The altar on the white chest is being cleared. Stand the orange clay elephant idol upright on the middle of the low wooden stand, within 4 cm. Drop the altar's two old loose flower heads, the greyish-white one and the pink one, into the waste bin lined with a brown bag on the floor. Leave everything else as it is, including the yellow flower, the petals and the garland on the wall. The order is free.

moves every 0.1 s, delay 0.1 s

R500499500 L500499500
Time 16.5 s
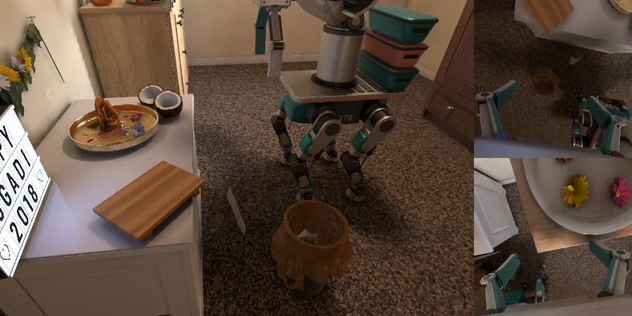C536 R423551636500600500489500599144e494506678 L516549407500600500489500599144e596458401

L497501502500500500500
R500501500 L491503505500500501500
L483505510500500503500
L475507515499500505500
L466510521499500506500
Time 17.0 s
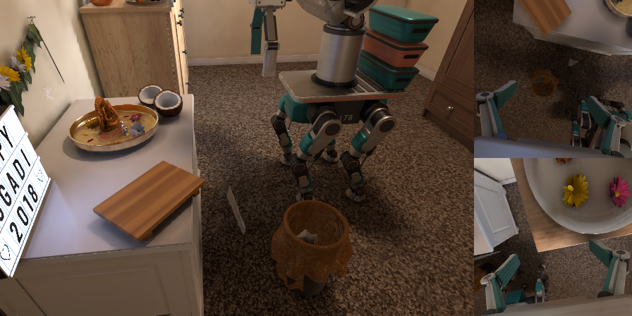C536 R423551636500600500489500599144e494506677 L512550409498600500489500599144e594458401

L460512524499500507500
L457513525500500508500
L455513525500500509500
L455512524500500509500
L454512525499500509500
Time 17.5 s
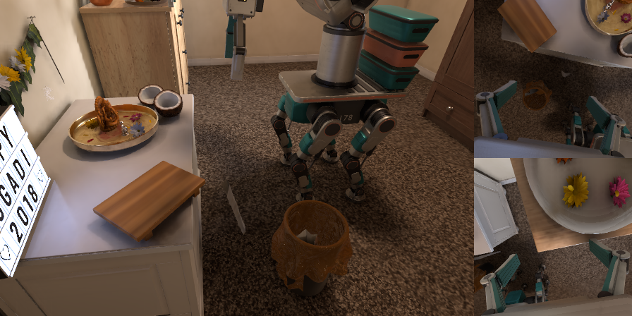C536 R423551636500600500489500599144e494506677 L495556419489599498488501599144e579459398

L454512525499500509500
L454511525499500509500
L454511525500500509500
L454512524500500509500
L454514525500500509500e459506508
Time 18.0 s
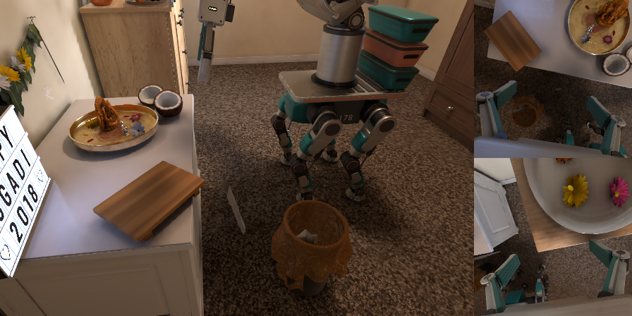C536 R423551636500600500489500599144e494506677 L476561430478597496488501599144e560457401

L454514526500501509500e459515503
L454513527500501510500e461522499
L453511526499500510500e462525499
L454511526499500510500e462523504
L453513525499500509500e462524505
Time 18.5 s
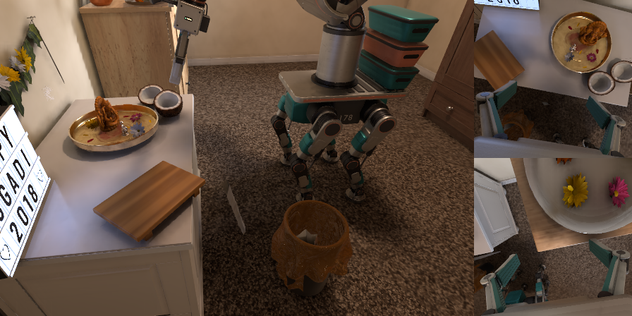C536 R423551636500600500489500599144e494506677 L456566441466594495488501599144e542462404

L453513525500500509500e463527505
L454512525500500509500e464531505
L454513526500500509500e464534506
L453515527499501509500e464537507
L453512526499501510500e466538509
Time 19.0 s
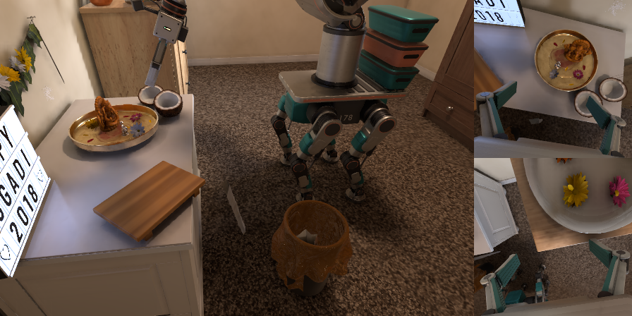C536 R423552636501600500489500599144e493507678 L437573452456590494488501599144e525474407

Re502496499 L454509526499500510500e468538510
L457511524499500509500e471540510
L459509523499500508500e475539510
L470508519500500507500e481534510
Re500503499 L476510514500500505500e486528507
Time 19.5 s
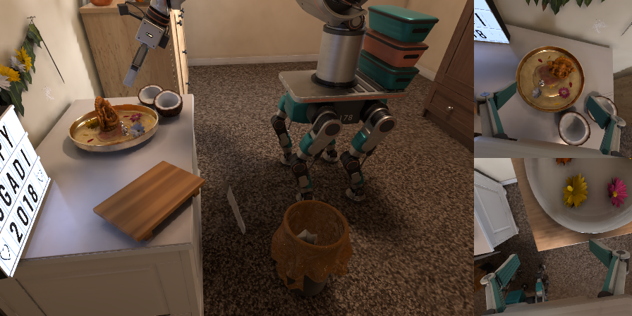C536 R424550636500600500489500599144e494505678 L419576463446584493488501599144e511489412

L483507509
hold
hold
hold
hold
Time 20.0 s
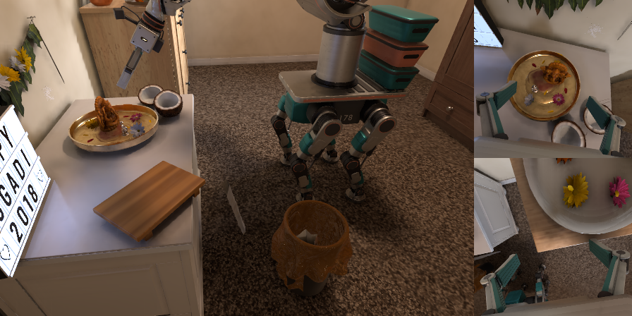C536 R423552636500600500489500599144e494506677 L413579466443582493488500599144e507497415

R500499500
R500498500 L500497500500500501500e501503497
R500497500e499502501 L499497500e500505496
R500497500500500501500e498505502 L499497500e500508494
Re496508503 Le499510493
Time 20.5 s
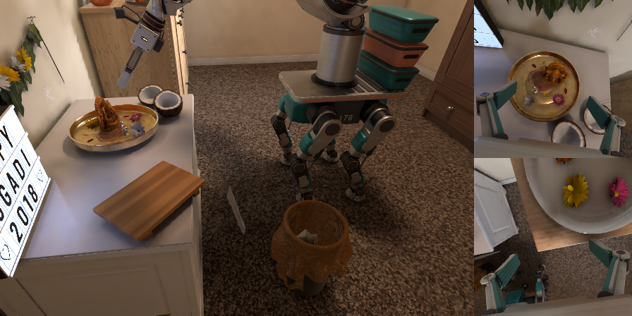C536 R423551636500600500489500599144e493506677 L413578466443582493488500599144e507497414

R500499500e495511503 Le498513492
R500500500e494512502 L500499499e498514492
Re494512501 L499499500e498513493
R500499500e494510500 L500499500e498511494
R500501500500500499500 L501501500
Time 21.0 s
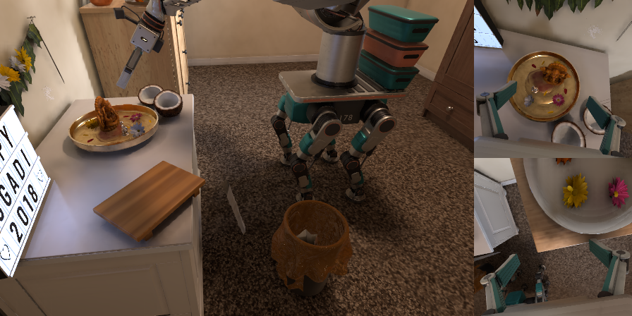C536 R423551636499600500489500599144e492511679 L413578466443582493488500599144e506503411

Re497505499 L500502500e498508497
hold
R501499500
hold
hold
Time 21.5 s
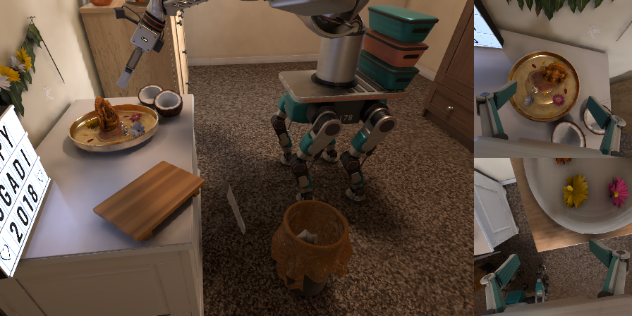C536 R423551636500600500489500599144e490513679 L413578466442581493488500599144e506506410

hold
L500501500
hold
L498504500
L496508500500501502500
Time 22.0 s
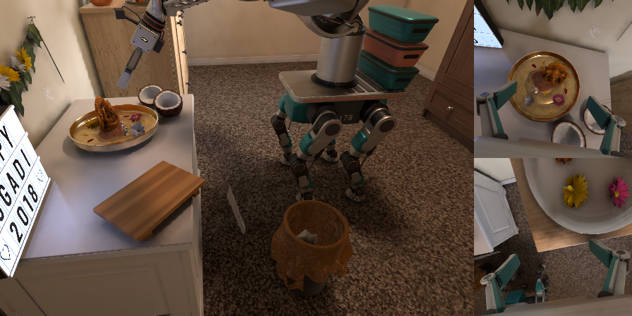C536 R423551636500600500489500599144e490513679 L413579466443582493488500599144e506506410

L492514500499502504500
L489518499499502505500
L485521499499502507500
L482524499499502508500
L480526500500503509500
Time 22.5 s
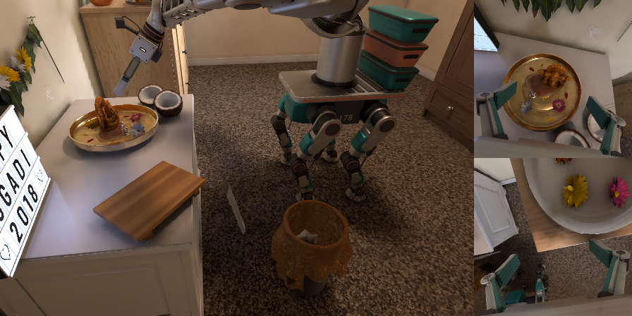C536 R423551636500600500489500599144e490513679 L409585466437578494491501600144e504510410

L480526500500503509500
L479526500499503509500
L478525499499503509500e494528504
L477524499499502508500
L477524498500502506500
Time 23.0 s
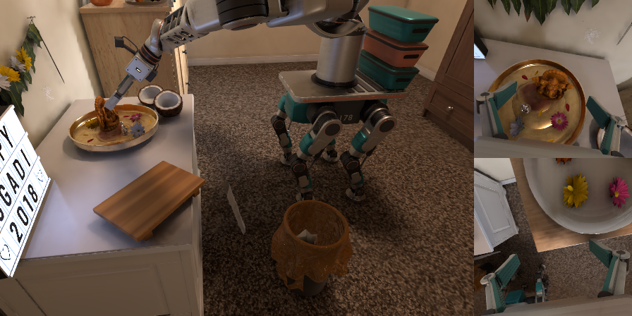C536 R423551636500600500489500599144e490513679 L400596466428569495494501600144e501520412

L476522499
L476522498
L477520499500500501500
L480518499e492520511
L484513500e496524507
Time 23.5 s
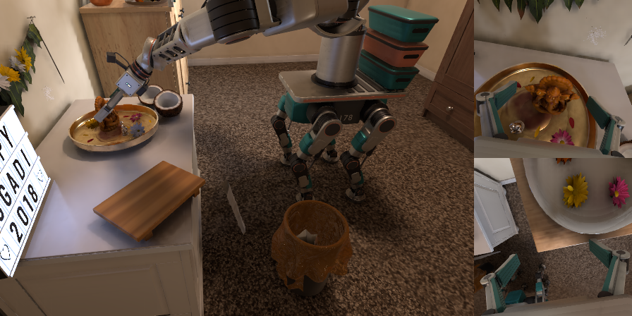C536 R423551636500600500489500599144e490513679 L390605466425566496496501600144e497527417

L489510499e500526503
L493505499
hold
L499501500
hold
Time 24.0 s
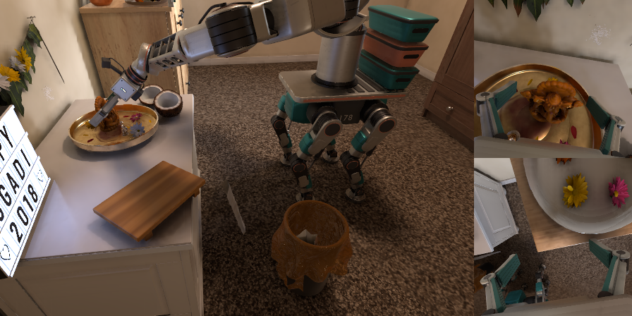C536 R423551636500600500489500599144e490513679 L386609465425566496495501600144e496535419

hold
hold
L500500500500500500480
hold
hold
hold
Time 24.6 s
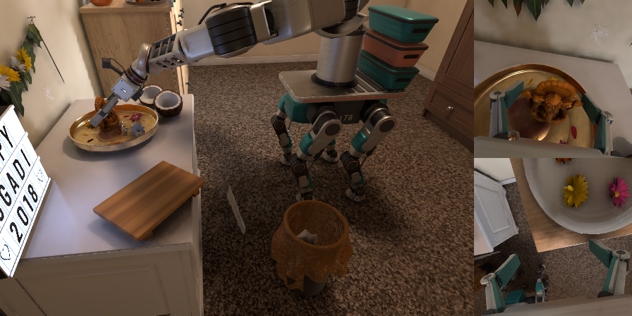C536 R423551636500600500489500599144e490513679 L386609465425566496495501600124e496536419

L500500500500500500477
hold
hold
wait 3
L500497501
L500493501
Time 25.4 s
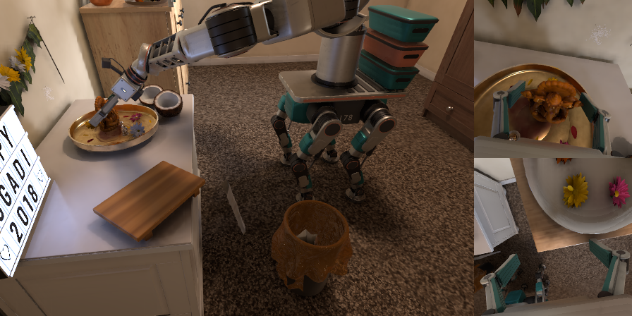C536 R423551636500600500489500599144e490513679 L386609465425566496495501600117e496535419

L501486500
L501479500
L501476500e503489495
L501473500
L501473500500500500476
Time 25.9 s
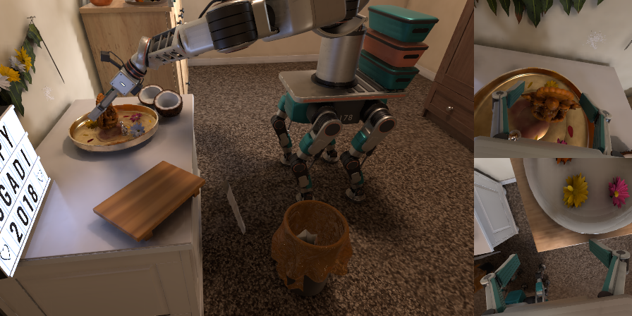C536 R423551636500600500489500599144e490513679 L386603466425566496496501600120e497532417

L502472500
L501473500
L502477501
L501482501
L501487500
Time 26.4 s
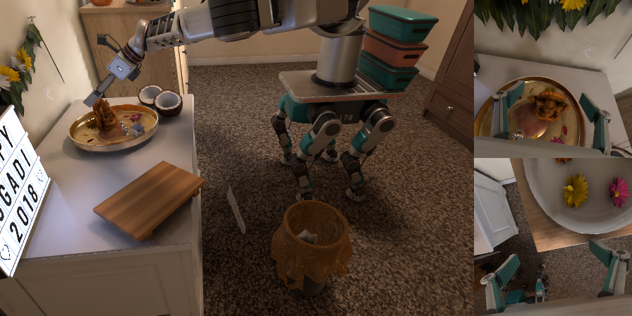C536 R423551636501600500489500599144e490513679 L387591466425566496496501600119e498526416

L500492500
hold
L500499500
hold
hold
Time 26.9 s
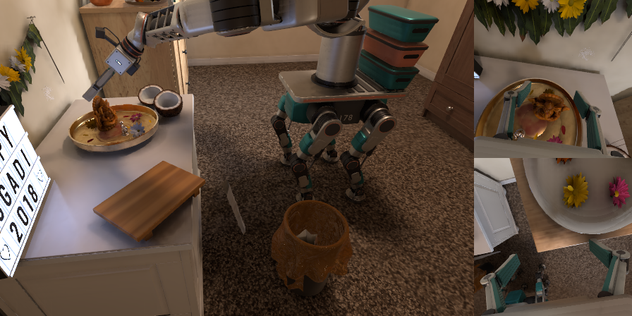C536 R423551636501600500489500599144e490513679 L387588466425566496496501600095e498524415

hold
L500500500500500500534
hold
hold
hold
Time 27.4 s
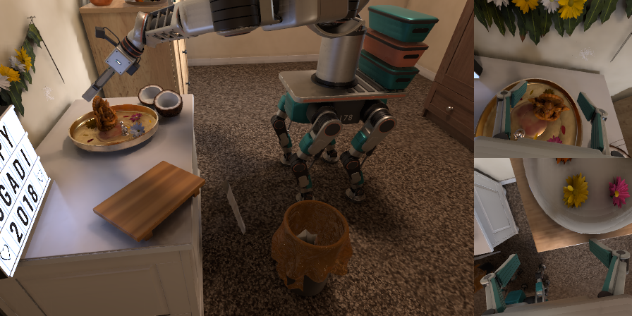C536 R423551636500600500489500599144e490513679 L387588466425566496496501600127e498524415

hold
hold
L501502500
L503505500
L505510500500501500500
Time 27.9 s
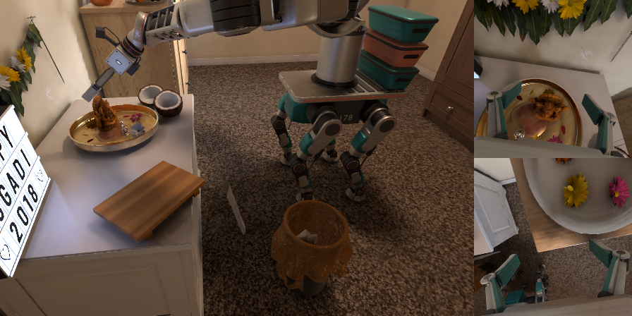C536 R423551636500600500489500599144e490513679 L387588466425566496496501600130e498524415

L507515500500502500500e504510495
L507520500
L508523500500503500500
L507525501500503500500
L506527501500503500500
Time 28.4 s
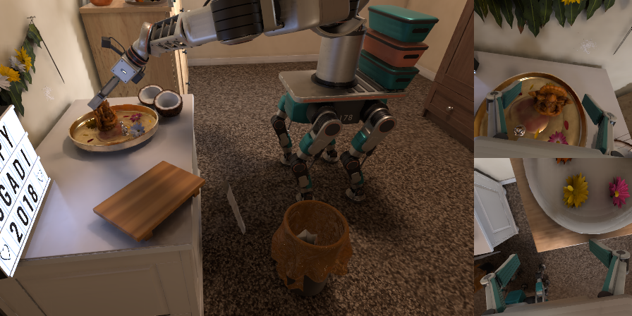C536 R423551636501600500489500599144e490513679 L390595466425566498498501600130e500527414

L504527501
L501528501500502500500
L499528501e499518503
L496528500
L493525500
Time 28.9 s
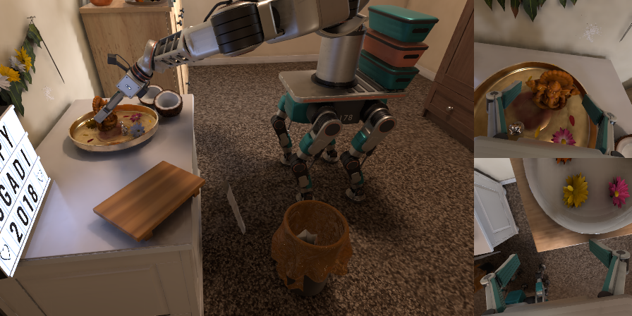C536 R423551636500600500489500599144e490513679 L391607466425566501501501600130e500533414

L491521500
L490515500
L490512500
L492507501
L495503500
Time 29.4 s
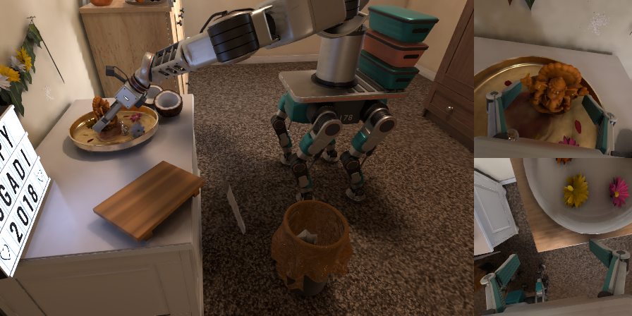C536 R423551636500600500489500599144e490513679 L387615466425566501501501600129e498539418

hold
hold
hold
L499502501500500500489e503510500
L497503501e504516500
hold
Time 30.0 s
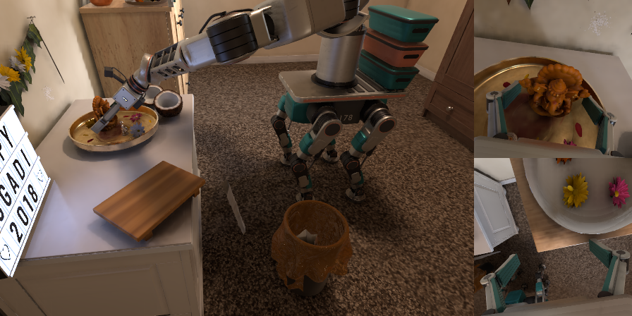C536 R423551636500600500489500599144e490513679 L386615466425566501502501600130e497540419

hold
hold
hold
L500500500500500500460
L500501500500500500460
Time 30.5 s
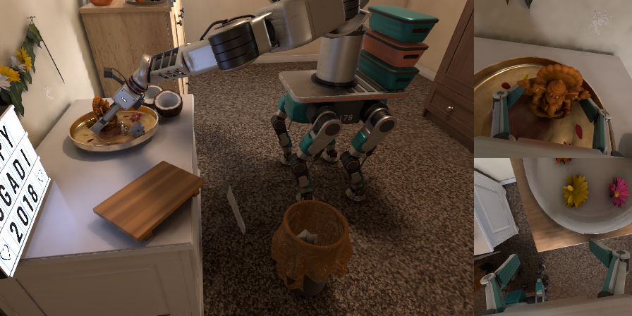C536 R423551636500600500489500599144e490513679 L385616467425566501502501600118e498543419

L500500500500500500490
L500500500500500500490
L500500500500500500490
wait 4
L500499500
L501497501
L500493501
L500489500
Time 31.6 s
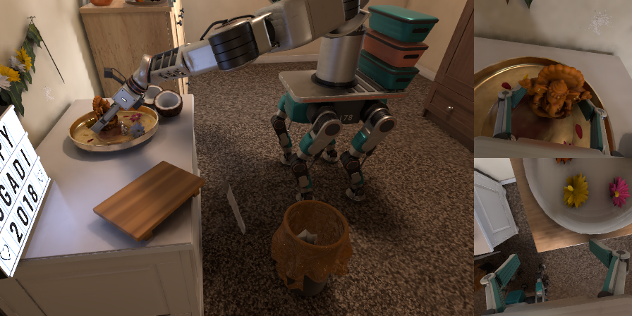C536 R423552636501600500489500599144e490513679 L385616467425566501502501600108e498543419

L499487500
L500489500
L501492500
L501495500
hold
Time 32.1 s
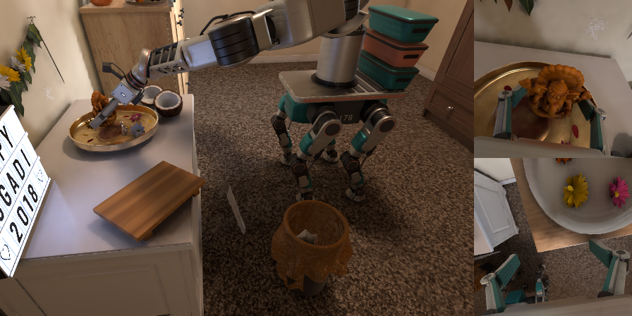C536 R423551636501600500489500599144e490513679 L385612467425566501501501600108e498541418

hold
hold
L500493500
L500485499
L501474498
L502467497e504484492
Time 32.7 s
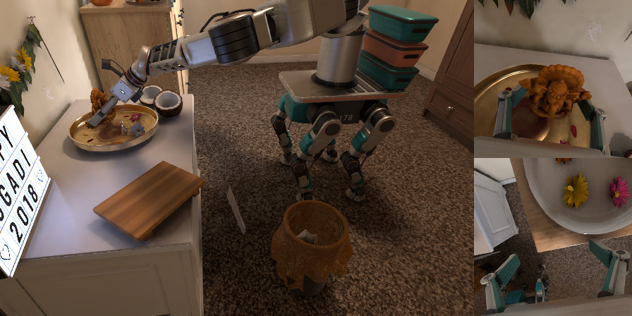C536 R423551636501600500489500599144e490513679 L385609467425566501501501600108e498539417

L503466497
L505470495
L509478487
L512484478
L517488467
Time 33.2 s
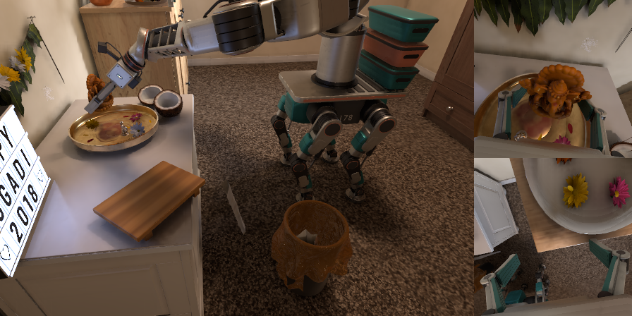C536 R423552636501600500489500599144e490513679 L388597464425566501501501600108e500532413

L521489460e529494469
L525492455
L526494454
L525495454
L524497456
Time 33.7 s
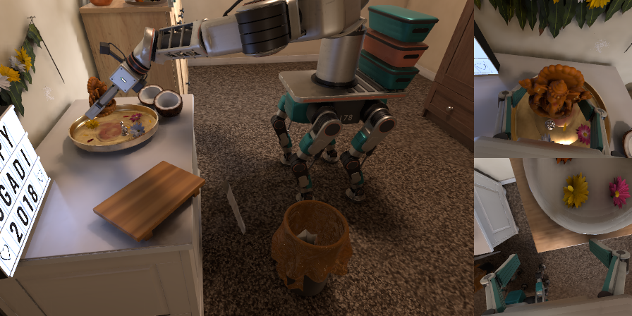C536 R423552636501600500489500599144e490513679 L397593446425566501502501600108e512530401

L524500458
L524502460
L524502460e535501481
L524501459
L524501459
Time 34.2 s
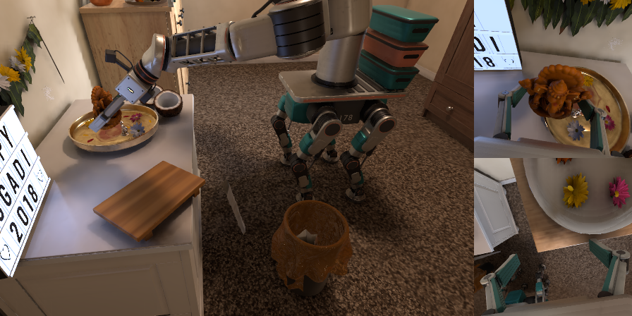C536 R423551636501600500489500599144e490513679 L407593428425566501502501600108e527528391

L525500458
L525501459
L525500459
L526502460
L527502460
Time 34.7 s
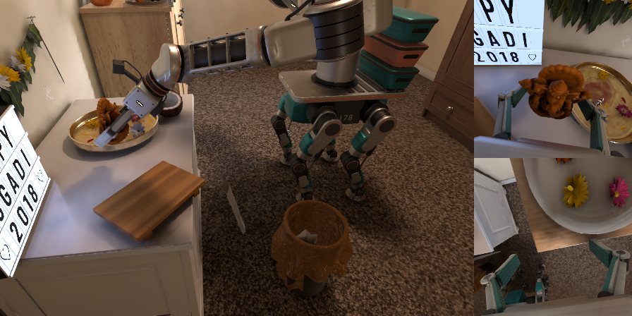C536 R423551636501600500489500599144e490513679 L418594410425566501502501600108e542527384

L528503461
L527503462
L526504464
L525503465
L526504467
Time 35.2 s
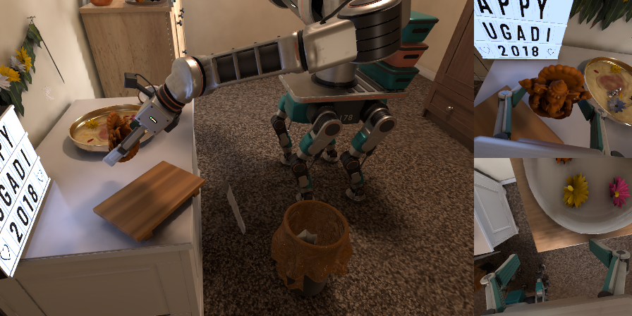C536 R423551636501600500489500599144e490513679 L429595394425566501502501600108e557527381

L526505468
L527509470
L527515472
L525519477
L522522481
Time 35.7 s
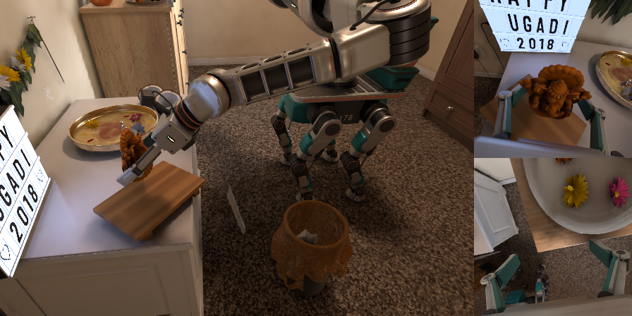C536 R423551636501600500489500599144e490513679 L440599381425566501502501600108e568527380

L517519486
L513514488
L508508493
hold
hold
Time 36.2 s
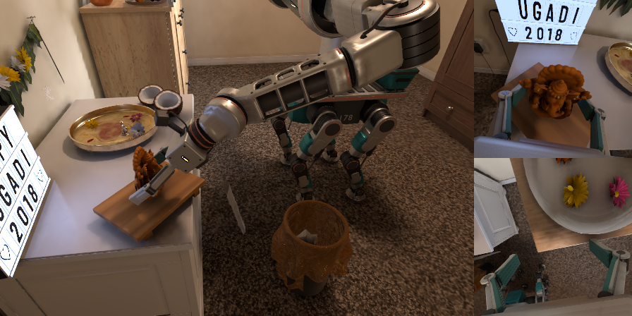C536 R423551636501600500489500599144e490513679 L446606375425566501502501600108e572528380

hold
L500503501
L500507501
L500511501
L500510501
L500508501
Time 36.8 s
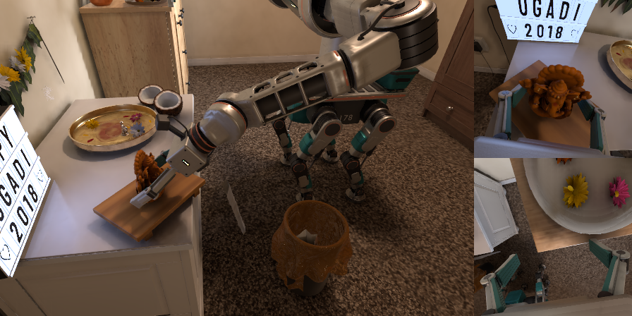C536 R423551636501600500489500599144e490513679 L446609375425566501502501600108e571529380

L500505500
L500504500
hold
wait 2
L500503500500500500527
hold
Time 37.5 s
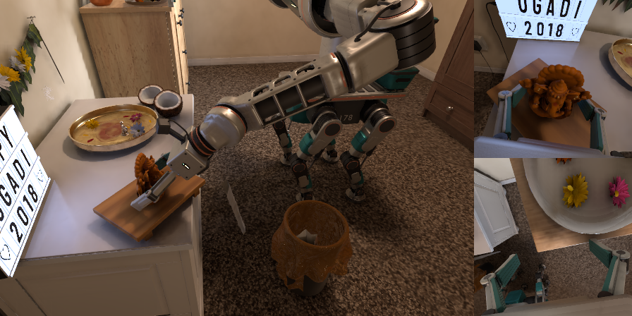C536 R423551636501600500489500599144e490513679 L446611375425566501501501600108e570529380

hold
hold
hold
hold
hold
hold
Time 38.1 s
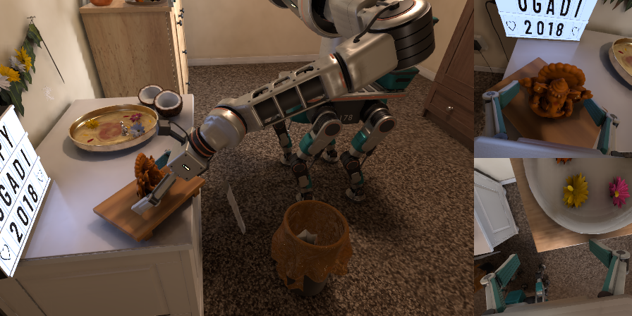C536 R423551636501600500489500599144e490513679 L446611375425566501501501600135e570529380

L505496500
L510492500
L517485500
L522480500
L527475501e537498503
L531472501
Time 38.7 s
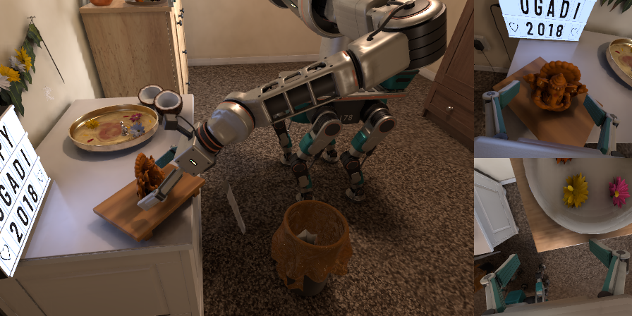C536 R423551636501600500489500599144e490513679 L451607375425566500501501600135e577529380

L531473500
L529476500e536498507
Re499503500 L523481500
L517485500e520498505
L511493500
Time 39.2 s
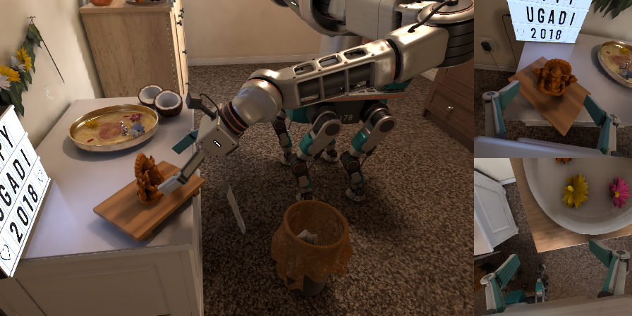C536 R423551636500600500489500599144e491512679 L463596375424566500501501600135e593529383

hold
hold
hold
hold
hold
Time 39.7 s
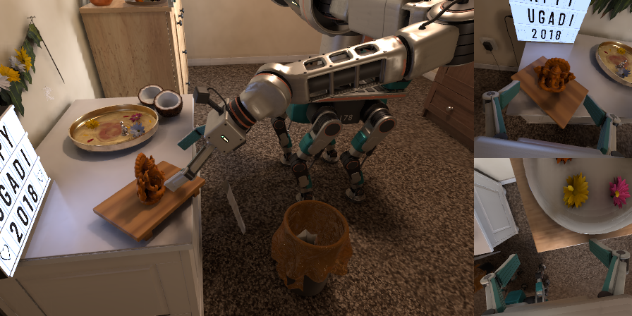C536 R423552636501600500489500599144e491512678 L466595375425566501501501600135e596528383

hold
Re499504501 L499496506500500499503e501506501
L498491514500501497493
L497485525500502495500
L495477533500503494483
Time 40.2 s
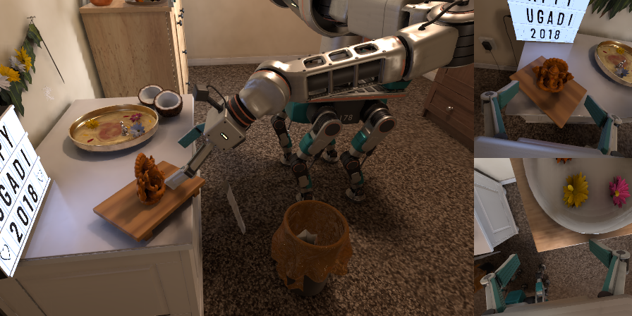C536 R423552636501600500489500599144e490513679 L466594377426567501502501600139e596529383

L496475542500503492500
L496477548500504490492
L496482552500504489500
L495487552500505489488
L490494551499505490500
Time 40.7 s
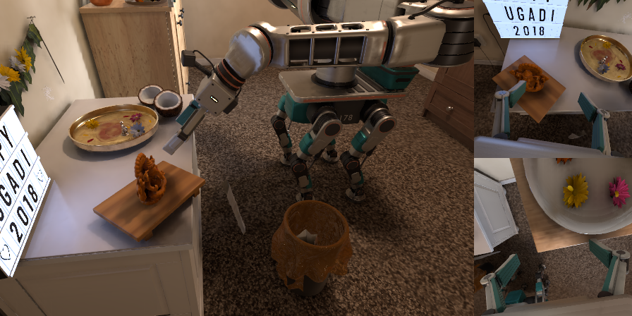C536 R423551636501600500489500599144e490513679 L464584395434575504506500600115e591529382

L484499550499505490492
L476502549499504490500
L470503548499504490489
L464504546499504491500
L460503544499505491490
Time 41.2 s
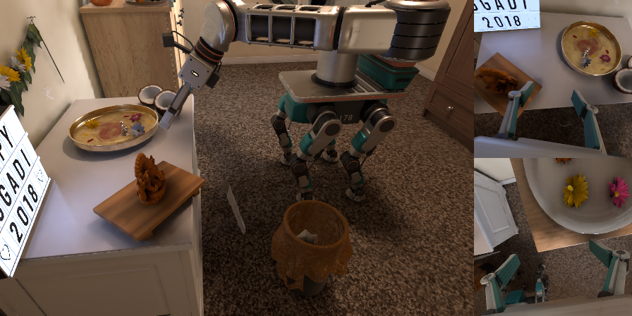C536 R423551636500600500489500599144e490513679 L457583416446584507513500599086e570526380

L459501543499505491500e426490513
L459501543498504491500
L461507543498504492500
L463512541498503493500
L468518537499503494500e446501525
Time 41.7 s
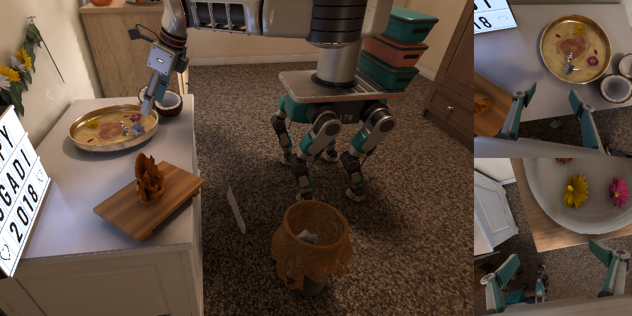C536 R423551636500600500489500599144e490513679 L440584435459591508519500598075e539521386

L473521531499502495500
L479520524499502496500
L485516517
L491510510500501499500
hold
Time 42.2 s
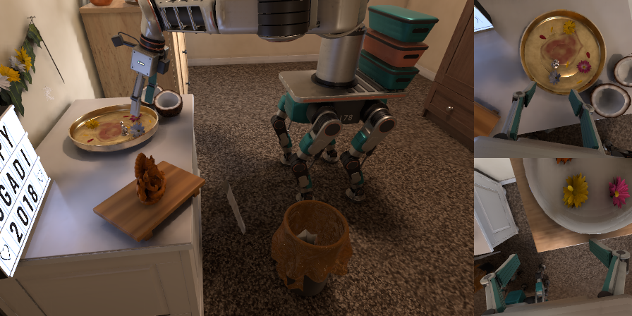C536 R423551636500600500489500599144e490513679 L428592448467594507523500597075e520521395

L499502501
hold
hold
hold
L499504500
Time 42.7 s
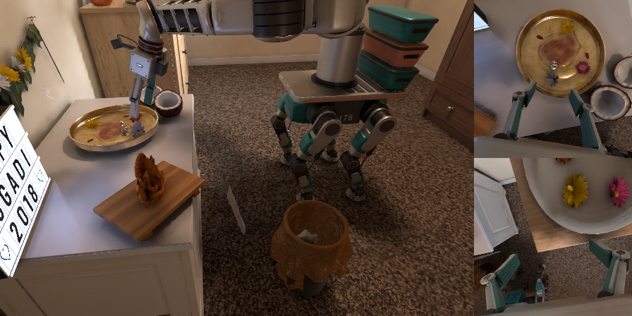C536 R423551636500600500489500599144e490513679 L427594449467594508523500597075e518522396

L497508501
L494514501
L492519502
L491523502e492513506
L490527502
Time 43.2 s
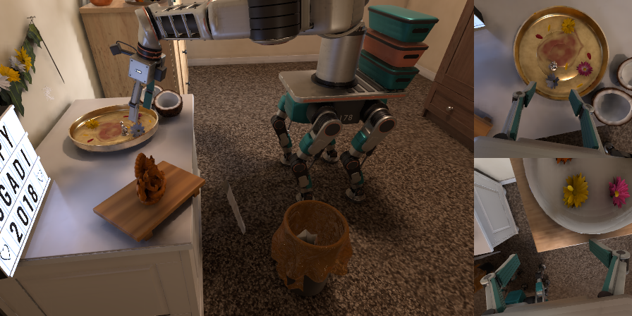C536 R423551636500600500489500599144e490513679 L425599449467594508523500597075e517523397

L489529502
L489530502
L491528501
L492524501
L494518500
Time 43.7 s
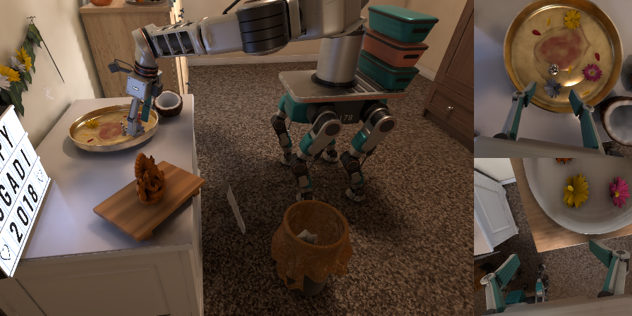C536 R423551636501600500489500599144e490513679 L421611450467594508523500597075e512529401

L495513500e497510503
L497508500
hold
hold
hold
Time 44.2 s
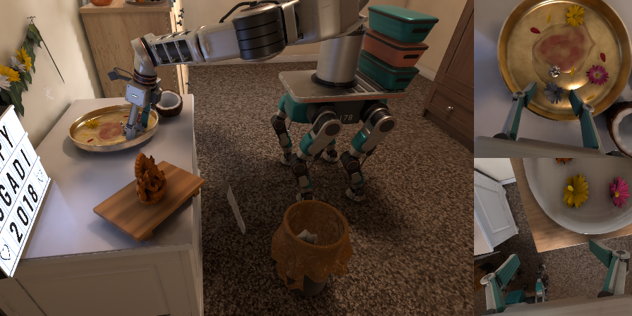C536 R423551636501600500489500599144e490513679 L419615450467594508523500597075e511532402

hold
hold
L500500500500500500470
hold
hold
hold
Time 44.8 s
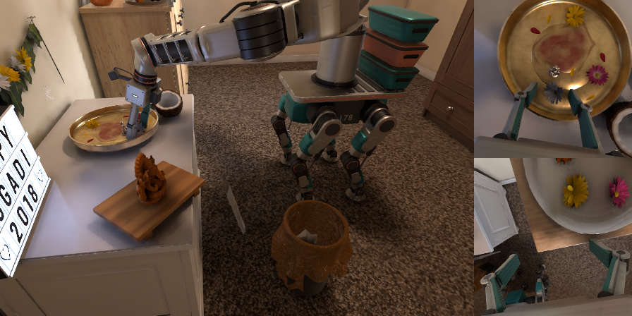C536 R423551636500600500489500599144e490513679 L419615450467594508523500597056e511533402

hold
hold
L500500500500500500460
L500500500500500500460
L500500500500500500490
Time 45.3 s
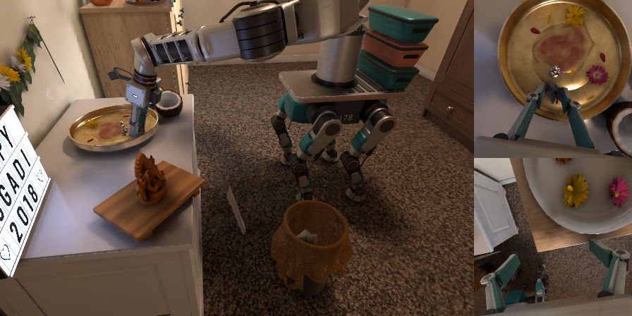C536 R423551636500600500489500599144e490513679 L419615450467594508523500597036e511532402

L500501500500500500490
L500501500500500500490
hold
hold
hold
hold
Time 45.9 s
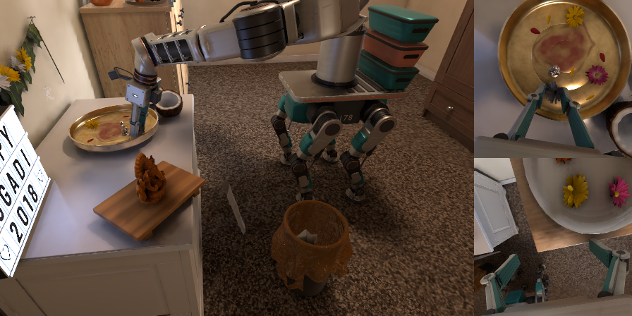C536 R423551636501600500489500599144e490513679 L420615450467594508523500597034e511532402

L501497500
L502493500
L503486500
L503480499
L504475499
L505472499
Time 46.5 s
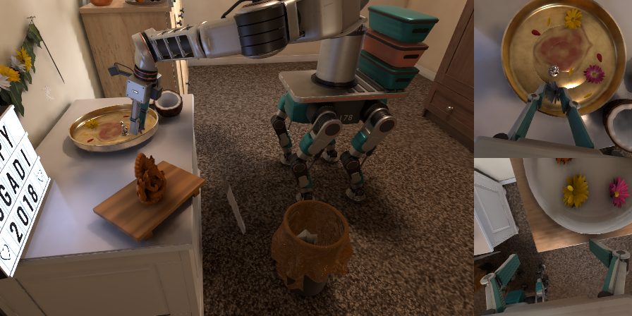C536 R423551636500600500489500599144e490513679 L420611450467594508523500597033e512530401

L505472499e506488495
L505474499
L504480499
L502485499
L501491500
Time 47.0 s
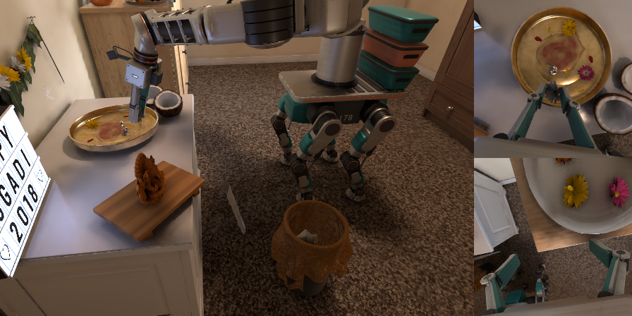C536 R423551636501600500489500599144e490513679 L422600450467594508523500597033e514525399

hold
L500499500
hold
hold
L507499498
L516497495499500499500
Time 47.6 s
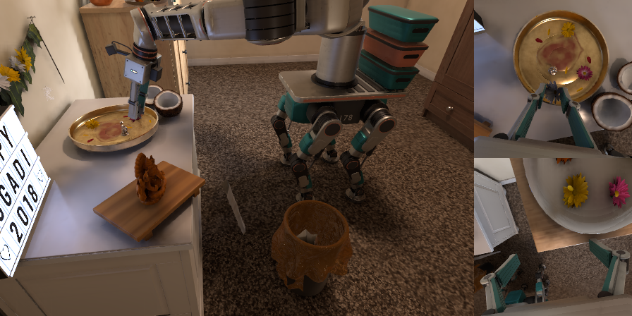C536 R423551636500600500489500599144e490513679 L423598449467594508523500597033e515524399

L529494490499500498500e521497485
L540492487499500497500
L550492484500500496500
L557492482499500496500
L560492482499500495500e547498477
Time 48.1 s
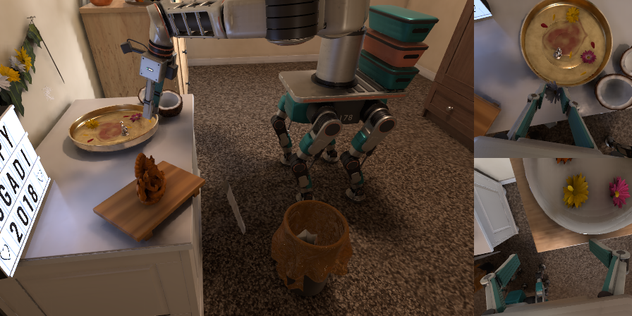C536 R423551636501600500489500599144e490513679 L438595445469595507523501597033e524522392

L561495482499500495500
L560498481499500494500
L560501481499500494500
L559504480499500494500
L559507480499500495500
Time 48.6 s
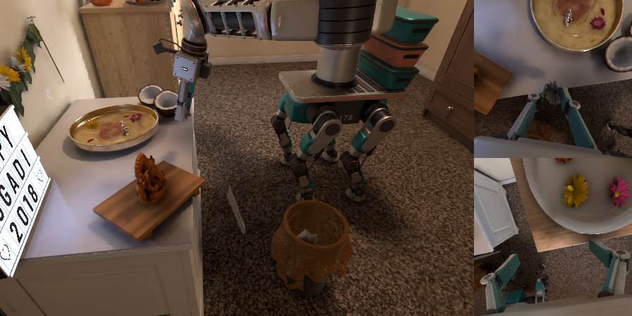C536 R423551636501600500489500599144e490513679 L463593436475597505523501597033e545522383

L560510479499500495500
L560512478499501495500
L561514478499500495500
L560516479499500495500
L559517480499500495500e560510505
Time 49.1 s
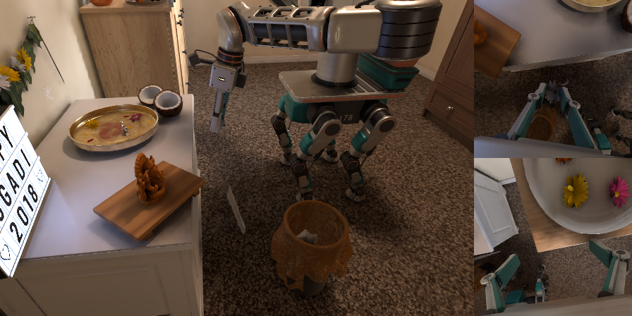C536 R423551636501600500489500599144e490513679 L489598427481598504523501597033e570526380

L558518480499500495500
L557520482499500495500
L557522484499500495500e555504515
Re499503500 L555523486499500495500
L556524487499500495500e552500520
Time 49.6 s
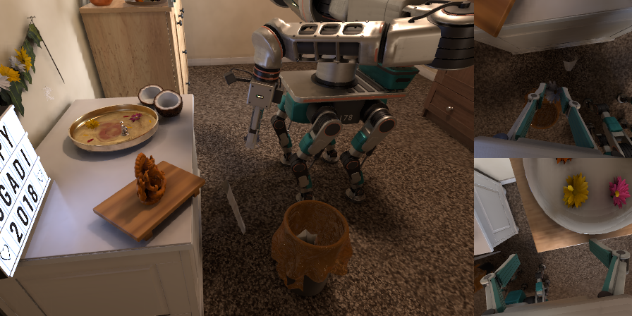C536 R423552636501600500489500599144e491513679 L513606419487599503523500597033e597530384

L557527489499500495500
L557528490499500496500
L559533491498500496500
L557537491499500496500
L553540491499500496500
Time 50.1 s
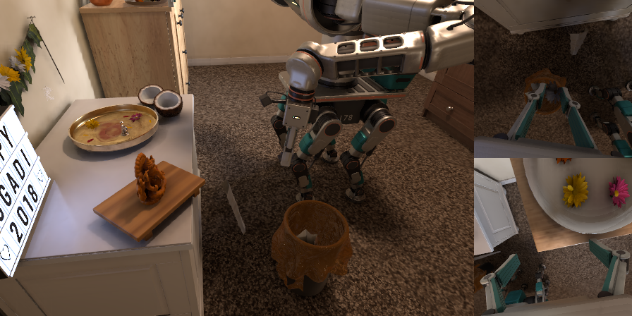C536 R423552636501600500489500599144e491512679 L538619414493600501523501597033e620531394

L549542491499500496500
L543546492499500496500
L537550494499500496500
L530553495499500497500
L524554496499500498500
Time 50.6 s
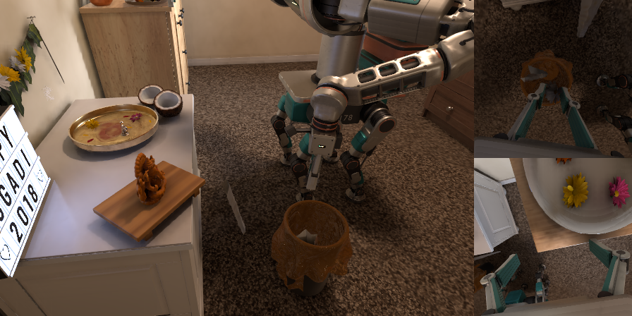C536 R423551636501600500489500599144e491513679 L557638411499600500523500597033e632534404

L518552497
L514549499
L509540500
L506530500
L503518500
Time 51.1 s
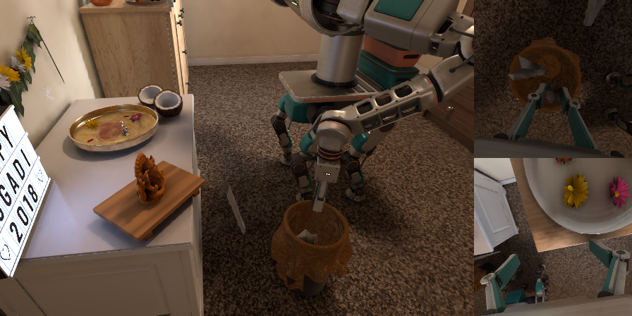C536 R423551636501600500489500599144e491513679 L564659410500600499523501597033e632543405

hold
hold
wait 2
L500500500500500500535
hold
hold
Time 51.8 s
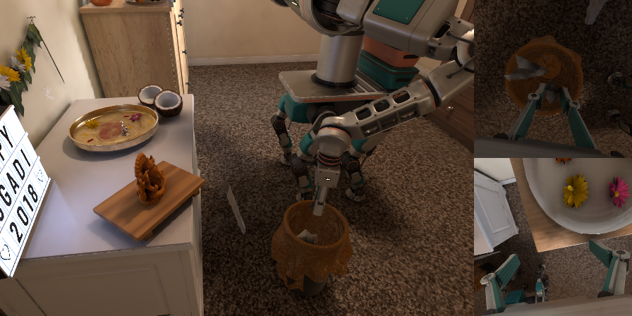C536 R423551636500600500489500599144e491512679 L564662410500600499523501597033e631546406

hold
hold
hold
hold
hold
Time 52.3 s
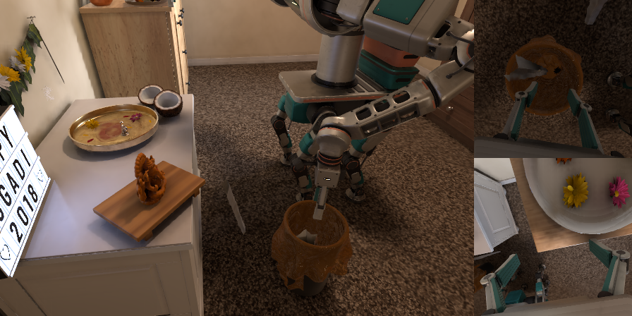C536 R423551636501600500489500599144e491512679 L564662410500600499523501597069e631546406

hold
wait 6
L497492500500501500500
L493483500
L488471499500503501500
L484462499501503501500
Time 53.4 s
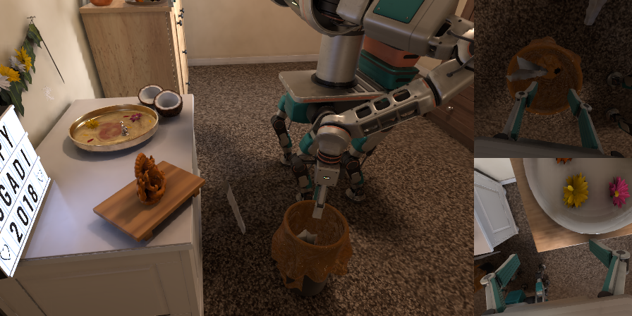C536 R423551636500600500489500599144e491512679 L563660410500600499524501597069e631544405

L477454499501505502500
L470449499501505502500
L463450500501507503500
L458453501502508503500e483489485
L454456503502509503500
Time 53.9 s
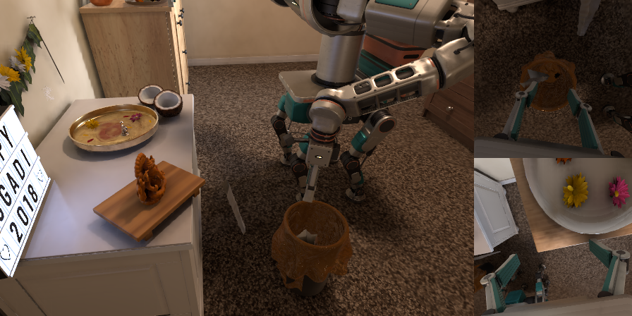C536 R423551636500600500489500599144e491512679 L553641409497600500530501595069e629535401

L451457505502510503500
L447458506502510504500
L446460506502510504500
L443464507502509504500
L441467509502509504500
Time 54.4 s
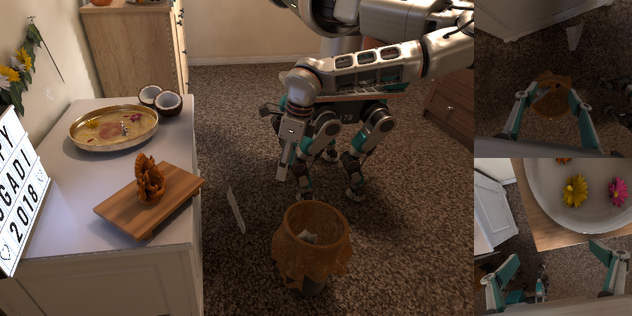C536 R423551636500600500489500599144e490513679 L532623411492600504543500590069e617532392

L440468512502510504500
L441470514502510504500
L441472516503510504500
L442475517503511504500
L443476520504512504500
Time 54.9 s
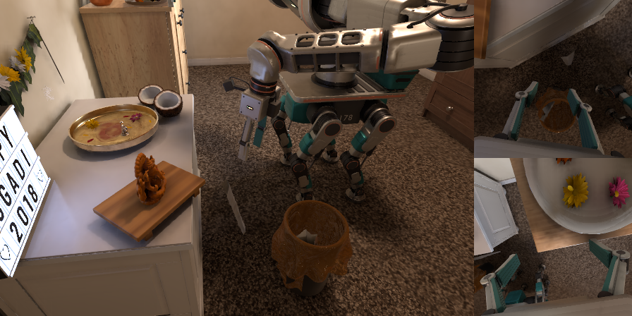C536 R423551636500600500489500599144e490513679 L507609416488599508556500583069e594531383

L443477522504513505500
L444477525504513505500
L444477526504513504500
L444478529504513504500
L444479530504513504500e443487506
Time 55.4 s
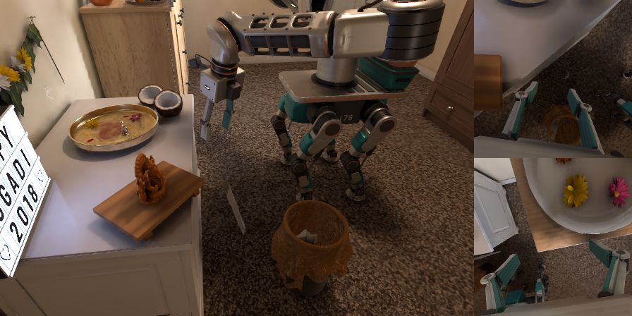C536 R423551636500600500489500599144e490513679 L483599426485597517570499571069e569525380

L443481532504513504500
L442484534504513504500
L441486534504513505500
L442489533505513505500
L444492533505512504500e447498521
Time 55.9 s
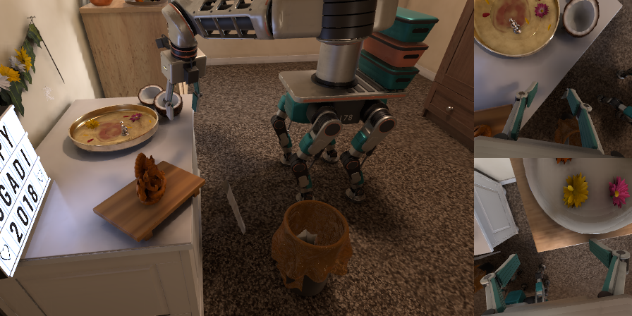C536 R423551636500600500489500599144e490513679 L458591440484595525583499556069e543519384

L445495533504512504500
L446501534503510503500
L446503534503509503500
L447509535503508503500e450511535
L448516535503508503500
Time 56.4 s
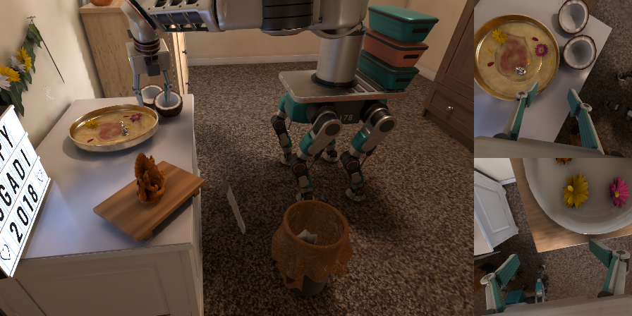C536 R423551636500600500489500599144e490514679 L434590455486593534591499540069e519519396

L452519534503507502500
L459519530503506502500
L468516524502505502500
L476513518501503502500
L486508510
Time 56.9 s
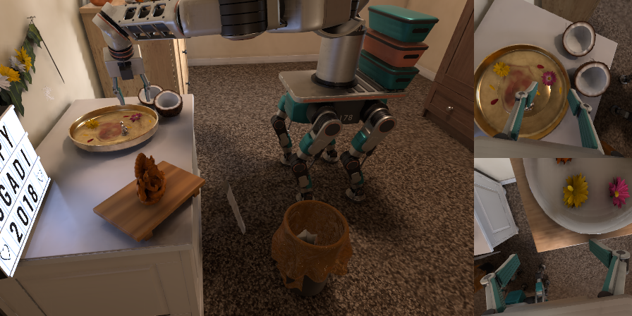C536 R423551636500600500489500599144e490513679 L415596469488591539595499530069e501525412

hold
L498502500500500501500
hold
L500500500
hold
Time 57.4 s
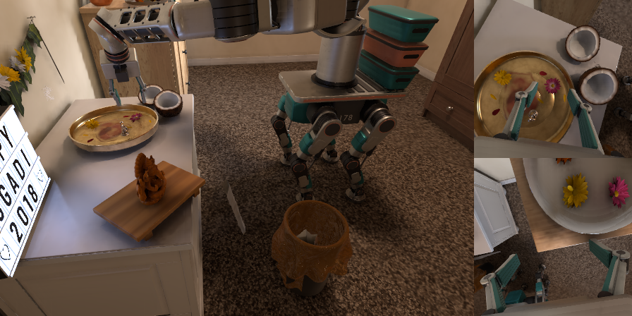C536 R423551636500600500489500599144e490513679 L411598471488591540596500528069e498527416

L500501500
L500505501501500500500
L500510502
L499514503502499500500
L498517505502499501500
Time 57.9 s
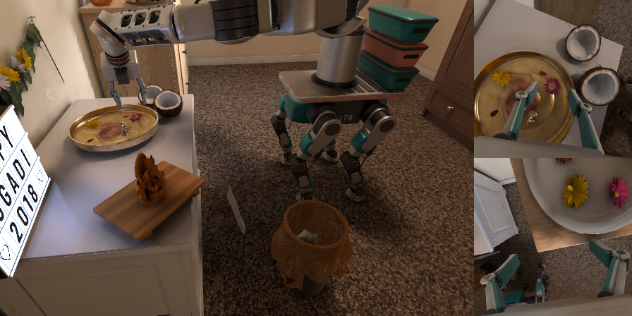C536 R423551636501600500489500599144e490513679 L411600472488590541596500528068e498528416

L498521505502498501500
L499524506502499501500
L499525506503499501500
L499524507503499501500
L498521506503498501500
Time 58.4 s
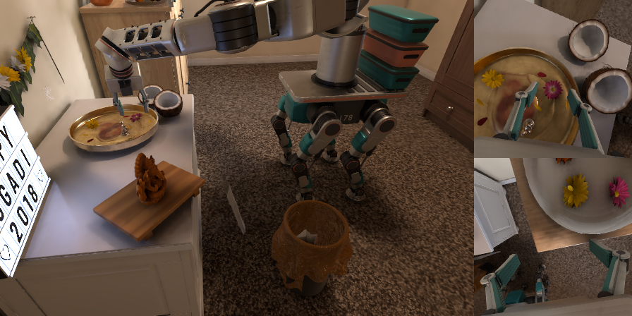C536 R423551636500600500489500599144e490513679 L411610474486589544595500530068e497533417

L498518506
L498514504e500512503
L499509503
L499505501
hold
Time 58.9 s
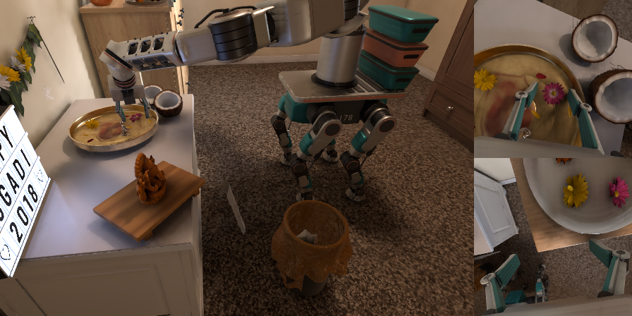C536 R423551636500600500489500599144e490513679 L410616476485588545595500532069e497538418

L500503501501500500500
hold
hold
L500504504500500500490
L500505506500500500490
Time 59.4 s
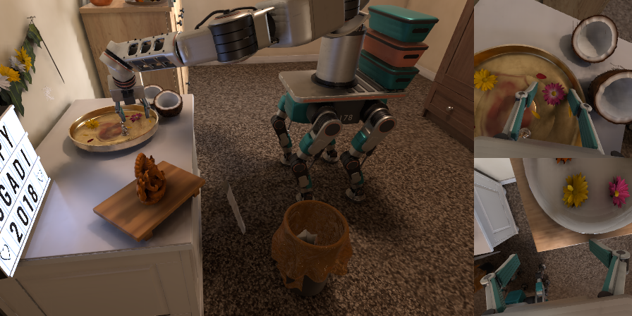C536 R423551636500600500489500599144e490513679 L410616476484587546595500532069e497539418

L500505506500500500490
L501505504500500500490
L501505501500500500490
L501505501500500500490
L501505501499500500490
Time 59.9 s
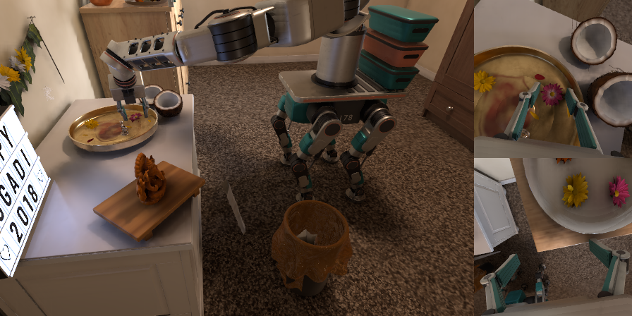C536 R423551636500600500489500599144e490513679 L410615477484587546595500532051e497538418

L500506501499500500490
L500506501500500500490
L500506501500500500490
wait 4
L500503501
L500499501
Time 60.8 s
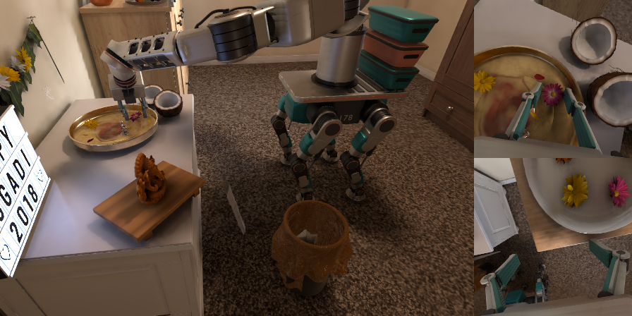C536 R423551636500600500489500599144e490513679 L410615477484587546595500532050e497538418

L500493500
L500484499
L501474496
L503469495
L505470494
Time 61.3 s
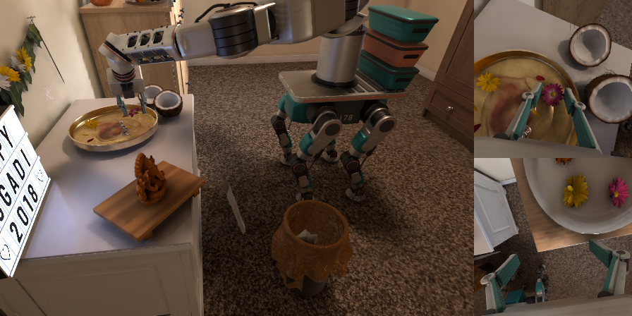C536 R423551636500600500489500599144e490513679 L410610477484587546595501532050e497536417

L505473495
L505481495
L503489497
hold
hold
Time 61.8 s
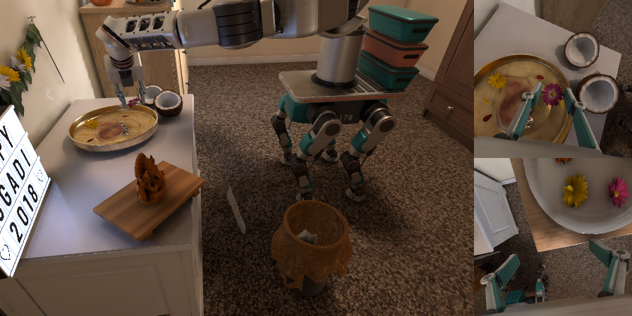C536 R423551636500600500489500599144e490513679 L412601475484587546595500532050e500530414

L500500500
hold
L501500500
L505498496
L511494492499498499500
L520489485498497499500
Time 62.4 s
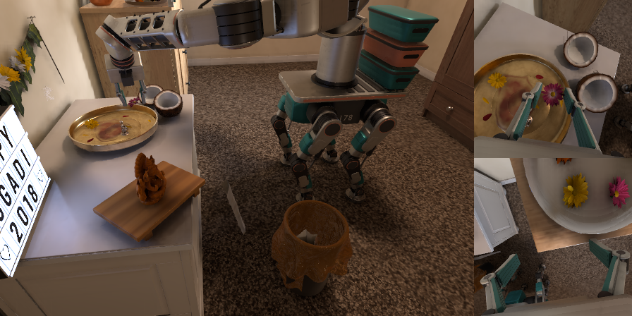C536 R423551636500600500489500599144e490513679 L413600474484588546595500532050e500529413

L529485480497495498500e525487473
L537482474497494498500
L542482471496494497500
L545484470496494497500
L546489469496493497500
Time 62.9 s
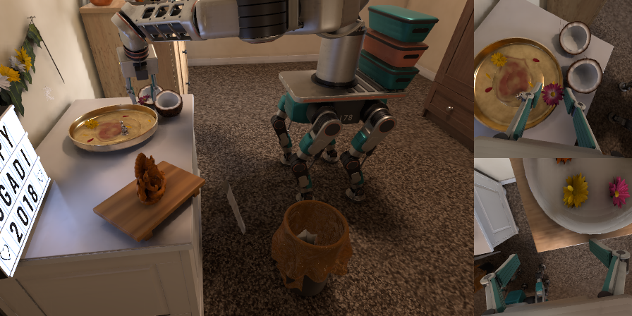C536 R423551636501600500489500599144e490514679 L426593465482590540592501540050e511524402

L548495468496493497500
L550500467496493496500e546497474
L551503467496492496500
L551505467496492496500
L551509466496492496500
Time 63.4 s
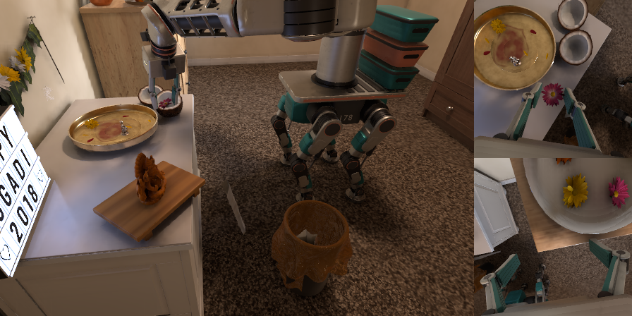C536 R423551636500600500489500599144e490513679 L447591451481593533586500550050e531520389

L550510466496492496500
L549511467496492496500e550509485
L550512467496492496500
L550515469496492495500
L551515469496492496500
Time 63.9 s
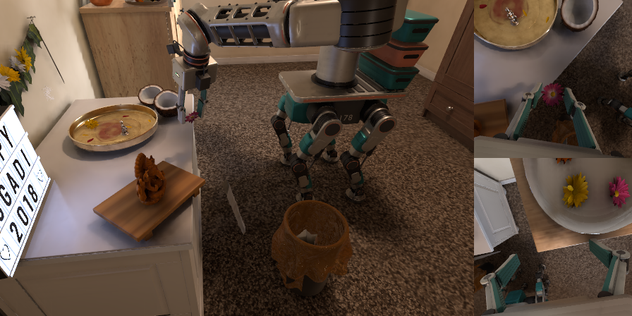C536 R423552636501600500489500599144e490513679 L469596436482595525580500560050e553522382

L552516471496492496500
L551518471496492496500
L550520474496492496500
L550520476496492496500
L550519479496492496500
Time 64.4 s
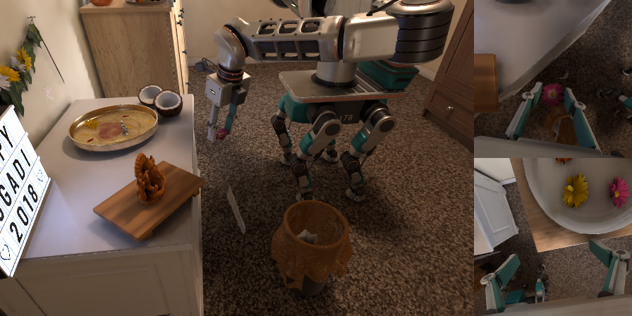C536 R423551636501600500489500599144e490513679 L490603424484597517572500570050e576527380

L551519481496492496500
L551519483497493496500
L552521485497493496500
L552524486497493496500e548503517
L553527487497493496500
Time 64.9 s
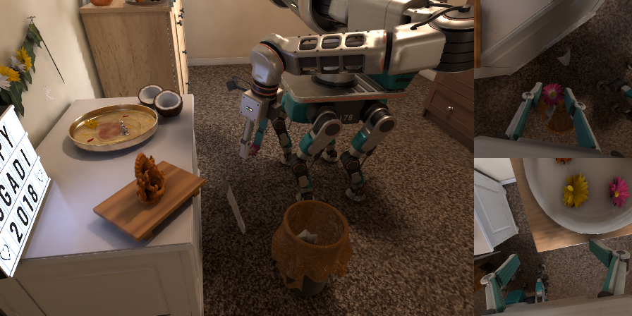C536 R423551636501600500489500599144e490513679 L512612416487599511563500577050e598531384

L555528489498493496500
L555529490498493496500
L555531492498493496500
L554534493497493496500
L551536494497493496500
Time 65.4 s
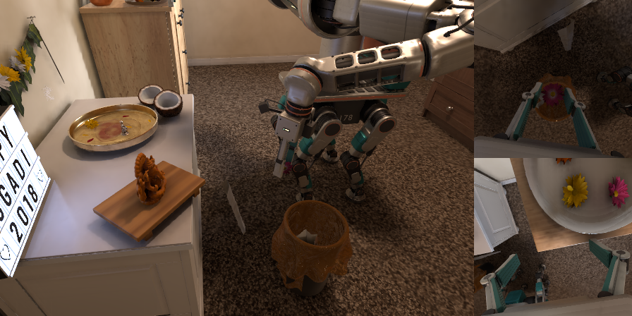C536 R423551636500600500489500599144e490514679 L535625411492599507555499584050e618532393

L547537494497493496500
L542538494497493496500
L538540495498493496500
L533544496498494497500
L529547497498495497500
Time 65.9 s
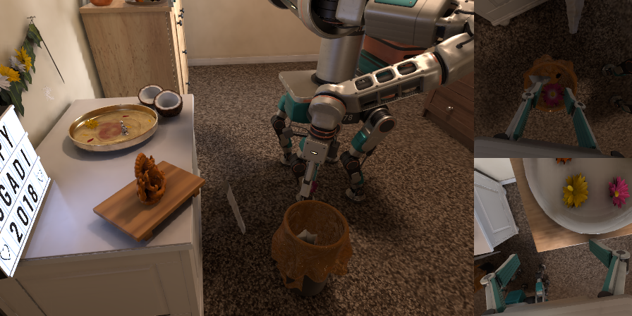C536 R423551636500600500489500599144e490514679 L554641409497600502546499589050e629534402

L524548499498496498500
L519544501499496498500
L514536501
L509527501500498499500
L506516500
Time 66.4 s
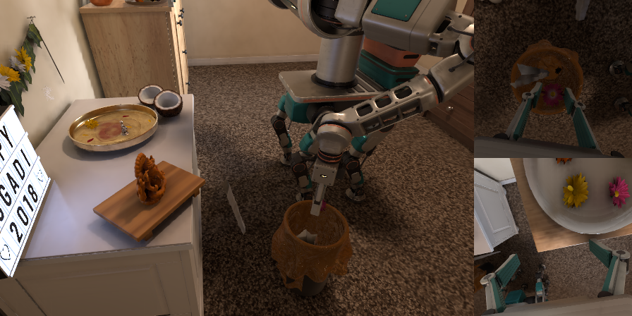C536 R423551636501600500489500599144e490514679 L563660408500600500541500591050e630542404

hold
hold
hold
L500500500500500500535
hold
hold
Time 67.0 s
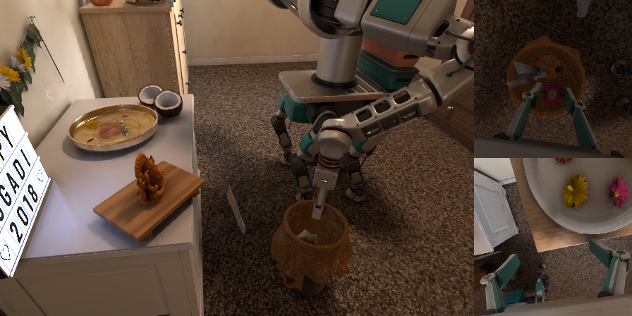C536 R423551636500600500489500599144e490514679 L564663408500600500540500592050e630544404

hold
hold
hold
hold
hold
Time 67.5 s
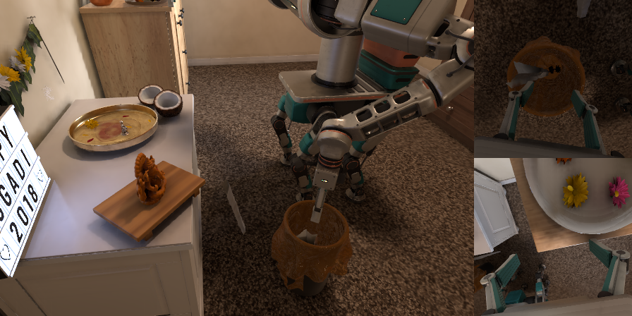C536 R423551636500600500489500599144e490514679 L564663408500600500540500592085e630544404

hold
hold
hold
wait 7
L498494500500500500505
L497487499500500500506
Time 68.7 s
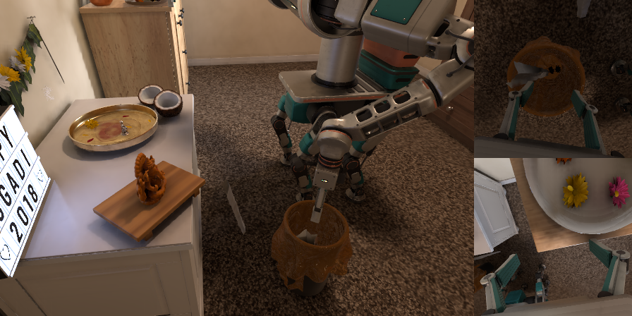C536 R423551636500600500489500599144e490514679 L564663408500600500540500592085e630544404

L495477499e504489500
L493469499500500499504
L488461499
L486458500500500499516
L481457500
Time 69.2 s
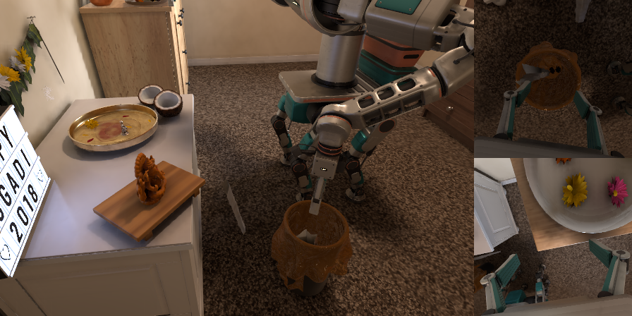C536 R423551636501600500489500599144e491512679 L561651408500600500540500592103e630539403

L477457500500500500513
L473459499
L469461499500500500509
L468465499
L468470499500500500503
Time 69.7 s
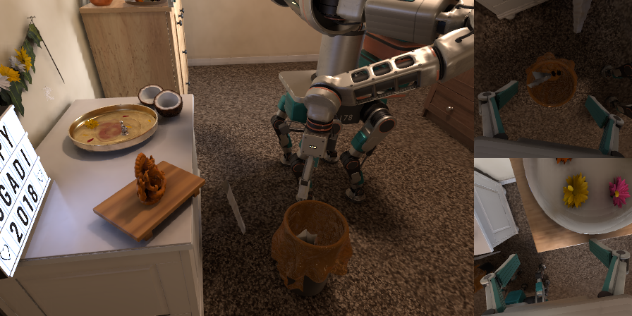C536 R423552636501600500489500599144e491512678 L550633408500600500540500592138e627531399

L473477498
L480484499
L489491499
L495496500
hold
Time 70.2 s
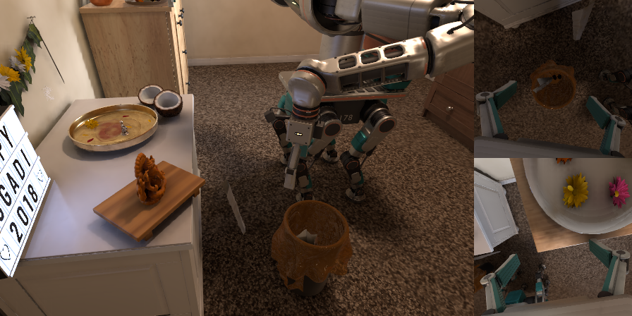C536 R423551636500600500489500599144e491512678 L541625407500600500540500592144e619530394

hold
hold
hold
hold
hold
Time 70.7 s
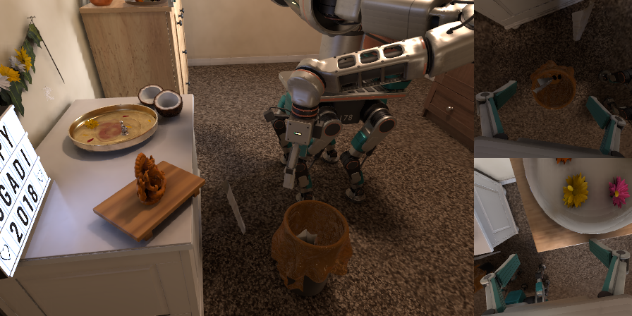C536 R423551636500600500489500599144e491512679 L541625407500600500540500592144e619530393

hold
hold
hold
hold
hold
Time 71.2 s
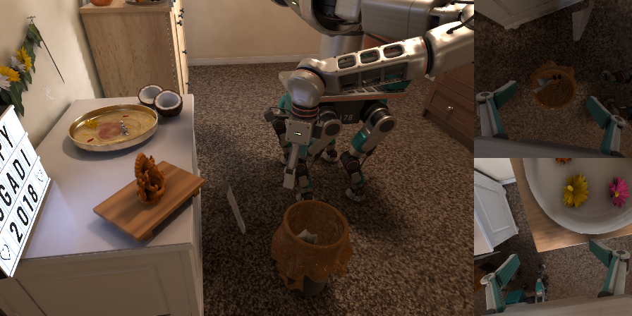C536 R423551636500600500489500599144e491512679 L541625407500600500540500592144e619530393

done
